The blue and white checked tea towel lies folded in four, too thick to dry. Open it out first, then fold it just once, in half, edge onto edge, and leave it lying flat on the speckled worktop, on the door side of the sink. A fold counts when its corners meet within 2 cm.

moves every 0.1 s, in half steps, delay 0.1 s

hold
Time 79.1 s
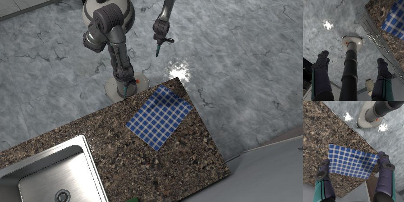C571 R478750361500600500535500594083t500450596i508549597m492549597e467660389 L518759422500600500465500406083t500550596i508451597m492451597e528692471

hold
R503500499500504500500
R508500496500510500500
R512500493500518500500e504504493
R515500491500524500500e502504489
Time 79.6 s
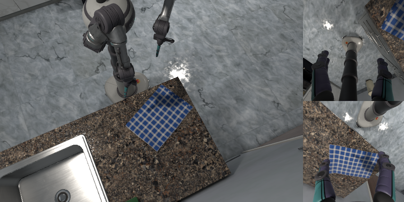C571 R479750361500600500542500591083t500450596i508549597m492549597e467661389 L518759422500600500465500406083t500550596i508451597m492451597e528692472

R521500490503530499500e508506488
R526502486503538499500e510510488
R530502484502544501500e512510486
R534502484500548500500e512512486
R536502485500554500500e513512484
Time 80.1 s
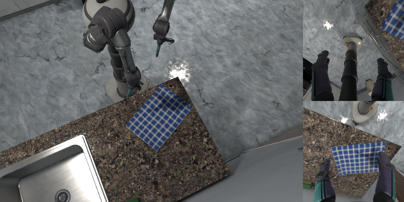C571 R486751357500600501569499573083t500450596i508549597m492549597e470663386 L518759422500600500465500406083t500550596i508451597m492451597e528692471

R537502484502560501500e514514483
R539502480502564501500e515516481
R541502482502566501500e515518481
R541502482502570501500e515518481
R541502482501572503500e513520480
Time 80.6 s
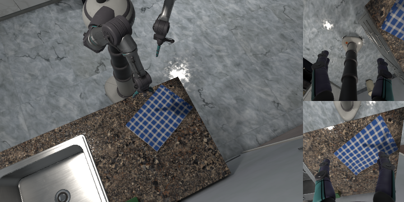C571 R497752352500600503597500522083t500450596i508549597m492549597e474667381 L518759422500600500465500406083t500550596i508451597m492451597e528692471

R539502480499574502500e513522480
R539502480499574502500e512520482
R537502481499574502500e512522482
R534502482499572502500e511522483
R531502482499570502500e511520483
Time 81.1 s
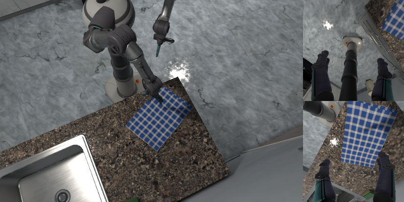C571 R508752346500600502586502449083t500450596i508549597m492549597e478674375 L518759422500600500465500406083t500550596i508451597m492451597e528692472

R529500481497568501500e510518485
R525500483497564501500e509518487
R523500484498558499500e506518487
R519500486498552499500e505516489
R516498487497546501500e504512491
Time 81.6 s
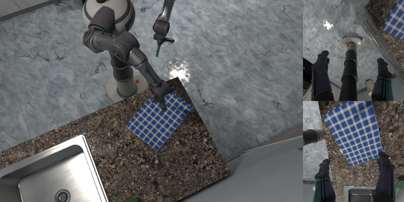C571 R515753342500600501544501410083t500450596i508549597m492549597e480679372 L518759422500600500465500406083t500550596i508451597m492451597e528692472

R512498489497538501500e504510493
R510500492498530499500e503508495
R506500494498524499500e502506497
R503498495500514500500e501504498
R501498498500506500500
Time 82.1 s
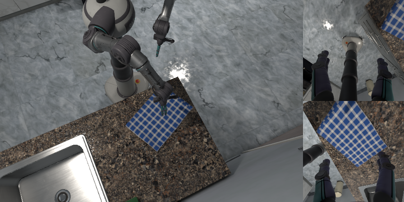C571 R518753339500600500519500402083t500450596i508549597m492549597e481681370 L518759422500600500465500406083t500550596i508451597m492451597e528692471

R500500500
hold
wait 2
R500502500 L499502502
R500512500e498514499 L499512502e500512500
R500524500e497526498 L500524500e500526500
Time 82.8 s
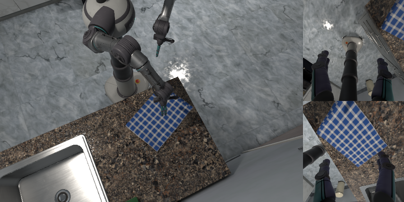C571 R518753339500600499518499402083t500450596i508549597m492549597e481681370 L518759422500600500465500406083t500550596i508451597m492451597e528692471

R499534502e498536499 L500534500e500536500
R499544502e501542498 L500544500e501544498
R500552500e504546498 L500552500e502548497
R500544500e503542499 L500544500e501542498
R500538500e500538500 L500536500e500536500
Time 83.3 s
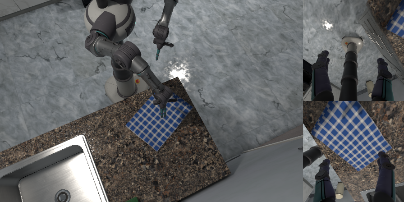C571 R518764339500600499518499402083t500450596i508549597m492549597e481691370 L518770422500600500465500406083t500550596i508451597m492451597e528702471

R499534502e499536502 L497534501e500536500
R500536500e500538500 L497538501e500538500
R500540500e500540500 L500540500e500538500
R500538500e500540500 L500538500e500538500
R499536502e500538500 L500536500e500538500
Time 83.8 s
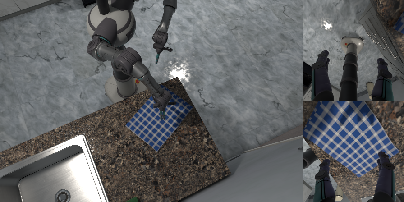C571 R518776339500600499518499402083t500450596i508549597m492549597e481704370 L518782422500600500465500406083t500550596i508451597m492451597e528715471

R499538502e500538500 L500538500e500538500
R500538500e500540500 L500538500e500538500
R500538500e500540500 L500538500e500540500
R498538499e500540500 L499538502e499540502
R500540500e500542500 L499540502e500542500
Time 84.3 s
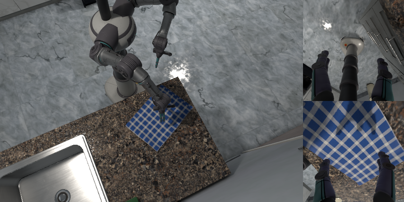C571 R518785339500600499518499402083t500450596i508549597m492549597e481713370 L518791422500600500465500406083t500550596i508451597m492451597e528724471

R500538500e500540500 L500538500e500540500
R499528502e497534501 L500528500e499534502
R499516502e496522502 L500516500e498522503
hold
hold
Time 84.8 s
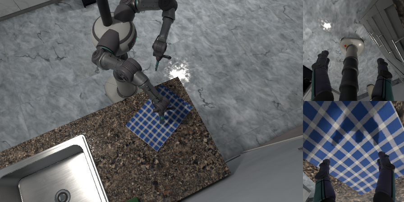C571 R518794339500600499518499402083t500450596i508549597m492549597e481722370 L518800422500600500465500406083t500550596i508451597m492451597e527733472

hold
hold
hold
R498524499
R498544499
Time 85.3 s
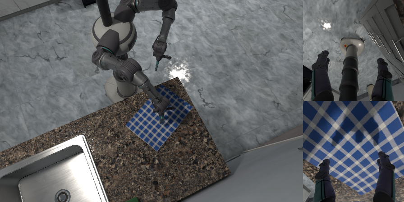C571 R518796339500600499518499402083t500450596i508549597m492549597e481723370 L518800422500600500465500406083t500550596i508451597m492451597e527733472

R500544500
R499534502
R499520502
hold
hold
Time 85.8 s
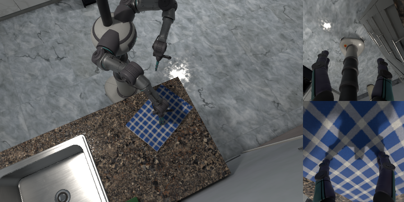C571 R518803339500600499518499402083t500450596i508549597m492549597e483727368 L518800422500600500465500406083t500550596i508451597m492451597e527733471

hold
R500508500
R500514500
R498514499
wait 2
R500508500t500502501
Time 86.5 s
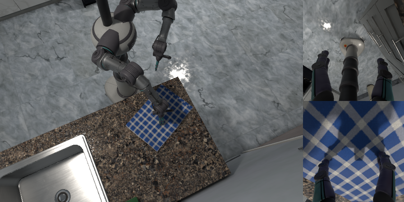C571 R518803339501600499518499402083t500449595i508550597m492550597e483728368 L517800423500600500465500406083t500550596i508451597m492451597e527733471

R500506500501496503500
R507506500500482500500
R513506502500466500500
R516506501500456500500
R516506501500454500500i500499501m500499501
R518506502500454500500t500503502i500498501
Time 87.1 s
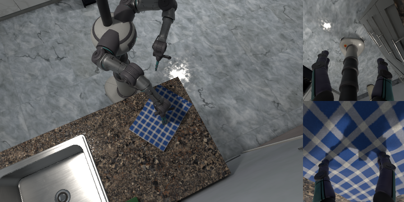C571 R520803340501600499539499408083t500449595i508550596m492550597e483729367 L518800422500600500465500406083t500550596i508451597m492451597e527733471

R519506500500454500500
R517506499502454501500t500504502
R517506499499454502500
R516506501499454502500t500504501
R518508502500454500500t500504501 L500500500
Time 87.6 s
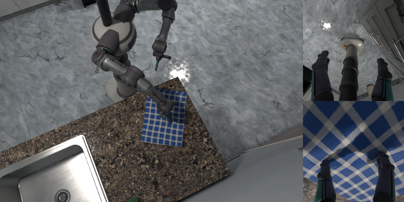C571 R525803340501600499573499432083t500449596i508549597m492549597e484732366 L517800422500600500465500406083t500550596i508451597m492451597e527733471

R518508502502454501500m500500499
R519506500502454501500t500505501
R519506500500454500500
R516506501500456500500
R509506501500472500500t500504502
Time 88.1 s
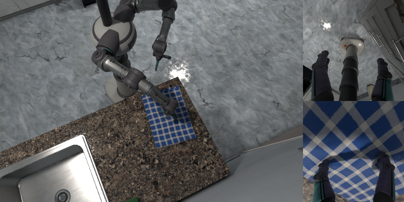C571 R530803340501600499596499471083t500450595i508550597m492549596e486738365 L517800422500600500465500406083t500550596i508451597m492451597e527733472

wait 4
Rm500500501
Rt500504502i500498500
hold
hold
Rt500504502i500498501
hold
hold
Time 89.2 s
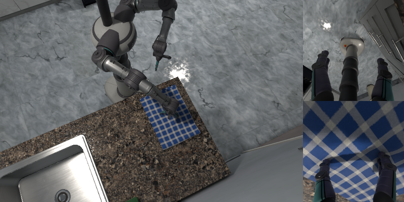C571 R531803340501600499598499479083t500450596i508549597m492549597e486738366 L517800422500600500465500406083t500550596i508451597m492451597e528733472

hold
hold
hold
hold
hold
Rt500503501i500499501
hold
Rm500500499
hold
Rt500503501i500499500
hold
hold
hold
hold
Rm500500501
hold
hold
hold
Rm500499500
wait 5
Ri500500501
hold
Rm500499501
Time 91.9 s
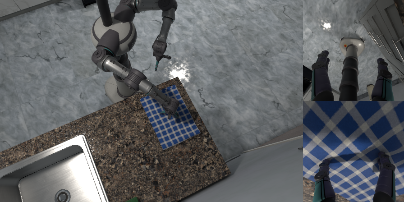C571 R531803340501600500598499479083t500450596i508549597m492549596e486738365 L517800422500600500465500406083t500550596i508451597m492451597e527733472

Ri500499500
Ri500500499
hold
hold
hold
hold
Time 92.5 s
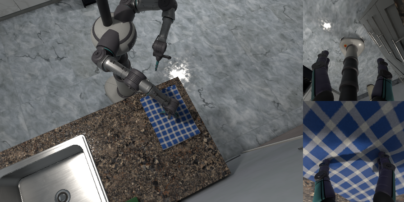C571 R531803340501600499598499479083t500450596i508549597m492549597e486738365 L517800422500600500465500406083t500550596i508451597m492451597e527733472

hold
R500482500t500504501i500497500m500497500 L507478504500506500500t500497500i500503500m500503500
R501462506500504500500t500507500i500493500m500494500 L512458510500512500500t500494500i500506500m500506500
R507468533500526500500t500508499i500491500m500491499 L516450513500516500500t500491500i500509500m500509500
R514484562500550500500t500509499i500490500m500490499 L516450513500516500500t500490500i500510500m500510500
R520494575498560499500t500509500i500489500m500490500 L516450513500516500500t500490500i500511500m500511500
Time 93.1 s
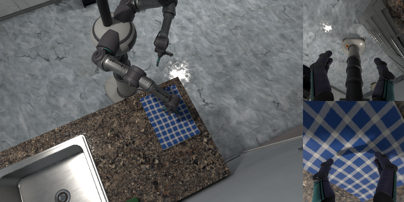C571 R533798347501600499592499461070t500459596i508540597m492540597e487732370 L521790425500600500455500411071t500541596i508460597m492460597e527729477

R519496580498562499500t500508500i500489500m500489500 L516454513500514500500t500492500i500511500m500511500
R518496579498562499500t500506500i500488500m500489500 L509472508500508500500t500494500i500511500m500511500
R519496577498562499500t500506500i500489500m500489500 Lt500495500i500510500m500510500
R519498577498564499500t500506500i500495500m500495500 Lt500494500i500504500m500504500
R516496573499560497500t500507500i500496500m500495500 Lt500493500i500504500m500504500
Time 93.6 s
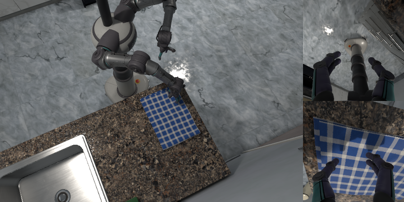C571 R538797369501600497554497416045t500469596i508525597m492526597e492727386 L523784426500600500449500414047t500532596i508474597m492474597e527727480

R509498544501536498500t500507500 Lt500497500i500501500m500501500
R505498515500512500500t500508499i500489498m500490498 Lt500495500i500508499m500508499
Rt500500499i500499500m500499500 Lt500502500i500501500m500501500
R500500500t500501500 Lt500499500i500501500m500501500
R500502500i500504501 Lt500498499
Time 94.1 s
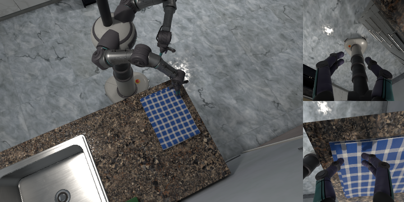C571 R540796374501600496540497408033t500476596i508520596m492520596e493726391 L523784426500600500449500414039t500527596i508478597m492478597e527727480

R500514500
R500526500 Lt500497500
R502530501
R502526501
R500516500
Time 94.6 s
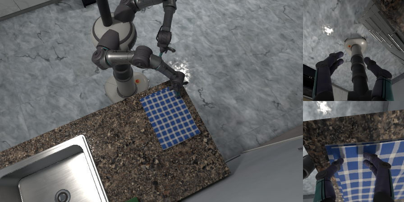C571 R540802374501600497540497408035t500476596i508523597m492523597e495730390 L523784426500600500449500414036t500524596i508477597m492477597e527727480

hold
hold
R498504499
R497502501t500502500i500498500m500498500
Rt500503500i500497500m500497500
Rt500509499i500493499m500493499 L500498500
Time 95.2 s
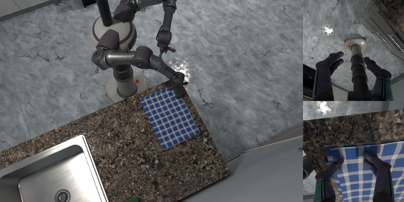C571 R540802375501600497540497408034t500477596i508523597m492522597e495730390 L523784427500600500449500414036t500524596i508477597m492477597e527727480

Rt500514496i500488497m500489497
Rt500515496i500488497m500489497
R500502500t500512496i500489497m500490497
Rt500508498i500492499m500493499
R500500500497500501500t500506499i500493499m500494499
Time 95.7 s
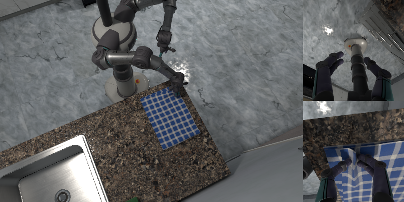C571 R540803374501600497540497408005t500493592i508509594m492509594e495730390 L523784426500600500449500414036t500524596i508477597m492477597e527727480

Rm500495500
Rt500504499i500495499m500495499
Rt500505499i500495499m500495499
Ri500494498m500494498
Rt500506498i500493498
R500500500504500501500m500493498
R500500500509500501500
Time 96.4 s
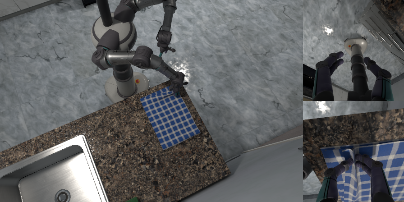C571 R540803374500600496540496408001t500495593i508507595m492507595e495730391 L523784427500600500449500414036t500524596i508477597m492477597e527727480

R500500500507500500500t500507497
Ri500492497m500492497
hold
hold
R500486500
R500472500t500508496
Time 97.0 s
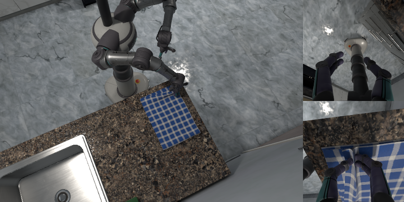C571 R540802374500600500540500408000t500495593i508507595m492507596e495730389 L523784426500600500449500414036t500524596i508477597m492477597e527727480

R497466501
R497466501i500492497
R500478500
hold
hold
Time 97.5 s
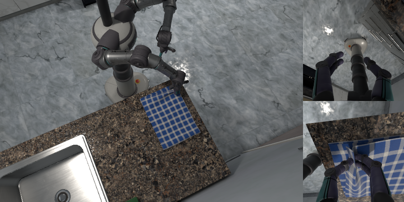C571 R540795374500600500540500408000t500495593i508507596m492506596e493726389 L523784427500600500449500414036t500524596i508477597m492477597e527727480

hold
hold
R486484488502518501500
R473468475502538501500
R467464471500544500500
R467464471500544500500
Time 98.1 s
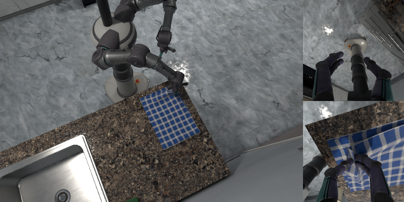C571 R536791371500600500523500403000t500495593i508506596m492506596e491723389 L523784426500600500449500414036t500524596i508477597m492477597e527727480

R468464472500544500500
R468466472499544502500 L501500496498504499500
R465474470499548502500 L504500464494522491500
R463484469500550500500 L512500431488542482500
R464488467500550500500 L513500418483550479500
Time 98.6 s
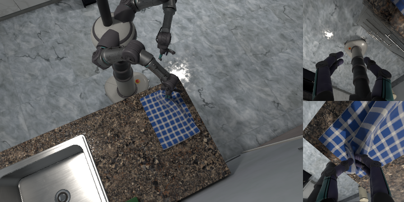C571 R526783362500600500474500403000t500495593i508506596m492506596e484715388 L524784419506600495436500423036t500524596i508477597m492477597e526728475

R464488467500550500500 L513500415483550479500
R463488469500552500500 L513500418483550479500
R464488467500552500500 L513500418483552479500
R464488467499550502500 L515500416481552478500
R467488471499546502500 L515504419483548479500
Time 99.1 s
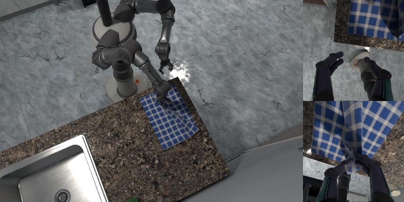C571 R517780354500600500435500424000t500495593i508506596m492506596e481712388 L528784398517595475409505458036t500524596i508477597m492477597e524732464

R479492484500530500500 L519522428489528488500
L525544437
L527556441500502500500
R500500500 L525552447
L515530467
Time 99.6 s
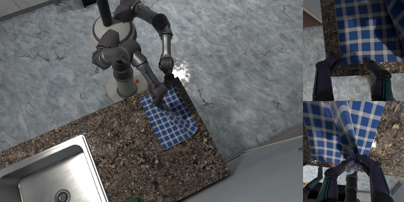C571 R514779350500600500423500437000t500495593i508506596m492506596e480711387 L534795377518592466404509475036t500524596i508477597m492477597e516748446

L505510489
hold
hold
hold
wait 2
L499498502
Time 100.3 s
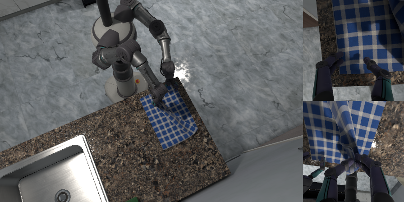C571 R514779350500600500423500436000t500495593i508506596m492506596e480711387 L535796376518592466404509474036t500524596i508477597m492477597e515750445

hold
L500498500
hold
hold
L499514502
L498530503
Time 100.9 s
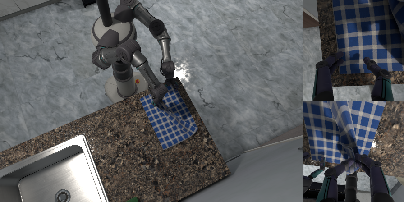C571 R514779350500600500423500436000t500495593i508506596m492506596e480711387 L535797376518592466404509474036t500524596i508477597m492477597e515751445

L501532503
L500528500
L500516500
L499504502
Lt500501500
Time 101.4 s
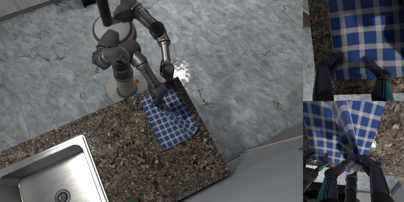C571 R514778350500600500423500436000t500495593i508506596m492506596e480711387 L535803376518592465404509474036t500524596i508477597m492476597e515754445

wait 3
Lt500499500i500502500m500502500
L500502500501502498500t500496500i500503500m500503500
Lt500491499i500507499m500507499
L500502500501504498500t500485496i500511497m500512497
L500502500502506497500t500485496i500511497m500512497
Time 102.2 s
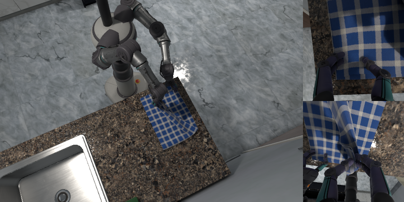C571 R514779350500600500423500436000t500495593i508506596m492506596e480711387 L535803376518592466404510476025t500517595i508483596m492481596e515754445

L499502502502506497500t500488496i500510497m500511497
L499500502501506496500t500492498i500508499m500509499
L500500500501506496500
L500500500502506497500t500497500i500504500m500506500
L498500499502508497500i500503500
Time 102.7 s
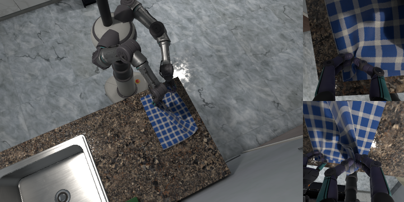C571 R514779350500600500423500436000t500495593i508506596m492506596e480711387 L535803376520592466403514482001t500505592i508494594m492491594e515754445

L498500499502510497500t500497500i500503500m500505499
L500500500503512495500t500496499i500504499m500506498
L499500502503512495500t500495498m500506498
L500500500500510500500t500494498i500505499m500507498
L500500500497508505500
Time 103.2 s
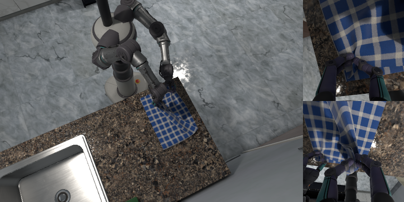C571 R514779350500600500423500436000t500495593i508506596m492506596e480711387 L535803376520592466402518491000t500505593i508495594m492493595e515753444

L500500500497504505500m500507498
Lt500493497i500505498m500508498
Lt500494497m500507498
Lt500493497m500508497
Lt500492497i500505498
L500502500t500492496
Lm500509497
Lt500492496
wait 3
L500488500t500491496
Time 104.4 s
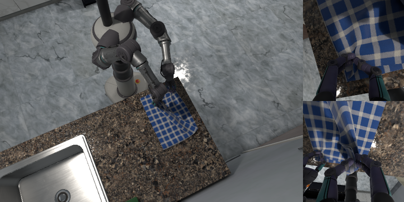C571 R514779350500600500423500436000t500495593i508506596m492506596e480711387 L535803376516592464401515494000t500504594i508497595m492493596e516754445

L500474500i500505498
L500466500i500506497m500509496
L499466502t500491495m500509496
L497478501i500505498m500509496
hold
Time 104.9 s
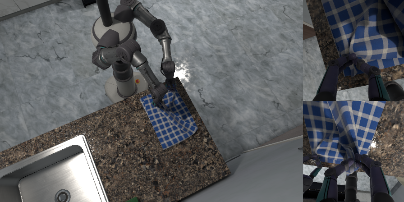C571 R514779350500600500423500436000t500495593i508506596m492506596e480711387 L535796376516592464401515494000t500503594i508499594m492494596e516750446

hold
L500500500
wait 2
R496476455493512493500 L507462504489482509500
R490454410488526485500 L513424506478464519500
R488448394485530483500 L513410506474458521500
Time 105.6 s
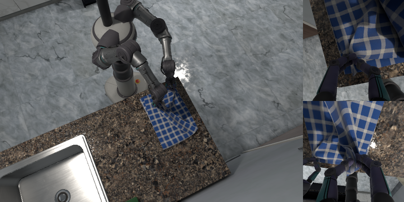C571 R513775344504600497419501441000t500495593i508506596m492506596e478711383 L536790377515591460402509483000t500503594i508500594m492494596e518746449

R488448394485530483500 L512410508474458521500
R488446394485530483500 L513410509472458520500
R485444396482532483500 L507410507475460520500
R462438413475530479500 L480410506480474520500
R438430430469528477500 L452410504483488522500
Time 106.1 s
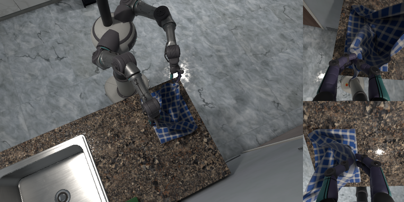C571 R509760315516596478406508467000t500495593i508506596m492506596e473713372 L538765378516582445416483449000t500503594i508500594m492494596e521734457

R427424440465530477500 L438408507485492523500
R427424440465530477500 L436410506486494522500
R427426440465530477500 L437410504487494523500
R427428444468528479500 L437412504487494523500
R424436477478518490500 L431428514491500521500
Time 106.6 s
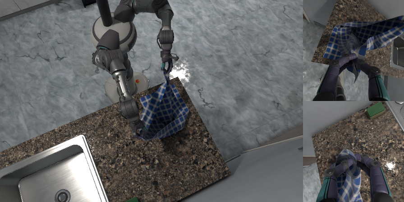C571 R490740297525579444403523489000t500495593i508506596m492506596e461705374 L521740379504576435426458447000t500503594i508500594m492494596e517723461

R425446513486508503500 L426444525494504520500
R424450531491506511500 L424448531497506519500
R421450532492506512500 L422450530498508518500e484470521
R421450529492504512500e486482543 L424452529498508518500
R429454528493504510500e501488539 L429454528498506518500
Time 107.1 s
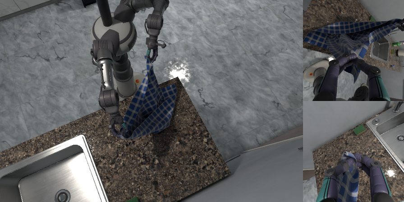C571 R471726300518572433402519494000t500495593i508506596m492506596e454699383 L503726386489573432432445452000t500503594i508500594m492494596e514717465

R459472518e505494522 L457472517
R487490506 L487490506501502503500
R498500499499500502500 L498498499
hold
hold
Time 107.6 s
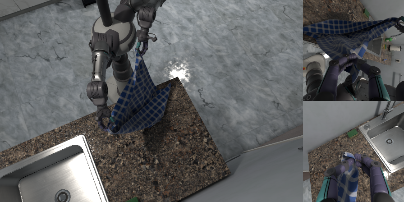C571 R461720303513571431401514495000t500495593i508506596m492506596e454698388 L493720389481571432435439454000t500503594i508500594m492494596e512713467

hold
R500498500
R500494500 L500496500
R500488500e498488499 L500488500e502490501
R500480500e500478500 L500480500e502480501
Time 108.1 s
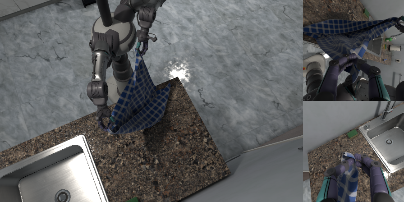C571 R461719304513571431401514495000t500495593i508506596m492506596e454697388 L493719389481571432435439454000t500503594i508500594m492494596e512712467

R500472500e500470500 L500472500e503472502
R499466502e500466500 L499466502e502466501
R499460502e500462500 L499458502e499460502
R500452500e499460497 L500452500e497458501
R500448500e499460497 L500450500e497456498
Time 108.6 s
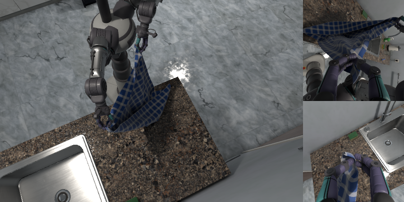C571 R461710304513571431401514495000t500495593i508506596m492506596e454687388 L493710389481571432435439454000t500503594i508500594m492494596e512703467

R500452500e501460498 L500452500e498458499
R499458502e500460500 L500458500e500460500
R500460500e500460500 L500460500e502460501
R500460500e500460500 L499460502e502460501
R500458500e500460500 L499458502e502460501
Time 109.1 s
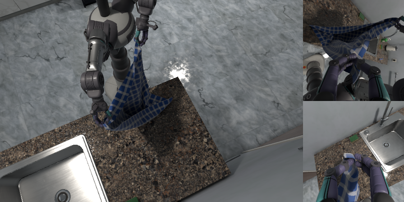C571 R461697304513571430401514495000t500495593i508506596m492506596e454676388 L493697389481571432435439454000t500503594i508500594m492494596e511691467

R499458502e500460500 L500456500e499458502
R499460502e500460500 L500460500e499458502
R500462500e500460500 L500462500e502460501
R500458500e498460499 L500458500e502460501
R500458500e498460499 L499458502e502460501
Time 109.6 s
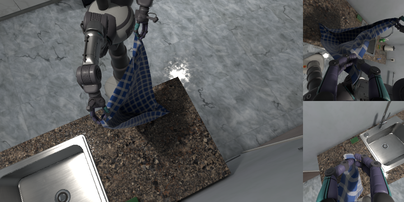C571 R461687304513571430401514495000t500495593i508506596m492506596e454667388 L493687389481571432435439454000t500503594i508500594m492494596e511682467

R500460500e500460500 L499460502e502460501
R499458502e500460500 L500458500e500460500
R499458502e500460500 L500458500e500460500
R500460500e500460500 L500460500e502460501
R500458500e501460498 L500458500e502458501
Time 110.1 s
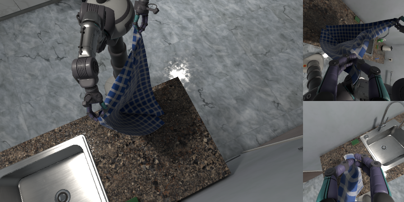C571 R461675304513571430401514495000t500495593i508506596m492506596e454653388 L493675389481571432435439454000t500503594i508500594m492494596e511669467

R500458500e500458500 L499460502e502458501
R499458502e500458500 L499460502e502458501
R499458502e500458500 L500456500e500458500
R500456500e500458500 L500456500e500458500
R500458500e500458500 L500458500e502458501
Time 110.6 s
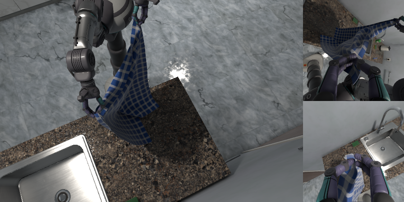C571 R461663304513571430401514495000t500495593i508506596m492506596e454642388 L493663389481571432435439454000t500503594i508500594m492494596e511657467

R500460500e500458500 L500460500e501458503
R500458500e500458500 L499458502e501458503
R499456502e500458500 L499456502e502458501
R499456502e500458500 L500456500e500458500
R500458500e500458500 L500458500e500458500
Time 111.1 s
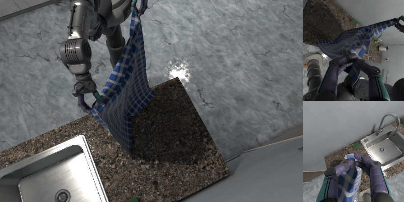C571 R461652304513571430401514495000t500495593i508506596m492506596e454630388 L493652389481571432435439454000t500503594i508500594m492494596e511645467

R500458500e500458500 L499458502e502458501
R499460502e500458500 L499458502e502458501
R499464502e500458500 L500462500e503460502
R500470500e500460500 L500470500e505462503
R500476500e500470500 L500478500e505472503
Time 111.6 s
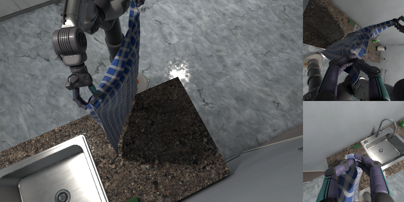C571 R461641304513571431401514495000t500495593i508506596m492506596e454619388 L493641389481571432435439454000t500503594i508500594m492494596e512634467

R499484502e500484500 L500486500e502486501
L499492502
L499496502
hold
R500498500
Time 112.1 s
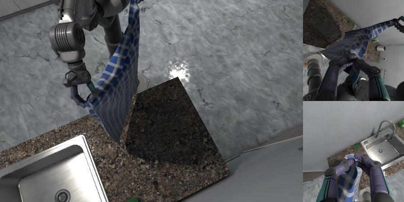C571 R461639304513571430401514495000t500495593i508506596m492506596e454617388 L493639389481571432435439454000t500503594i508500594m492494596e512632467

hold
hold
hold
hold
hold
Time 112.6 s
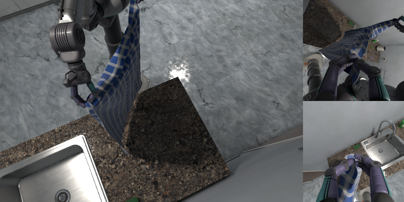C571 R461639304513571430401514495000t500495593i508506596m492506596e454617388 L493639389481571432435439454000t500503594i508500594m492494596e512632467

hold
hold
hold
hold
hold
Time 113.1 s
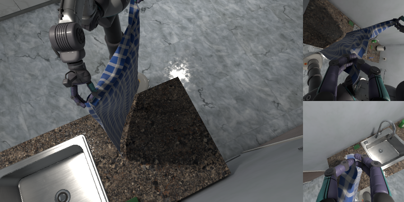C571 R461639304513571430401514495000t500495593i508506596m492506596e454617388 L493639389481571432435439454000t500503594i508500594m492494596e512632467

hold
hold
hold
R554498480495498489500e527510484 L555498481486494486500
R614498458487492477500e548522464 L616498459472486470500
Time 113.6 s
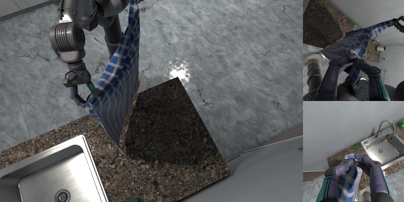C571 R462639303514570430401515495000t500495593i508506596m492506596e457617387 L494639389483570431435439455000t500503594i508500594m492494596e513633467

R677500435474486464500 L677502435463472454500
R712500422464480452500 L710502421456462443500
R682496431460482452500 L681494433455464441500m500509496
R635486448459488454500m500492497 L636486451459470446500
R614478458458490455500t500509496 L613480460459474449500
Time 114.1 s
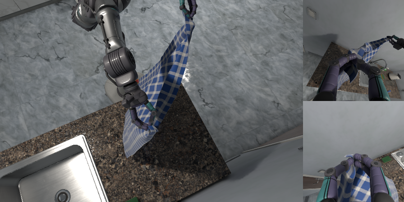C571 R509638285545537419415545473000t500495594i508507596m492506596e470631370 L541638371530537412422456455000t500503594i508500594m492495596e516643458

R578462472462494460500 L578464472464482457500
R527440489469498470500 L528440490468492469500
R498490499492498490500i500491496 L500490500491498489500
R495592504524494514500m500492496 L496594502524502514500
R498694503545494530500 L499694502546504528500
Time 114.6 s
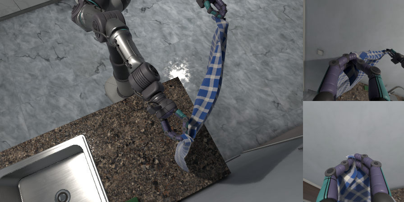C571 R522634280554509416428556460000t500495594i508507596m492506596e471638364 L554634366545510411417468454000t500503594i508500594m492495596e516647454

R499764502552498537500 L496764499553506532500
R466778511553502540500 L465778510555508536500
R418758530551504543500 L419756528553512540500
R384728545546506542500 L383728543548514539500
R370708551541508539500 L367710549545514537500e498556484
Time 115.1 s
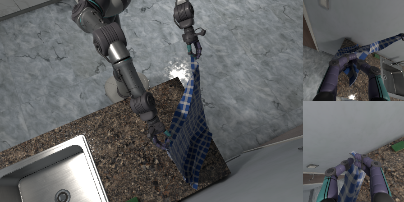C571 R514697283543559431411543482000t500495594i508507596m492506596e470647357 L546697369529559424424466445000t500503594i508500594m492494596e523662456

R362694553538508537500 L360694552544512531500e488560475
R351680555535506538500 L352678553542508528500
R345660556533506534500 L347660555538508523500e468592469
R347642557532506528500 L347642555534508518500e459620485
R362616553526504522500 L360616552525506517500e456622502
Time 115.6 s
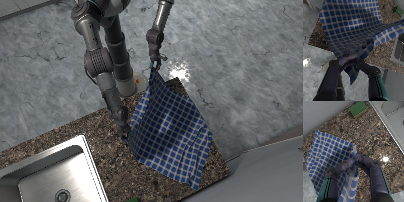C571 R470753300510591459401510500000t500495594i508507596m492506596e456669344 L502753385499590456427469439000t500502593i508500594m492494596e517689449

R382586544519504518500 L382586544517504518500e456598509
R421550529513504513500 L421552529508502513500e467558507
R465518513 L465520513
hold
hold
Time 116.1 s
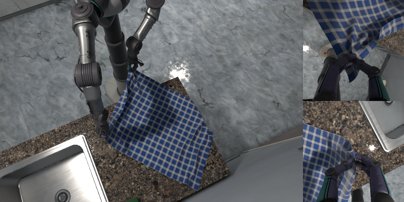C571 R448770309498596471400498503000t500495594i508507596m492506596e449677343 L480770393489593465429468437000t500502593i508500594m492494596e510703450

hold
L500500500502500501500
hold
R500502500 L500500500
R500510500e500510500 L502508501e502510501
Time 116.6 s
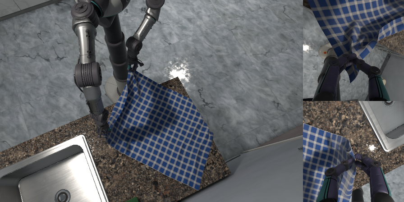C571 R448770309498596471400498503000t500495594i508507596m492506596e449677343 L480770393489593466429469437000t500502593i508500594m492494596e510703450

R500522500e500524500 L500522500e502526501
R500536500e500536500 L500536500e502538501
R500548500e500548500 L500548500e497546501
R500552500e502554501 L500554500e496548499
R499548502e500550500 L500550500e497546501
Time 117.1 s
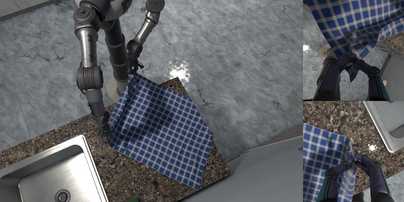C571 R448779308498596471400498503000t500495594i508507596m492506596e449688343 L480779393489593466429469437000t500502593i508500594m492494596e509714450

R499546502e500546500 L499544502e499544502
R500542500e500542500 L499540502e502540501
R500540500e500540500 L500540500e502540501
R500538500e500540500 L500540500e502542501
R500540500e500540500 L500540500e502542501
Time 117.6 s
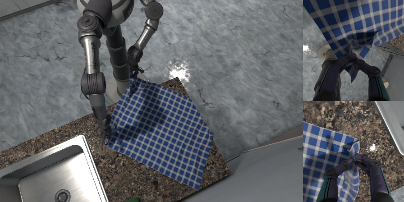C571 R448792309498596471400498503000t500495594i508507596m492506596e449700343 L480792393489593466429469437000t500502593i508500594m492494596e509726450

R502540501e500540500 L500540500e502540501
R499532502e500532500 L500532500e504536501
R499518502e500518500 L500518500e506524502
Le504508501
hold
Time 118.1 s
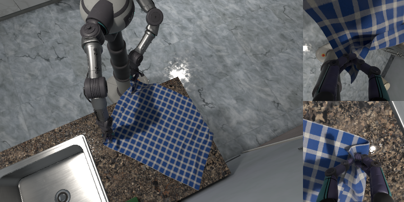C571 R448800309498596471400498503000t500495594i508507596m492506596e449707343 L480799393489593466429468437000t500502593i508500594m492494596e510733450

hold
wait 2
R500500500 L499500502
hold
Le497518512
L500500500e490540527
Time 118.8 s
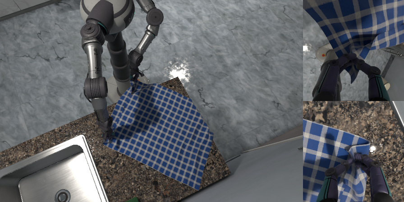C571 R448800309498596471400498503000t500495594i508507596m492506596e449707343 L480799393489593466429468437000t500502593i508500594m492494596e510735451

Le482552534
Le475552534
L500500500498500499500e467550531
Le462546528
Le456542524
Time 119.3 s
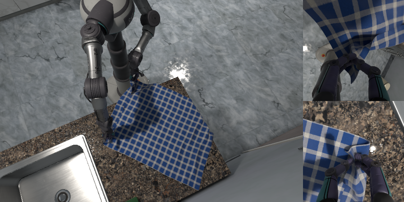C571 R448800309498596471400498503000t500495594i508507596m492506596e449707343 L480799393489593466429468437000t500502593i508500594m492494596e502748460

R482500505503500499500 L486500507503498499500e457532515
R453500512507498500500 L462500518509498497500e465520503
R434500521511498502500 L444500520513498494500e470512495
R427500524511500502500 L437500523516498494500e469508489
R428500522511500502500 L439500524516498494500e466506490
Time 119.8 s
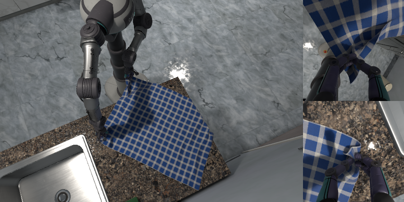C571 R436800312497597477400497502000t500495594i508507596m492506596e439706342 L469800398493596474429477434000t500502593i508500594m492494596e492754461

R428500522511498502500 L440500525516498494500e458508491
R443500517509498501500 L453500520512498496500e466506494
R472500510 L477500509e483502496
hold
hold
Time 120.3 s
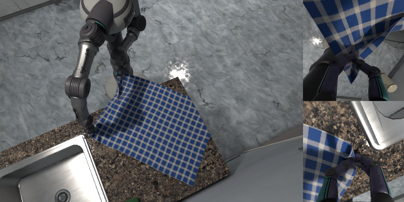C571 R424800316497599483400497501000t500495594i508507596m492506596e431706343 L460800402496598482429485431000t500502593i508500594m492494596e486755459

hold
R500500500
hold
hold
L500502500
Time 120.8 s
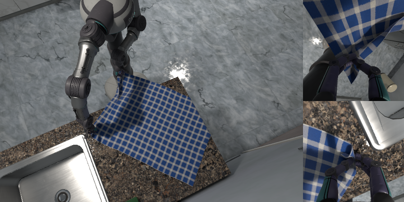C571 R424800316496599483400497501000t500495594i508507596m492506596e431706343 L460800402496598482429485431000t500502593i508500594m492494596e486755459

hold
L499500502
hold
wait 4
R502496501 L503496499
R508476498496500499500 L509476497497500501500
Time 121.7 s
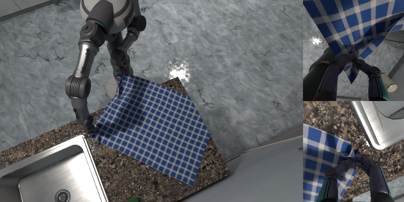C571 R424800316496599483400497501000t500495594i508507596m492506596e431706343 L460800402496598482429485431000t500502593i508500594m492494596e486755459

R516456494493500500500 L514454493494500501500
R520446492493500500500 L517446492493500503500
R521434490491500499500 L524434489491500503500
R525420488488500499500 L529422488489500502500e525488495
R526414486488500499500 L530414487489500502500e523486491
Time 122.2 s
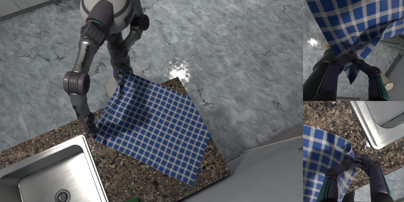C571 R429786314497597476400497501000t500495594i508507596m492506596e434690344 L465786399494597476430479432000t500502593i508500594m492494596e492753459

R528412487488500499500 L530412487489500502500
R528408490485500497500 L529408488488502507500e539472485
R528402490482500498500 L530402491485502512500e556456484
R527398492481500497500 L529400493484502513500e565444485
R527398492481498497500 L529400493484502513500e565436485
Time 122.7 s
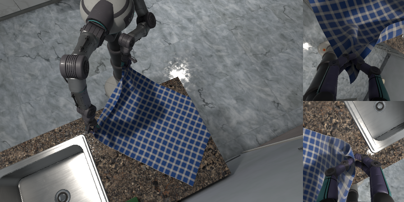C571 R437760310498593462400498501000t500495594i508507596m492506596e438669353 L473760396487592464431466436000t500502593i508500594m492494596e505743455

R525398490481498497500 L527398492484500513500e560432489
R524398492481500497500 L526398493484500513500e555426493
R526400493481500497500 L526398493486502514500e545428496
R527400492481498497500 L527398492486502514500e536432500
R525398490483498496500e537462560 L524398492483502511500e532428502
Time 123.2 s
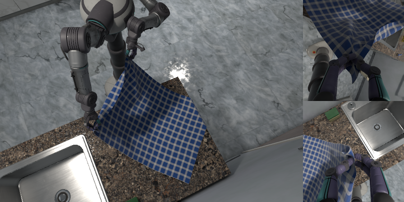C571 R443735308501585447400502501000t500495594i508507596m492506596e443656366 L480735394477585453435450443000t500502593i508500594m492494596e517727453

R523396491484498495500e541470561 L523398494484500506500e528424504
R522396493484498495500e538478559 L523396494487498506500e524416507
R520396494486498496500e532484553 L522396493487500506500e519414510
R519396493486500496500e530490546 L520396494485500505500e512416515
R520400492484500495500e535496538 L520400494485500505500e505424515
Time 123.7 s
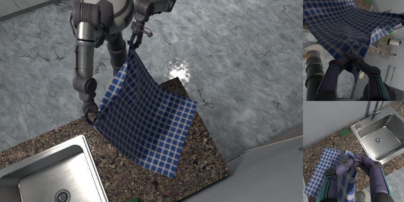C571 R450703305506575434400506498000t500495594i508507596m492506596e454648385 L487704391470575441439437452000t500502594i508500594m492494596e524701455

R513432494e527500520 L514432497489498505500e501450510
R506472499497498498500e512502508 L504474498
Re502502501
hold
hold
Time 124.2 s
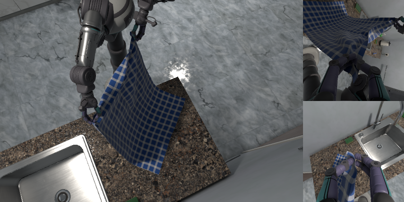C571 R452692304508571430400508497000t500495594i508507596m492506596e458648388 L489692390469570436441433455000t500502594i508500594m492494596e524695457

L501500503
hold
hold
hold
hold
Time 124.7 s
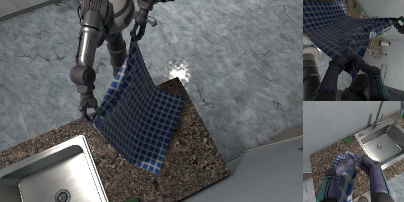C571 R452692304508571430400508497000t500495594i508507596m492506596e458648388 L489692390469570436441433455000t500502594i508500594m492494596e524695457

R485472476499502504500 L490472475498500496500e484454492
R474448456498504506500 L482448455497498493500e464420481
R479464467499502504500 L485462464e471444486
L494486487
R502496501
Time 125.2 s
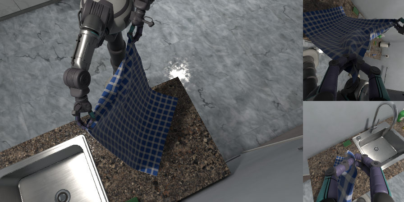C571 R448685298505571430400505499000t500495594i508507596m492506596e458649382 L486685383472571435440434455000t500502594i508500594m492494596e519684454

hold
L499500502
hold
hold
hold
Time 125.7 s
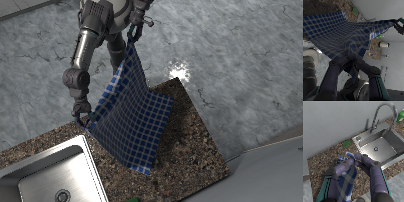C571 R449685298505571430400505499000t500495594i508507596m492506596e458649382 L486685384471570435440434455000t500502594i508500594m492494596e519684454

R501498503 L502498501
L502498501
hold
hold
hold
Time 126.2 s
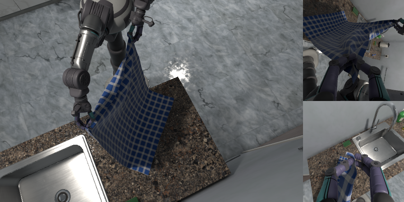C571 R449684298505571430400505499000t500495594i508507596m492506596e458649383 L487685384471570435440434455000t500502594i508500594m492494596e519684454

hold
hold
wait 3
R497516493 L483516496502502504500e498498499
R494534487500502500500 L468534491504504508500e498504496
R494542484 L462542489505504511500
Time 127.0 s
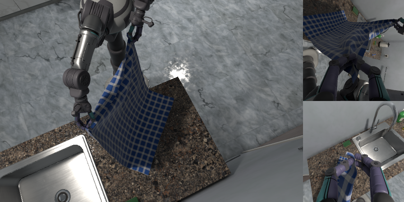C571 R449687297505571430400505499000t500495594i508507596m492506596e458650381 L484687383469571436441433455000t500502594i508500594m492494596e519684454

R493540486500504500500 L461540491505504511500
R478532490499504502500 L458532494506506509500
R462524496499504504500 L454524496504506508500
R454520501500504507500 L453520495504504508500
R455516499500506507500 L457518496506504509500
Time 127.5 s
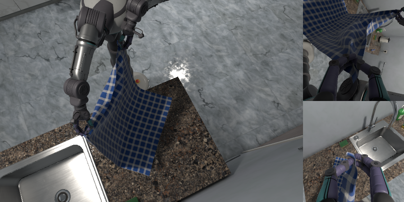C571 R444696294501571429400504502000t500495594i508507596m492506596e455651377 L474696381461570441444431454000t500502594i508500594m492494596e517687450

R474510500 L474510500e491496492
R493504500
hold
L500500500
hold
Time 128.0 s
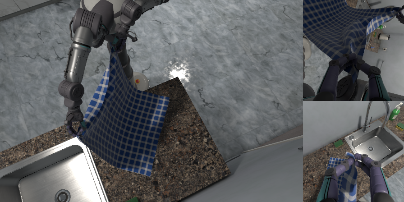C571 R438698294497571429400500504000t500495594i508507596m492506596e452651376 L468698381457571443446430453000t500502594i508500594m492494596e516687448

hold
R499506502e500506500 L499506502e502506501
R499518502e500518500 L501518503e502518501
R500528500e500532500 L502530501e500530500
R500538500e499540502 L500538500e500540500
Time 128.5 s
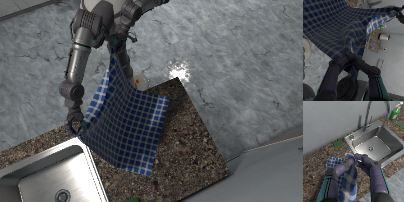C571 R437701294497571429400500504000t500495594i508507596m492506596e452655376 L468701381457570443446430453000t500502594i508500594m492494596e516691448

R500548500e498542499 L500546500e500546500
R499550502e497542498 L499550502e502546501
R502546501e498542499 L500546500e502544501
R502542501e500542500 L500542500e500542500
R500540500e500542500 L500540500e500540500
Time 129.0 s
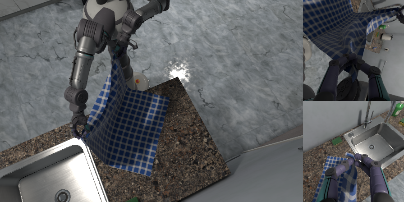C571 R438713294497571429400500504000t500495594i508507596m492506596e452664375 L468713381457570443446430453000t500502594i508500594m492494596e516701448

R499540502e500542500 L499540502e500542500
R499542502e500542500 L499540502e500542500
R500542500e500542500 L500542500e500542500
R500540500e500542500 L500542500e500542500
R500540500e500542500 L500540500e500542500
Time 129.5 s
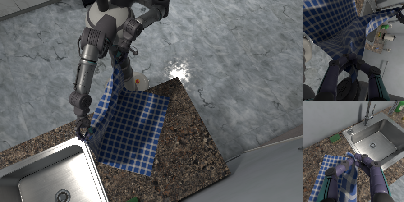C571 R438726294497571429400500504000t500495594i508507596m492506596e452678375 L468726381457571443446430453000t500502594i508500594m492494596e516715448

R499542502e500542500 L501540503e502542501
R499540502e500542500 L501540503e502540501
R500540500e500542500 L500542500e500542500
R500540500e500542500 L500540500e500542500
R500540500e500542500 L500540500e500542500
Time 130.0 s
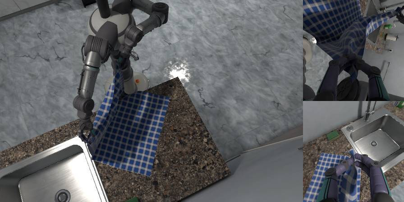C571 R438736294497571429400500504000t500495594i508507596m492506596e452687375 L468736381457570443446430453000t500502594i508500594m492494596e516724448

R500536500e502542501 L500536500e498538499
R500526500e505540503 L500526500e496534499
R499514502e505524503 L499514502e498520499
Re502508501 L499506502
hold
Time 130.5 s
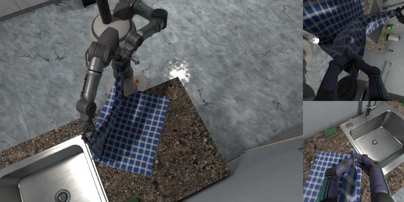C571 R438744294497571429400500504000t500495594i508507596m492506596e452697376 L468744381458571443446430453000t500502594i508500594m492494596e515734448

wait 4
R500500500
hold
hold
R526518479501498496500 L512516486498496499500
R552536458501496491500 L526534472498492496500
R562544450499496490500 L530542465498492496500
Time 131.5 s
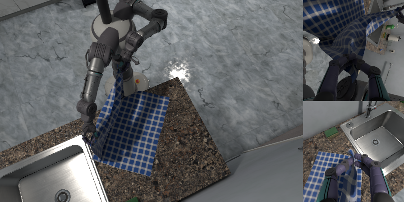C571 R440746293499571429400502504000t500495594i508507596m492506595e453698374 L469746380458570442446430453000t500502594i508500594m492494596e516735448

R560544453499496490500m500492497 L531542468498492496500
R552544465502498489500 L534544477498492492500
R547546476503502488500 L543548483496494488500
R547548480503502488500 L546548485497494486500
R547548480503502488500t500510495 L545548486497494486500
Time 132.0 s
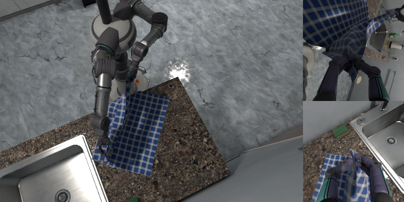C571 R455758282507572431401512502000t500495594i508507596m492506596e457708363 L479758372467571438445432451000t500502594i508500594m492494596e517740447

R544548481505502489500 L545548486497494486500
R543548483505502489500 L545550486497494486500
R542552484505504489500m500491496 L544552488498494484500
R540556486507504490500i500490496 L541556489500494486500
R539556488507504490500 L538558489501496488500
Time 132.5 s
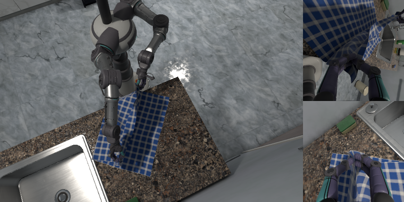C571 R467772276513574434403522506000t500495594i508507596m492506596e462718356 L491772368481573435439439449000t500502594i508500594m492494596e518745448

R538556487507504490500 L537558491501496488500
R538556487506502492500 L539556492502496487500
R537554488506502492500 L537552491501496488500
R522534493 L522532495500496493500
R506510499501502498500 L507510500
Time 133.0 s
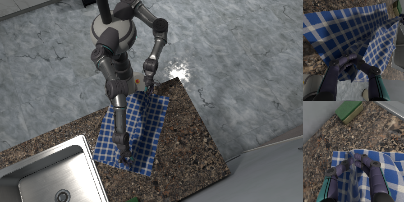C571 R479789273518577438405530510000t500495594i508506596m492505596e467735350 L503789365492575435435447446000t500502594i508500594m492494596e518753447

hold
hold
hold
hold
L498500499
hold
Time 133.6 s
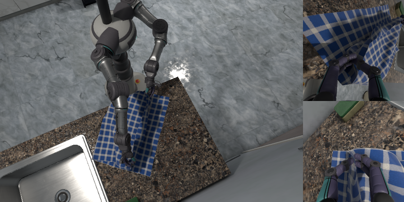C571 R479789273518577438405531511000t500495594i508506596m492505596e467735350 L503789365493575435435447446000t500502594i508500594m492494596e517753447

hold
hold
hold
hold
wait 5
R506484499 L505478503501500498500
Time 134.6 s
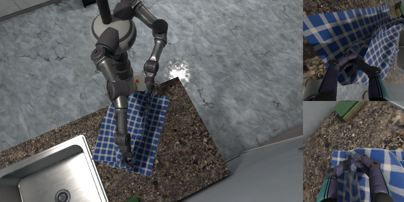C571 R479789273518577438405531511000t500495594i508506596m492505596e467735350 L503789365493575435435447446000t500502594i508500594m492494596e517753447

R510470499501500498500 L513460506503500499500
R513474499 L516468505503500499500
R514486497501498498500 L513482502501500498500
R513494494 L512488501
R512494496 L512490501499500497500
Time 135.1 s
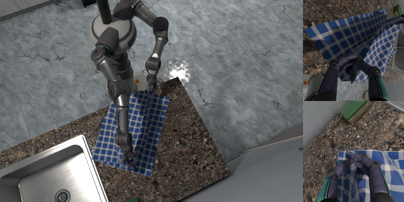C571 R482785272519577439406532511000t500495594i508506596m492505596e468735351 L507782365494577436434449445000t500502594i508500594m492494596e518749448

hold
R503498499 L502496501
hold
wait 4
R498498499
hold
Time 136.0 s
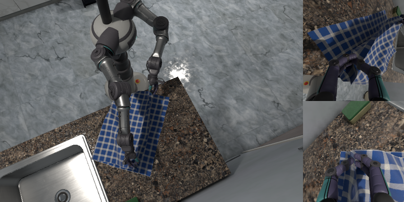C571 R483784271519577439406532510000t500495594i508506596m492505596e469736350 L508782365495576436434449445000t500502594i508500594m492494596e518748448

hold
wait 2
L502500501
R501502498 L508502498501498498500
R504504498501500498500 L517504497499498497500
R504504498 L519504496501500496500
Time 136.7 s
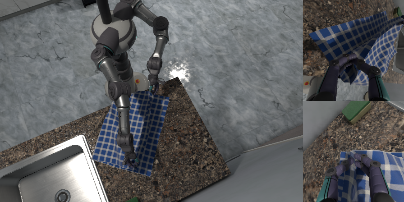C571 R484784271519577439406532510000t500495594i508506596m492505596e469736350 L509782365496577436434450444000t500502594i508500594m492494596e518749448

R504504498 L519504496501498496500
R504506498 L519504496499498494500
R504504498 L517502497
L511502498
R500500500
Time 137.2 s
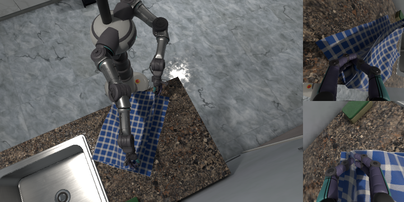C571 R485786270520577439406532511000t500495594i508506596m492505596e468739350 L514783364499577436433452444000t500502594i508500594m492494596e518750447

R500500500
hold
hold
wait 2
R503500499 L508498498498498496500
R508502498498500499500 L517498497496498495500
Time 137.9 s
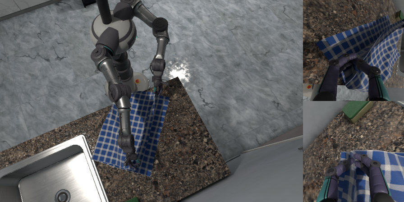C571 R485786270520577439406532511000t500495594i508506596m492505596e468739349 L515783364500576435432453444000t500502594i508500594m492494596e518750447

R509508497498500496500 L518502498495498497500
R511514498498498496500 L516510498495498497500
R509528497492498497500 L514528497496498495500
R511540495489500495500 L509546497496498495500
R512546493486500493500 L507556497496500495500
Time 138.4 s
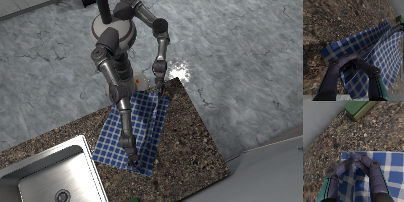C571 R488791269522574436407535508000t500495594i508506596m492505596e468743349 L519788363504574432432453444000t500502594i508500594m492494596e518752447

R509546494483500493500 L506556499496500495500
R507538497484500495500 L504550501498498496500
R506530499487500494500 L504540501499498497500
R503516499 L502522501
hold
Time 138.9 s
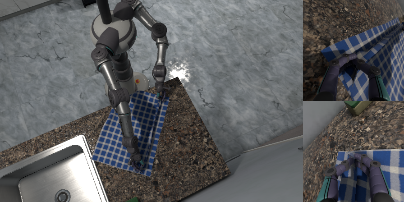C571 R490801268526563427409542503000t500495594i508506597m492504595e466749347 L520801362507572431430454445000t500503594i508500594m492494596e516760447

R500500500
hold
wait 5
Rt500507497i500493497m500495498 Lt500495497i500502499m500507497
Rt500500499i500499499m500501500 Lt500502500i500495501m500501499
Rt500494501i500504500m500506501 Lt500509502i500490502m500495500
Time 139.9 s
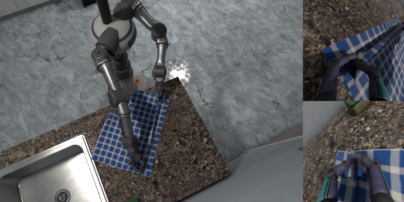C571 R490801268526563427409542503000t500495594i508507597m492505595e466750347 L520801362507572431430454445000t500503594i508499595m492494596e516760447

Rt500492502i500505500m500508501 Lt500510502i500489502m500494500
Rt500492502i500506500m500507501 Lt500509502m500493501
Rt500496501i500503500m500504501 Lt500504501m500496501
hold
Rt500499500i500501500m500503501 Lt500502500i500498500m500498500
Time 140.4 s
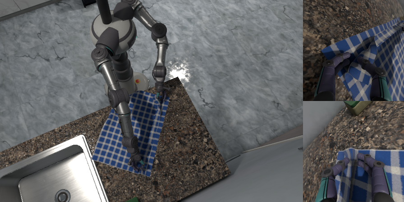C571 R490801268526563427409541503013t500487596i508512596m492511596e466750347 L520801362507572431430454445014t500513596i508488597m492488597e516760447

R500496500t500496500i500505500m500507501 L500496500t500505500i500495500m500495500
R500494500t500494500i500507500m500511500 L500494500t500506500i500494500m500494500
R500488500m500510500 L500488500
R499480502m500506500 L500480500
R499468502m500501500 L500468500
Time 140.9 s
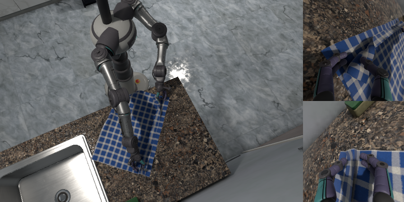C571 R490799267526563427409541503026t500482596i508518597m492520597e466749347 L520799362507572431430454445024t500518596i508483597m492483597e516759447

R500456500m500498500 L499456502i500499500
R500456500 L499456502
R500462500 L502462501
R500476500 L500476500
hold
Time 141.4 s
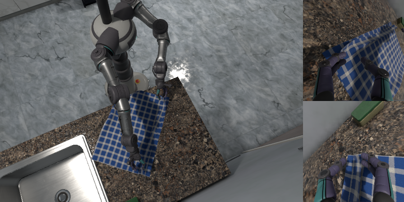C571 R490789267526563427409542503026t500481596i508519597m492519597e467740349 L520789362507572431430454445026t500519596i508482597m492482597e518753447

R499498502
hold
hold
R504502541502488508500t500501500i500499500m500499500 L507490540509498497500t500501500i500499500m500499500
R512506587506476516500t500504500i500496500m500496500 L515480582520496494500t500505500i500495500m500495500
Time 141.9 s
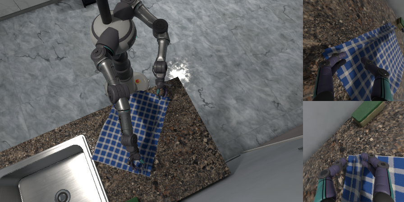C571 R490789271527564428408539501026t500481596i508519597m492519597e466735349 L521788365508574433430456443026t500519596i508481597m492482597e520751450

R523504611510470518500t500505500m500495500 L519474599523494494500t500508500i500492500m500492500e545462566
R522504608510470518500t500505500i500496500m500495500 L518476596523494494500t500511500i500489500m500489500
R519508606508470517500t500505500i500496500m500495500 L518476593523494494500t500510500i500490500m500490500
R519508606507470519500t500505500i500496500m500495500 L518476593523494494500
R518506608508470520500t500505500i500496500m500495500 L517476595523496494500
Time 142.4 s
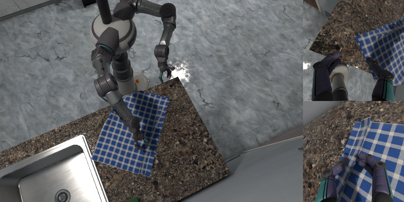C571 R496791300533574442406524476013t500488596i508513597m492512597e456718353 L526781392517586451432474432050t500531596i508470597m492470597e530740468

R517506605510472518500t500505500i500496500m500495500 L518478593523496494500
R518508603510472518500t500505500i500496500m500495500 L518478593523494494500
R517510598508472517500t500505500i500495500m500495500 L518476593523494494500
R516526573506482509500t500505500i500495500m500495500 L518476593523496494500
R514542540504494501500t500504500i500495500m500495500 L516480588522496495500e497484558
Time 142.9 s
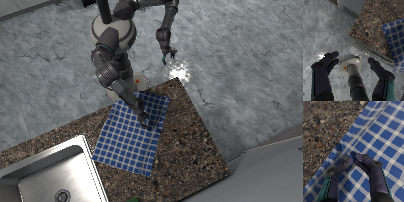C571 R501793325534582455411512456001t500494596i508508597m492506597e460711360 L531776416523592469434492425053t500532596i508468597m492469597e531733482

R516542505i500495500m500496500 L509488552514496497500e498494535
R517530478t500501500i500497500m500499500 L503494517
R514516457497500501500t500505498i500497499m500496498
R507506442494502501500t500510495i500494497m500492496
R501502429492502502500t500514492i500490495m500488494 L498500499
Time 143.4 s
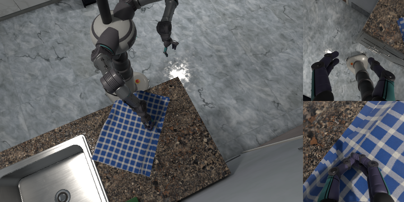C571 R505802320534582454411512455000t500498596i508503597m492502597e464720355 L533774425526594477435499424053t500532596i508468597m492469597e531731490

R497500421487502501500t500506497i500496498m500495498
R491500420487504501500t500508495i500494497m500493496
R487498422487504501500t500511493i500492496m500491495
R485498425486502500500m500490495
R483500424486502500500
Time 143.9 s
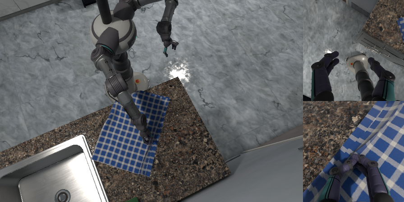C571 R502802298532577444410506456000t500501594i508502596m492500596e466728352 L533774425526594477435499424053t500532596i508468597m492469597e531731490

R481500423484504502500
R482500426483504501500
R484500430481502500500
R486500433481502500500
R494500443481502497500
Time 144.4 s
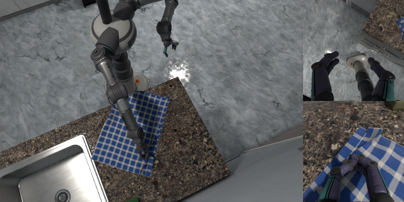C571 R498802279530568433409499458000t500502594i508501596m492499595e466738349 L533774425526594477435499424053t500532596i508468597m492469597e531731490

R504500454483502493500
R508498467487502494500
R515498481489500495500
R522498495493498496500
R524494504497498493500
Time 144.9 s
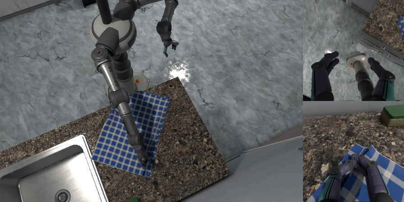C571 R501802270533557425409498459000t500502594i508501596m492499595e467751348 L533774425526594477435499424053t500532596i508468597m492469597e531731490

R521484509499498494500
R514472514501498498500
R505456525504498501500
R497444534507498500500
R493460524
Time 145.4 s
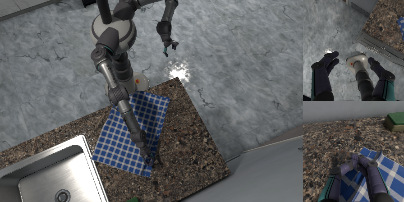C571 R504794274535558426409501458000t500502594i508501596m492499595e467743348 L533774425526594477435499424053t500532596i508468597m492469597e531731490

R496486509502500501500t500505497i500496498m500496498
Rt500500501i500500499m500501500 L500500500
Rt500501500i500500499m500501500
Rt500501500i500499500m500499500
Rt500501499i500499500m500499500
hold
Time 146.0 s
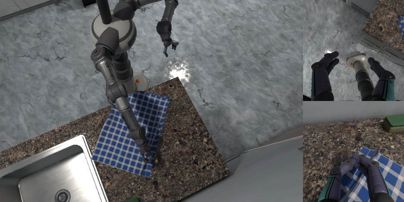C571 R503791277535559427410501457000t500500595i508504597m492501597e466736349 L533774425526594477435499424053t500532596i508468597m492469597e531731490

Rt500500499
Ri500498499
Rt500501499i500497499m500498499
hold
R493504496499500502500t500498500i500501500m500502500
R484508487497500508500t500487501i500510501m500513501
R479512484498500511500t500478501i500519501m500521501
R478514483498500511500t500477501i500519500
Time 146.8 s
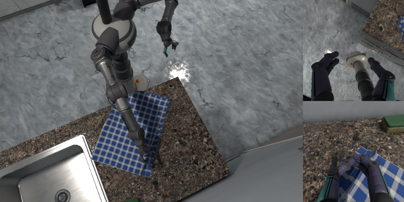C571 R501792274532560427410497457008t500490596i508510597m492509597e466738349 L533774425526594477435499424053t500532596i508468597m492469597e531731490

R478514483496500509500i500514500m500516500
R478514483495500511500
R478514483497500512500t500498500m500504499
R478512483498500511500
R483518489498498506500
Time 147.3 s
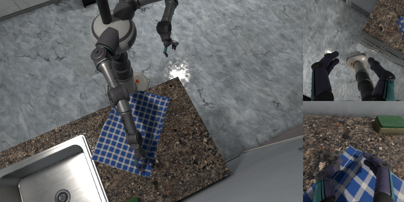C571 R495796270527560425410487457037t500475596i508523597m492524597e467743348 L533774425526594477435499424053t500532596i508468597m492469597e531731490

R491528496
R494528498
R496522499502500501500
R497514501
R500510500502500501500
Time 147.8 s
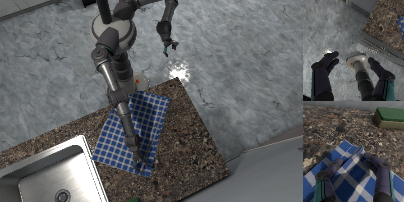C571 R493803269526561425411485457037t500476596i508524597m492524596e466750347 L533774425526594477435499424053t500532596i508468597m492469597e531731490

R498508499
hold
hold
hold
R500508500500506500500t500497501i500502500m500502501
R503508499498512499500
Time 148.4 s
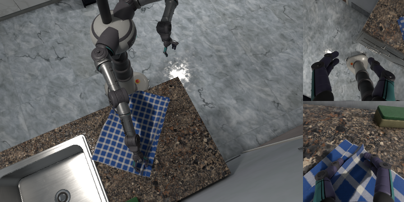C571 R493803269526561425411486457036t500476596i508524597m492524596e467751348 L533774425526594477435499424053t500532596i508468597m492469597e531731490

R503506499498512499500t500494501i500504500m500504500
R504506498498510499500t500494501i500501500m500502500
R504506498498510499500t500490501i500504500m500505500
R504506501498510499500t500492501i500500499m500502500
R504506501498510499500t500488500i500503500m500505500
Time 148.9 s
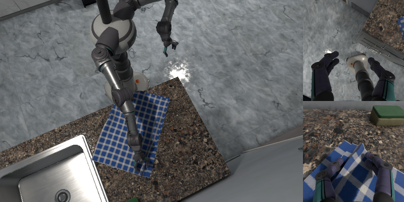C571 R494803268520559422407487467041t500475596i508527597m492527597e472754350 L533774425526594477435499424053t500532596i508468597m492469597e531731490

R504506501498510499500t500490500i500501500m500503500
R506506499498508499500t500486499i500504500m500506499
R506506499498508499500t500489499i500501500m500504499
R504506501498508499500t500486499i500504500m500507499
R504506501497506501500t500485498i500505500m500509499
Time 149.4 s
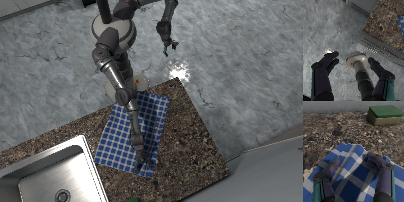C571 R495803268515557419404489475051t500469596i508530597m492531596e474759353 L533774425526594477435499424053t500532596i508468597m492469597e531731490

hold
R502506501t500488498m500506500
hold
Rt500494500m500499501
Rt500496500m500497501
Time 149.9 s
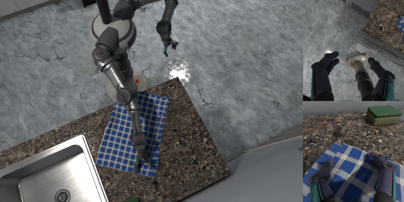C571 R496803268514556418403490477067t500459595i508534597m492539596e475760353 L533774425526594477435499424053t500532596i508468597m492469597e531731490

Rt500497500m500498501
Rt500507501i500496500m500495501
Rt500514501i500492500m500492501
R497502501t500520500i500488499m500487500
R496496499i500490500
R499490502501500506500t500515499i500492499m500489499
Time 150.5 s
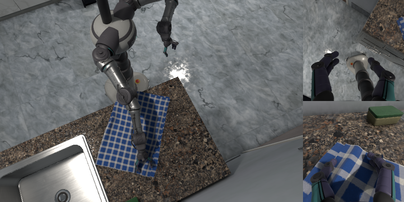C571 R496803268514556419403489476046t500471596i508526596m492531597e475759353 L533774425526594477435499424053t500532596i508468597m492469597e531731490

R504486505501498510500t500510498i500493499m500491499
R504488505500494514500t500508498i500493499m500492499
R499494504500490514500t500492501i500506501m500503500
R496500502501490510500t500489502i500509501m500506501
R496502502
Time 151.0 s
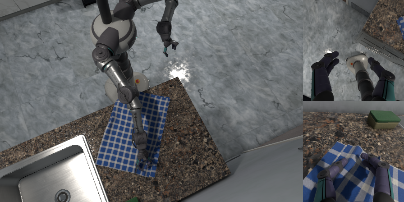C571 R496801269512558420406480471030t500480595i508520596m492522596e477756354 L533774425526594477435499424053t500532596i508468597m492469597e531731490

Rm500504500
hold
hold
R496500499
R493500500
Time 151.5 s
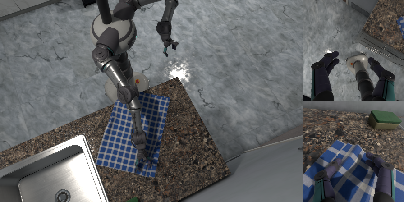C571 R496801269513558420407479470044t500472596i508527597m492527597e477756353 L533774425526594477435499424053t500532596i508468597m492469597e531731490

R496502499
R502506501498500499500
R506506502
R509502501497500501500
R510500499496500499500
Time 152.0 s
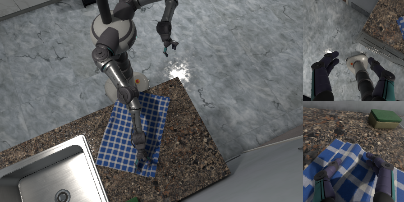C571 R496802269513558419407479470044t500472596i508527597m492528597e477757354 L533774425526594477435499424053t500532596i508468597m492469597e531731490

R510502499
R509502501498500499500
R509500501497498501500t500498500
R507500500
R503500499498500499500
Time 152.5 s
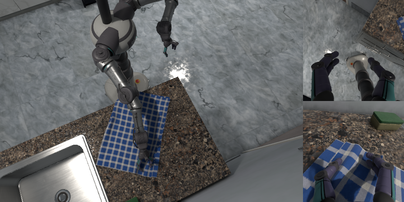C571 R498802269514555418407479470043t500473596i508527597m492528597e477760354 L533774425526594477435499424053t500532596i508468597m492469597e531731490

Rt500497500
hold
hold
Rt500497500 L500502500
R500498500e506498502 L500510500e500510500
Re508498503 L500518500e500520500
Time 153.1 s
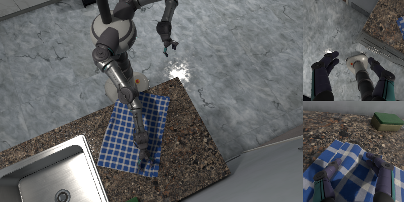C571 R499802269514555417407479471045t500472596i508527597m492528597e477760354 L533774425526594477435499424053t500532596i508468597m492469597e531731490

Re508498503 L500524500e500526500
Re508498503 L500530500e500530500
Re508502503 L500534500e500536500
Rt500499500e507504504 L500536500e500538500
Re505506503 L499536502e500538500
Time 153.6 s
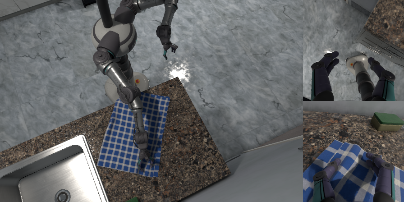C571 R499802269514555417407479471045t500471596i508527597m492528597e479760355 L533784425526594477435499424053t500532596i508468597m492469597e531740490

Re504508505 L499536502e500536500
R499500502e502508504 L500532500e500532500
Re501508503 L500526500e500528500
Rt500500499e501508503 L498520499e500522500
R500502500t500501500 L500512500
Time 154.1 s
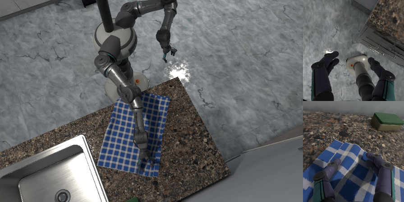C571 R499802269514555418407479471046t500471596i508527597m492528597e480761356 L533791425526594477435499424053t500532596i508468597m492469597e531748490

hold
L500502500
hold
hold
hold
R498502499507502497500
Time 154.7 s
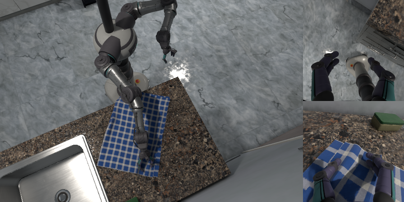C571 R499802269514555417407479471045t500472596i508527597m492528597e480762356 L533792425526594477435499424053t500532596i508468597m492469597e531749490

R497504498511502495500
R497506498509500494500
R498508499509500494500t500502500i500498500m500498500
R500508500505496496500t500505500i500497500m500497500
R501506498502492501500t500501500i500499500m500499500
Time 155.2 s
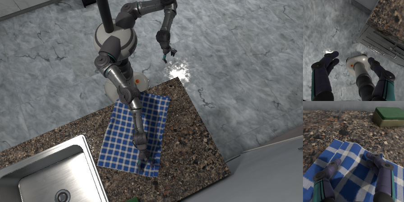C571 R499803269516560421406486470044t500472596i508527597m492527597e478763354 L533792425526594477435499424053t500532596i508468597m492469597e531749490

R501506498499492504500t500501500i500499500m500499500
R503506499499490504500t500507500i500495500m500494500
R503506499499488504500t500512498i500490499m500490499
R501506498499488504500t500515497i500488498m500487498
Rt500513497i500489498m500489498
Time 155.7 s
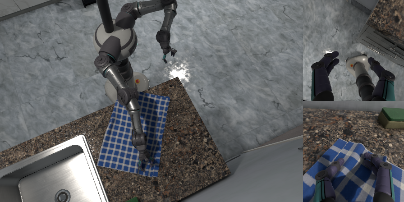C571 R500803269523560423409485461028t500481595i508520596m492521596e475761353 L533792425526594477435499424053t500532596i508468597m492469597e531749490

Rt500506499i500494499m500492499
Rt500501501
Ri500499501m500495500
Rt500498502i500501501m500496500
Rt500498501
Rt500498501m500497500
Rt500498501
Rt500498501i500501501
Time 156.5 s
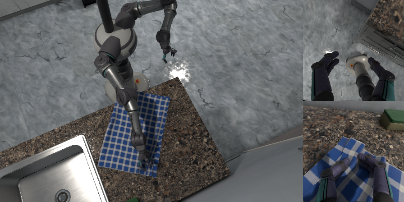C571 R500803269524560423410483459017t500488595i508513596m492517596e475761352 L533792425526594477435499424053t500532596i508468597m492469597e531749490

R498506499499502504500t500496501i500503501m500499501
R498506499497506508500t500492501i500507501m500503501
R500506500498508503500t500490501i500508500m500506500
R503506499499510497500t500489501i500507500m500506500
R504506501500510493500t500488502m500505500
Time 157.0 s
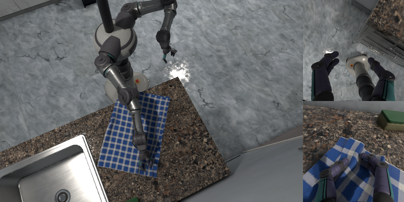C571 R500803269518559421408481465025t500485594i508521597m492521597e477763354 L533792425526594477435499424053t500532596i508468597m492469597e531749490

R507506500499508494500t500487502m500504500
R506506499501506496500t500487501
R504506501501504496500t500487501
R504506501499504497500t500486501i500502500m500503500
R506506502499504497500t500487501m500502500
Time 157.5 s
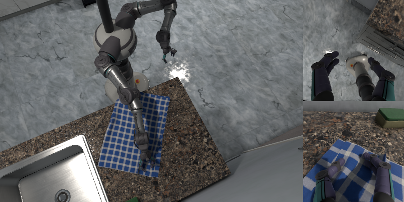C571 R501803269517557420406486470035t500477595i508523597m492524597e478764355 L533792425526594477435499424053t500532596i508468597m492469597e531749490

R506508502499504497500t500485500i500504500m500505500
R504508501498504499500t500487500i500502500m500503500
R504508501498504499500t500485500i500504500m500506500
R506508499t500486500m500506500
R503508499500502500500i500503500
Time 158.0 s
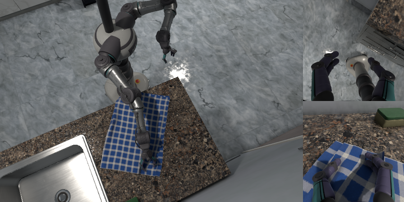C571 R502803269516556419404488473047t500469596i508527597m492528597e479766355 L533792425526594477435499424053t500532596i508468597m492469597e531749490

hold
R502508501501500503500t500499500i500497500m500497500
Rt500509500i500492499m500491500
Rt500515499i500488499m500487499
R498508499t500515498i500489498m500487498
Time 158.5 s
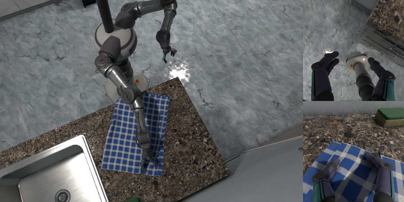C571 R503803269516556418404489473044t500470596i508524596m492528597e480766356 L533792425526594477435499424053t500532596i508468597m492469597e531749490

Rm500490499
Rt500505499i500495499m500490499
Ri500497500m500491500
Rt500500501i500498501m500492500
Rt500499501i500500501m500493500
Rt500498501
Ri500501501m500494500
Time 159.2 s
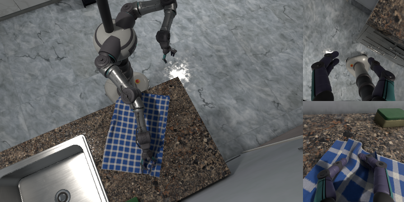C571 R502803269515556418404487474026t500481595i508515597m492523596e480766356 L533792425526594477435499424053t500532596i508468597m492469597e531749490

Rt500498501
hold
R501506498t500498500i500501500
R501498498t500498500
R500490500
R499476504m500496500
R497464508
R498474506t500497500i500507500m500505500
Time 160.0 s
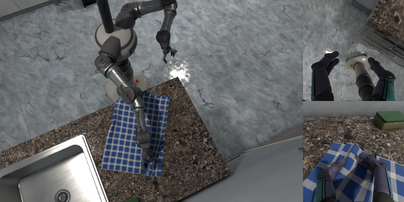C571 R502799270515556419404488473026t500480595i508516596m492517596e481761357 L533792425526594477435499424053t500532596i508468597m492469597e531749490

Rt500494500i500510500m500508500
Rt500492500i500512500m500511500
Rm500508500
hold
hold
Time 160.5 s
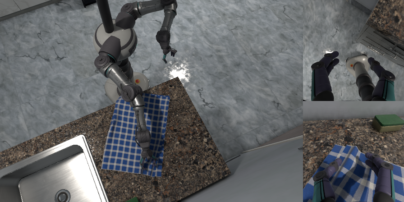C571 R502798270515556419404488473045t500472595i508528597m492528597e481761357 L533792425526594477435499424053t500532596i508468597m492469597e531749490

R498498499 L499498502
R498488499e498490499 L499488502e500490500
R500472500e500472500 L500472500e500472500
R499458502e500458500 L500458500e500458500
R499454502e500456500 L500454500e500456500
R500456500e500460500 L499456502e500460500
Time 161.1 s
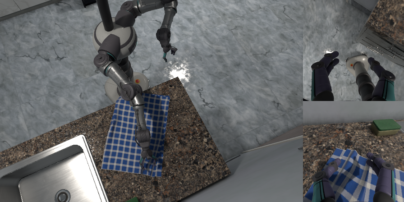C571 R502791270515556419404488474046t500471595i508528596m492528596e481753357 L533785425526594477435499424053t500532596i508468597m492469597e531741490

R500466500e500466500 L499468502e501466498
R500484500e500482500 L500486500
hold
hold
hold
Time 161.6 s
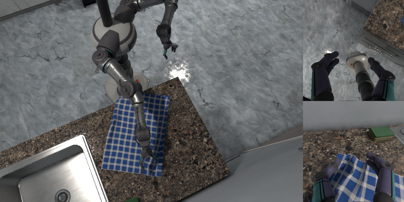C571 R502785270515556419404488473046t500471595i508528596m492528596e481748357 L533780425526594478435499424053t500532596i508468597m492469597e531737490

hold
R477502531512486510500t500499500i500501500
R463508564523470523500t500495500i500504500m500504500
R464512584528460526500t500492500i500508500m500508500
R463512581528458526500t500489500i500511500m500511500
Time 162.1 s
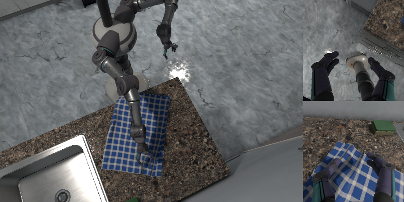C571 R496787282521569431413481455052t500468595i508531597m492531597e474731358 L533780425526594477435499424053t500532596i508468597m492469597e531737490

R464512579528460526500t500488500i500512500m500512500
R462512580530462527500t500489500i500512500m500512500
R460512579530462527500t500490500i500511500m500511500
R459512576528462526500
R459512576528462526500t500496500
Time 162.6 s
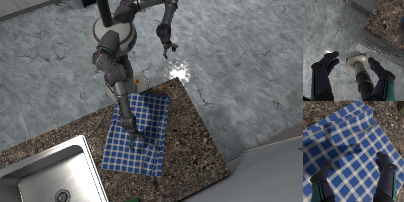C571 R486791304522589461442480421083t500452596i508549597m492549597e465717362 L533780425526594477435499424053t500532596i508468597m492469597e531737490

R461510577527464528500
R461510577527464528500
R462512576528462526500
R462514576528462526500
R465514571527466525500
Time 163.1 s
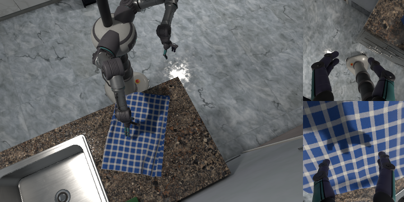C571 R476794323509599488474491404083t500450596i508549597m492549597e464713367 L533780425526594477435499424053t500532596i508468597m492469597e531737490

R477526545516478515500
R492538516
R499536502502500501500 L498498499
R501526498
R501518498
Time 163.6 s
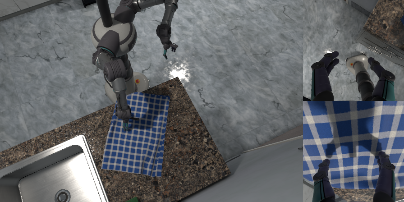C571 R472802331500600499488499401083t500450596i508549597m492549597e466715366 L533780425526594477435499424053t500532596i508468597m492469597e531737490

R500512500
R500506500
hold
Rt500500501
hold
hold
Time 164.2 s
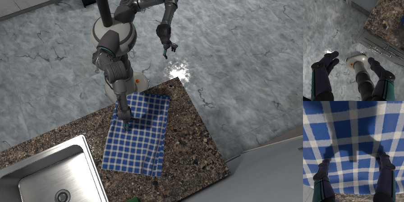C571 R472804331500600499488499401083t500449596i508550597m492550597e466716364 L533780425526594477435499424053t500532596i508468597m492469597e531737490

R506504502500504500500i500499500
R515506503500510500500
R527506506500516500500
R536506507500522500500
R543506511498528499500t500502500
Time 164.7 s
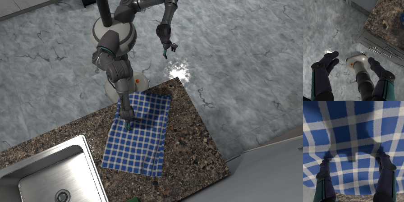C571 R476804332500600500479500402083t500449596i508549596m492549597e469717365 L533780425526594477435499424053t500532596i508468597m492469597e531737490

R545504515498530499500i500499501
R545504515500528500500m500499500
R541504515500528500500t500502501
R533504515500524500500m500498501
R526504512500518500500
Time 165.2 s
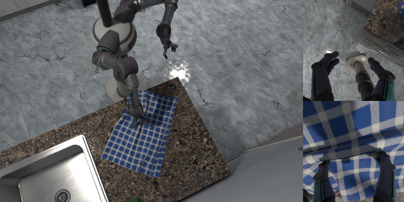C571 R487804336500600500455499411083t500450596i508551596m492551596e477719371 L533780425526594477435499424053t500532596i508468597m492469597e531737490

R514504507500510500500i500497501m500497501
hold
Rm500497501
Ri500497501
Rt500501501i500497502
Rm500497502
R503502499i500496502
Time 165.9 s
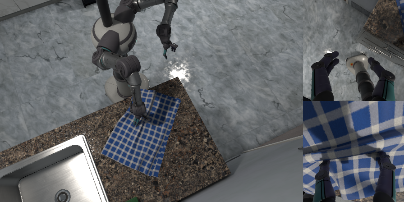C571 R490803337500600500450500413083t500450596i508550597m492550596e480720373 L533780425526594477435499424053t500532596i508468597m492469597e531737490

R503488499
R505472503t500502499i500496500m500497500
R518454512t500503500i500499500m500499500
R533448522498498499500t500506502i500497501m500497501
R547460531496490495500t500500499i500501499m500501499
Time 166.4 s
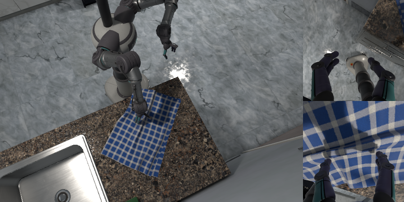C571 R493796339500600499450500414082t500453597i508546598m492546598e480717377 L533780425526594477435499424053t500532596i508468597m492469597e531737490

R555476536495482489500t500502499i500497499m500497499
R560484537493478486500t500504499i500495499m500494499
R561488538493478486500t500508499i500492499m500491499
R563500542493478488500t500510499i500490499m500490499
R565510543492476487500t500509499i500490499m500490499
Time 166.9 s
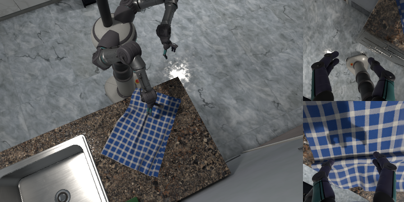C571 R509791349511599494466498406068t500460596i508539597m492539597e481713387 L533780425526594477435499424053t500532596i508468597m492469597e531737490

R566516541493476486500t500507500i500496500m500496500
R563518539494480487500t500505500i500496500m500496500
R547520531497488493500t500499501i500496500m500495500
R528522519t500504501i500491500m500490500
R513514509t500497500i500499500m500499500
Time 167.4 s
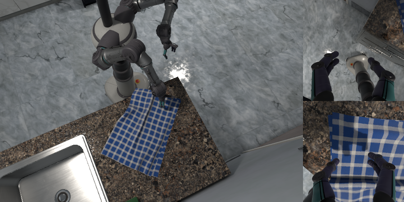C571 R525796359521598492482496402050t500467597i508529597m492528597e486717391 L533780425526594477435499424053t500532596i508468597m492469597e531737490

Rt500502499
hold
hold
R496514488t500501500
R493528478
R494528484
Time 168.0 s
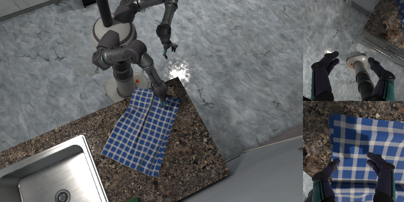C571 R525799357521598492482496402049t500469596i508530597m492530597e487720388 L533780425526594477435499424053t500532596i508468597m492469597e531737490

R499520494
R500512500
R500508500
R505506496498502499500
R512506493500504500500
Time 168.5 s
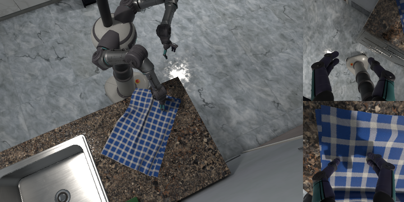C571 R525803356521597492482496402049t500469596i508530597m492530597e488721386 L533780425526594477435499424053t500532596i508468597m492469597e531737490

R522506485500508500500
R529506481500512500500
R533506479500514500500
R534506477497514501500t500501501
R534504474497512501500m500502501
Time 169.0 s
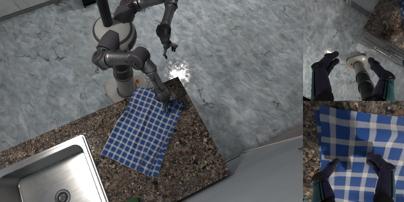C571 R531803352521597490472496404050t500469596i508530597m492529596e492728387 L533780425526594477435499424053t500532596i508468597m492469597e531737490

R532506473500514500500
R529506471500514500500t500502501
R524506475499514502500
R515506484
Rt500502500
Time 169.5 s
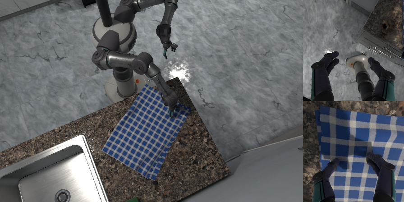C571 R539803345519597488461496408050t500469596i508530597m492530597e495736384 L533780425526594477435499424053t500532596i508468597m492469597e531737490

Rt500502500
hold
R499506497
R504506493500504500500
R509506487500506500500
R515506477498510499500t500502500m500501500
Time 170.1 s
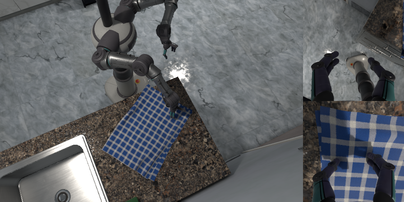C571 R540803344519597488460497409050t500469596i508530597m492530597e495736384 L533780425526594477435499424053t500532596i508468597m492469597e531737490

R520506470497514498500
R521506468497514498500
R520504470497514498500t500502500
R514504476497510498500
R509506482498508499500
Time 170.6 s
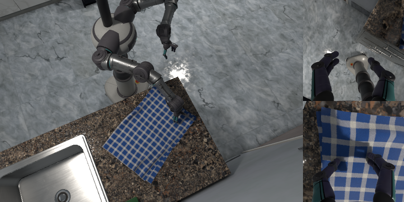C571 R545803336520597483449496414049t500470596i508530597m492531597e496746378 L533780425526594477435499424053t500532596i508468597m492469597e531737490

hold
R501502496
R501490498t500501501
R497472498m500499500
R479454491t500499500m500499500
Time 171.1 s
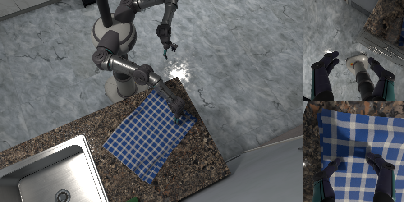C571 R545800335520597483447496415048t500471596i508530597m492531597e495746377 L533780425526594477435499424053t500532596i508468597m492469597e531737490

R457448481
R421464464502500504500
R387488449506500506500
R372498444506500506500
R370500443506500506500
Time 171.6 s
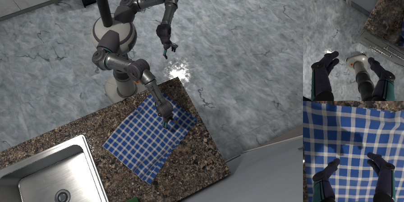C571 R522793324516598485447496415049t500470596i508530597m492530597e487729373 L533780425526594477435499424053t500532596i508468597m492469597e531737490

R370500443504500508500
R371500441504502508500e446484455
R371500441506502506500e444492454
R373498442506500506500
R373498442504500508500
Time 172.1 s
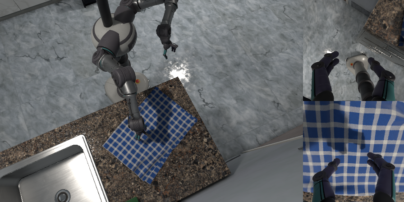C571 R486793308511599490447498415049t500470596i508530597m492530597e471724360 L533780425526594477435499424053t500532596i508468597m492469597e531737490

R376502445504500508500
R400516456
R432526469
R464520486
hold
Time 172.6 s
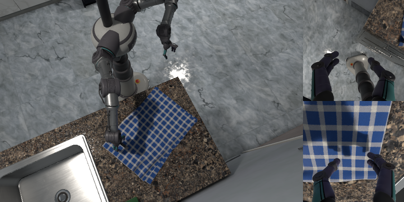C571 R463797298507599493447498415049t500470596i508530597m492530597e458729351 L533780425526594477435499424053t500532596i508468597m492469597e531737490

hold
hold
hold
R500514500
R500526500
R500526500
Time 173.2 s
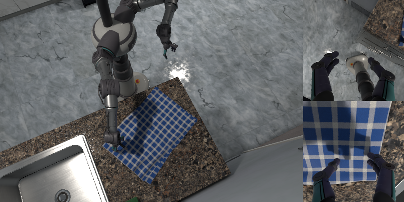C571 R463800298507599492447497415049t500470596i508530597m492530597e458731350 L533780425526594477435499424053t500532596i508468597m492469597e531737490

R500520500
R500514500
R499510502
R497506505500502500500
R494506513500506500500
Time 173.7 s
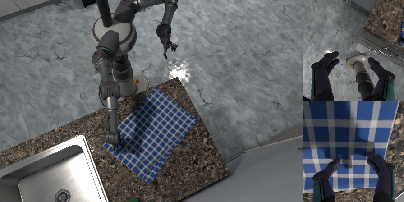C571 R463803298507599492447497415049t500470596i508530597m492531597e458732350 L533780425526594477435499424053t500532596i508468597m492469597e531737490

R486506524500510500500
R481506536500512500500t500498500m500498500
R480506542502516501500t500498501
R479506546502518501500
R481506550500518500500t500498501m500498501
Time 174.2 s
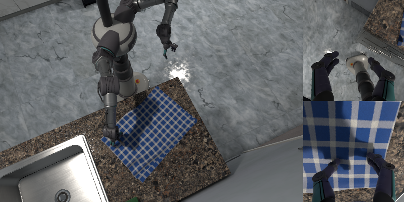C571 R459803308506599491437497423049t500470596i508530597m492531596e458725354 L533780425526594477435499424053t500532596i508468597m492469597e531737490

R480506552500518500500m500498501
R482506553500518500500t500497501
R484506554502520501500m500497500
R486506553502520501500
R488506554500518500500t500498500
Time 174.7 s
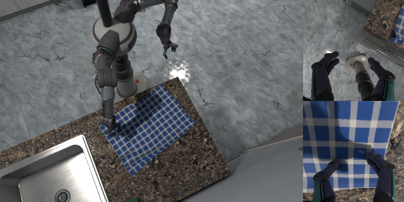C571 R455803321505599491424498435049t500469596i508530597m492530597e457717359 L533780425526594477435499424053t500532596i508468597m492469597e531737490

R492506552500518500500
R492506548501516503500
R494506542501514503500m500499501
R496506536500512500500
R497506527500508500500
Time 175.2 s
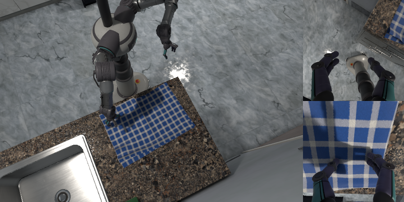C571 R453803332504599490416497446050t500469596i508530597m492529597e456713363 L533780425526594477435499424053t500532596i508468597m492469597e531737490

R498506518502506501500
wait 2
Rt500499500
hold
R499506502 L500500500
R492506502t500500501
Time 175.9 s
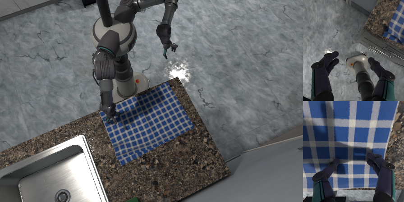C571 R453803335503599490414497448050t500469596i508530597m492530597e456711365 L533780425526594477435499424053t500532596i508468597m492469597e531737490

R486504503t500500501
R488502504t500501500
R494500501t500502500m500501501
R497486501
R499470497500496500500t500502500i500498500m500498500
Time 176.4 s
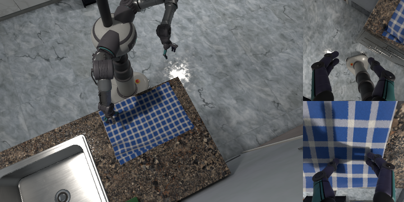C571 R451802335503599490414497448049t500469596i508530597m492529598e454710366 L533780425526594477435499424053t500532596i508468597m492469597e531737490

R504458483499482502500t500505500i500495500m500496499
R510456463498464503500t500508500m500492499
R514470439499446504500t500510500i500495500m500495500
R516488422501432506500t500504500i500495500m500495500
R518498414501428506500t500504500i500495500
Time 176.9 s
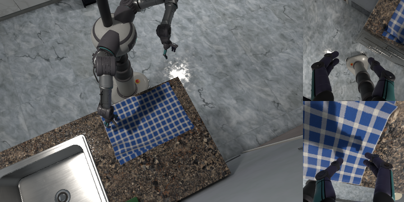C571 R454794323503600491441495419034t500478596i508524597m492522597e456711365 L533780425526594477435499424053t500532596i508468597m492469597e531737490

R520498415498428506500t500503500i500498500
R520496415498428506500t500509498i500495499m500494499
R520498415498428506500t500501500i500498500m500499500
R521498413498428506500t500499500
R520500415499430504500
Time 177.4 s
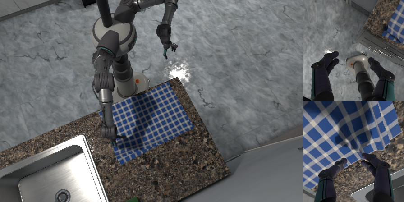C571 R459793299503600494507493400027t500481596i508520597m492518597e453726352 L533780425526594477435499424053t500532596i508468597m492469597e531737490

R516508432498446503500
R510516452496466502500
R505512474497484501500
hold
hold
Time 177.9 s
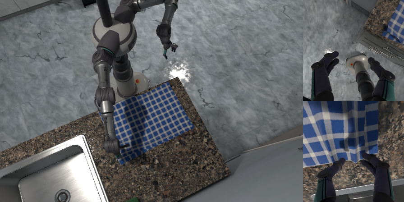C571 R462796289502600493535493407029t500480596i508520597m492519597e452741345 L533780425526594477435499424053t500532596i508468597m492469597e531737490

R500498500500500500500
hold
hold
R502516497500502500500
R504530493502504501500
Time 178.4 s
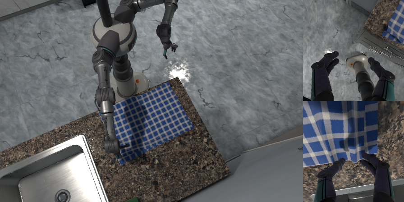C571 R462796288502600493535493407029t500480596i508520597m492519597e452741345 L533780425526594477435499424053t500532596i508468597m492469597e531737490

R503528495
R501520498
R500512500
R500506500
hold
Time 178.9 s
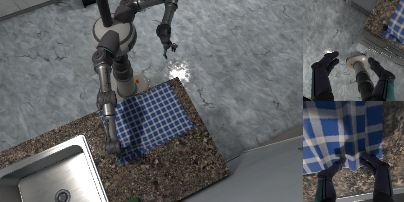C571 R462802287502600494533494406029t500480596i508520597m492519597e453748344 L533780425526594477435499424053t500532596i508468597m492469597e531737490

hold
Rt500502500i500498500m500498500
Rt500504499m500497499
Rt500509497i500493498m500493498
Rt500514495i500489497m500489497
Rt500512496
Rt500509497i500492498m500492498
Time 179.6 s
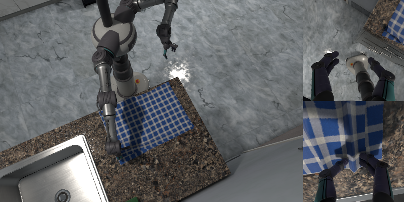C571 R462802287502600494533494406011t500490593i508512595m492512595e453748344 L533780425526594477435499424053t500532596i508468597m492469597e531737490

Rt500494503i500503502m500503502
Rt500495503i500503502m500503502
Rt500499502i500500501m500500501
Rt500508497i500494498m500494498
Rt500498502i500501501m500501501
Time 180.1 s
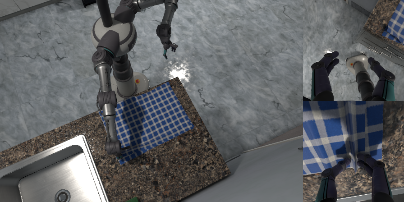C571 R462802287502600494533494406008t500491594i508511596m492510596e453748344 L533780425526594477435499424053t500532596i508468597m492469597e531737490

Rt500498501i500501501m500501501
Rt500501500i500498500m500498500
Rt500509496i500492497m500492497
Rt500511495i500491497m500491497
Rt500496502i500503501m500503501
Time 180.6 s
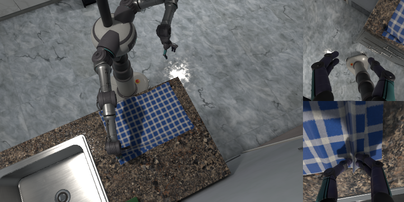C571 R462802287502600494533494406000t500495593i508507595m492506595e453748344 L533780425526594477435499424053t500532596i508468597m492469597e531737490

Rt500500501i500500501m500499500
R500500500t500505499i500496499m500496499
Rt500509496i500493497m500493497
Rt500510495i500492497m500492497
R499500502i500492497
Ri500492497m500491497
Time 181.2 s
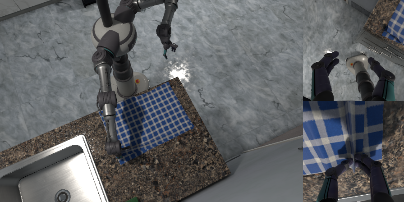C571 R462803287502600494533494406000t500495594i508506596m492506595e453748344 L533780425526594477435499424053t500532596i508468597m492469597e531737490

Rt500510495
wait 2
R500494500498500499500i500492496
R501488498497500498500m500491496
R502484497495500497500
R502484497494500498500
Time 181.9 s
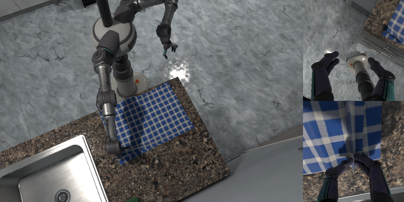C571 R462801287503600493533492406000t500495595i508506595m492506596e453745344 L533780425526594477435499424053t500532596i508468597m492469597e531737490

hold
hold
hold
hold
hold
Ri500492497
hold
hold
Rt500511494
Ri500491496
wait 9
R504486501492498497500
R507472500484496495500
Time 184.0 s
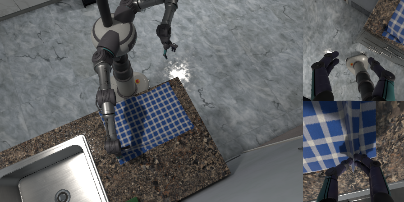C571 R463800287503599490533490406000t500495595i508506596m492506596e453744344 L533780425526594477435499424053t500532596i508468597m492469597e531737490

R510464499481496492500
R512464496479496491500
R513472494481496492500
R511480495483496493500
R505488496489496495500
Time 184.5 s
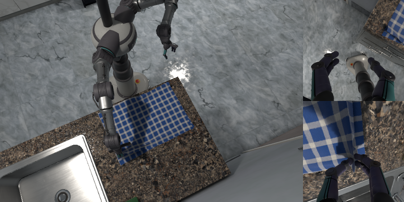C571 R466791286511596473536471411000t500495595i508506596m492506596e451730349 L533780425526594477435499424053t500532596i508468597m492469597e531737490

R502496497494498498500
hold
R501500498498500499500
hold
hold
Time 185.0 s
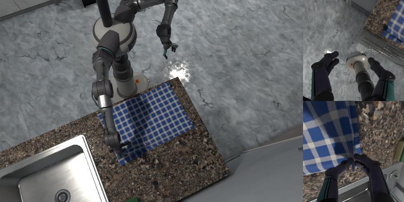C571 R467790285513594468536466413000t500495595i508506596m492506596e451729349 L533780425526594477435499424053t500532596i508468597m492469597e531737490

hold
R502500497495498497500
R503502492489496495500
R501510491489496495500
R499518490489496495500
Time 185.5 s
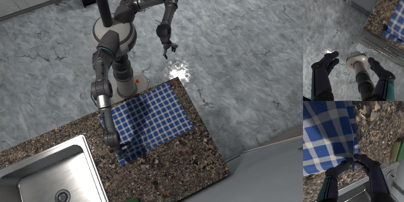C571 R467791283517591463537460416000t500495595i508506596m492506596e449729349 L533780425526594477435499424053t500532596i508468597m492469597e531737490

R499526490487498494500
R497528491487500494500
R496526492491500496500
R497520493494500498500
R498514496
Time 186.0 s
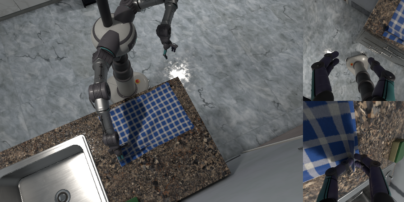C571 R467797281521587455536451421000t500495595i508506596m492506596e447732347 L533780425526594477435499424053t500532596i508468597m492469597e531737490

R498510499
hold
hold
hold
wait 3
R499490504491500496500
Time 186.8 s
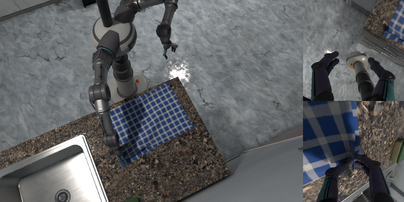C571 R467799281521587455536450421000t500495595i508506596m492506596e447734347 L533780425526594477435499424053t500532596i508468597m492469597e531737490

R499480509482500491500
R498476513476500489500
R498478513472500488500
R498484511470500487500
R499490509473500487500
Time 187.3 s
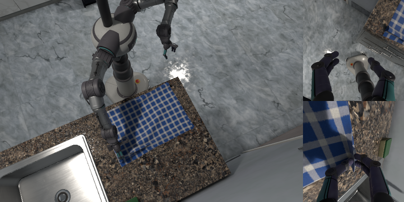C571 R466794283528574438530432433000t500495595i508506596m492506596e441727349 L533780425526594477435499424053t500532596i508468597m492469597e531737490

R499496504478500490500
R501500503486500493500
R501500503493500496500
hold
hold
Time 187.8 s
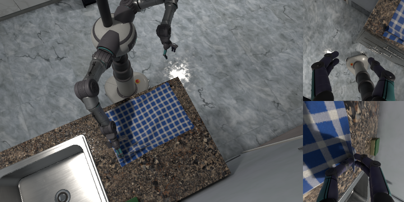C571 R466793284533562428525421444000t500495595i508506596m492506596e433728350 L533780425526594477435499424053t500532596i508468597m492469597e531737490

hold
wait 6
R501506496
R501514491
R499520490502500501500
R501522488503500502500
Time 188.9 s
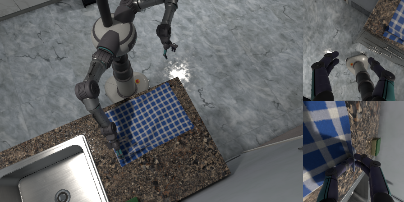C571 R467796282532562429525422443000t500495595i508506596m492506596e434731348 L533780425526594477435499424053t500532596i508468597m492469597e531737490

R499524490505500503500
R500522493507500504500
R501516496506500502500
R501510498504500501500
R500504500
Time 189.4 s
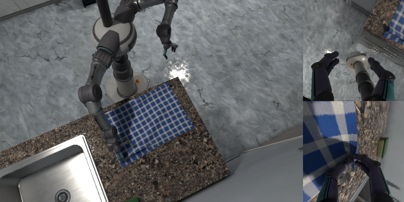C571 R467801280531566432527425439000t500495595i508506596m492506596e436735346 L533780425526594477435499424053t500532596i508468597m492469597e531737490

hold
R500500500
hold
R500500500502500501500
R498500499511500505500
R499502497521500509500
R502502497526500512500
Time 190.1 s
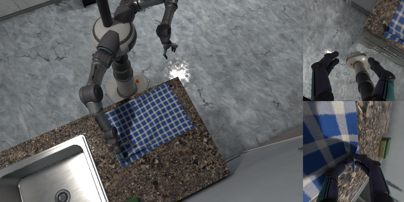C571 R467801280530570435529428437000t500495595i508506596m492506596e438734346 L533780425526594477435499424053t500532596i508468597m492469597e531737490

R503500495529498514500
R503500495530500513500
R501500496530500513500
R502498497529500514500
R502498497527500513500
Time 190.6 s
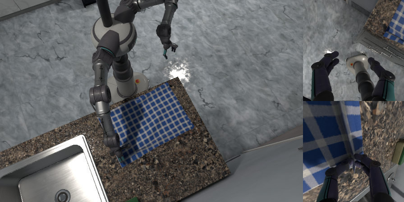C571 R467802279519589458537454419000t500495595i508506596m492506596e449739345 L533780425526594477435499424053t500532596i508468597m492469597e531737490

R501500498516500508500
hold
hold
hold
R500498500498500499500t500507496i500494497m500494497
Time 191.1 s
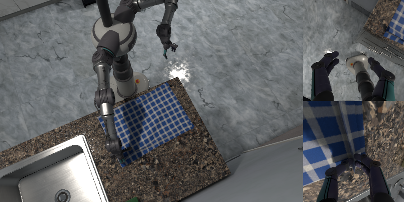C571 R467802279515593467539464415000t500495595i508506596m492506596e451743344 L533780425526594477435499424053t500532596i508468597m492469597e531737490

R499498497t500499500i500501500m500500499
R501496496498500499500t500496502i500503501m500503501
R503496495498500499500t500492502i500507501m500507501
R503498495498500499500t500494501i500504501m500505501
R501498496498500499500t500494500i500506500m500506500
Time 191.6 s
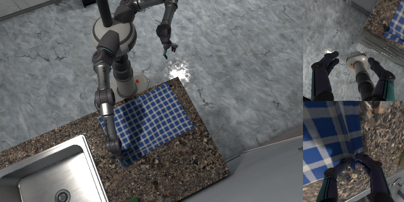C571 R468802278516593466538462416011t500489596i508510597m492510597e451744344 L533780425526594477435499424053t500532596i508468597m492469597e531737490

R501496496498500499500t500499500i500501500m500501500
R502496497498500499500t500497500i500504500m500503500
R502498497498500499500t500494500i500506500m500506500
R502496497497500498500
R501494498
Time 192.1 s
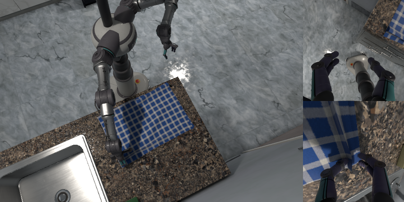C571 R468801277517592464538460416022t500483596i508516597m492516597e451744344 L533780425526594477435499424053t500532596i508468597m492469597e531737490

R499488502498500499500
R498480503
R497468508
R495460511
R493462514
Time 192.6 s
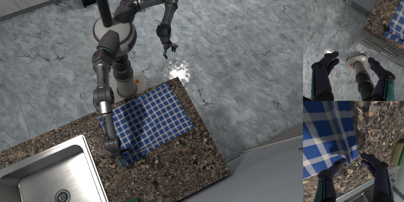C571 R468795278517591463538459417026t500481596i508518597m492518597e450740345 L533780425526594477435499424053t500532596i508468597m492469597e531737490

R493470514
R495484511
hold
hold
hold
R488476521503500502500t500497500i500504500m500504500
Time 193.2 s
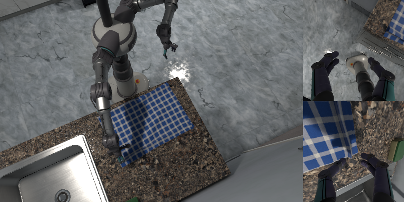C571 R467790280517591463538459417026t500481596i508518597m492518597e449732347 L533780425526594477435499424053t500532596i508468597m492469597e531737490

R473456545507500504500t500493500i500507500m500507500
R460452565511504505500t500490500i500510500m500510500
R452456576514510504500t500489500i500511500m500511500
R447458580516512505500e495434559
R446462582514512507500e512442561
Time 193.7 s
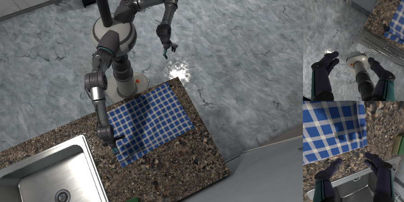C571 R457780296512595471535468412047t500471596i508528597m492528597e445714360 L533780425526594477435499424053t500532596i508468597m492469597e531737490

R444470588516516505500e523450563
R441478593517520504500e531458561
R439482596517522504500e539470557
R440484595516524505500e545480551
R442490591516524505500e543490540
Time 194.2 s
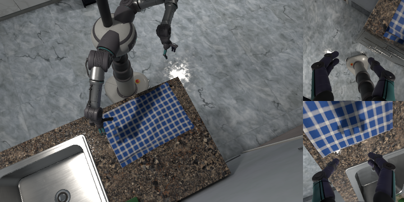C571 R441773321504599484520483403053t500468596i508531597m492531597e454704376 L533780425526594477435499424053t500532596i508468597m492469597e531737490

R449496581515520503500e536498526
R470498550509512501500e521502512
Re508502503
R497500501
hold
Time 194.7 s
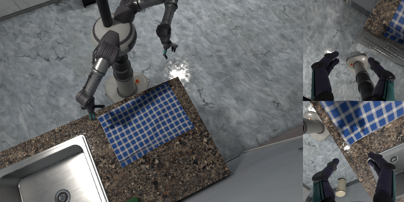C571 R433772335501600491508491401053t500468596i508532597m492531597e459703380 L533780425526594477435499424053t500532596i508468597m492469597e531737490

R500500500
hold
hold
hold
hold
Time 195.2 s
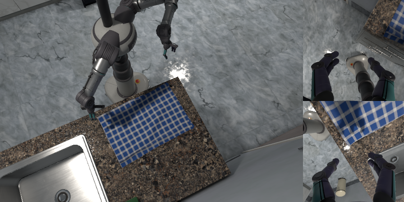C571 R433772335501600491508491401053t500468596i508531597m492531597e459703380 L533780425526594477435499424053t500532596i508468597m492469597e531737490

hold
hold
hold
hold
hold
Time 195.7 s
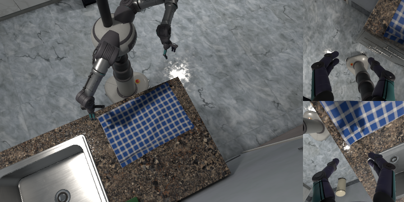C571 R433772335501600491508491401053t500468596i508531597m492531597e459703380 L533780425526594477435499424053t500532596i508468597m492469597e531737490

done
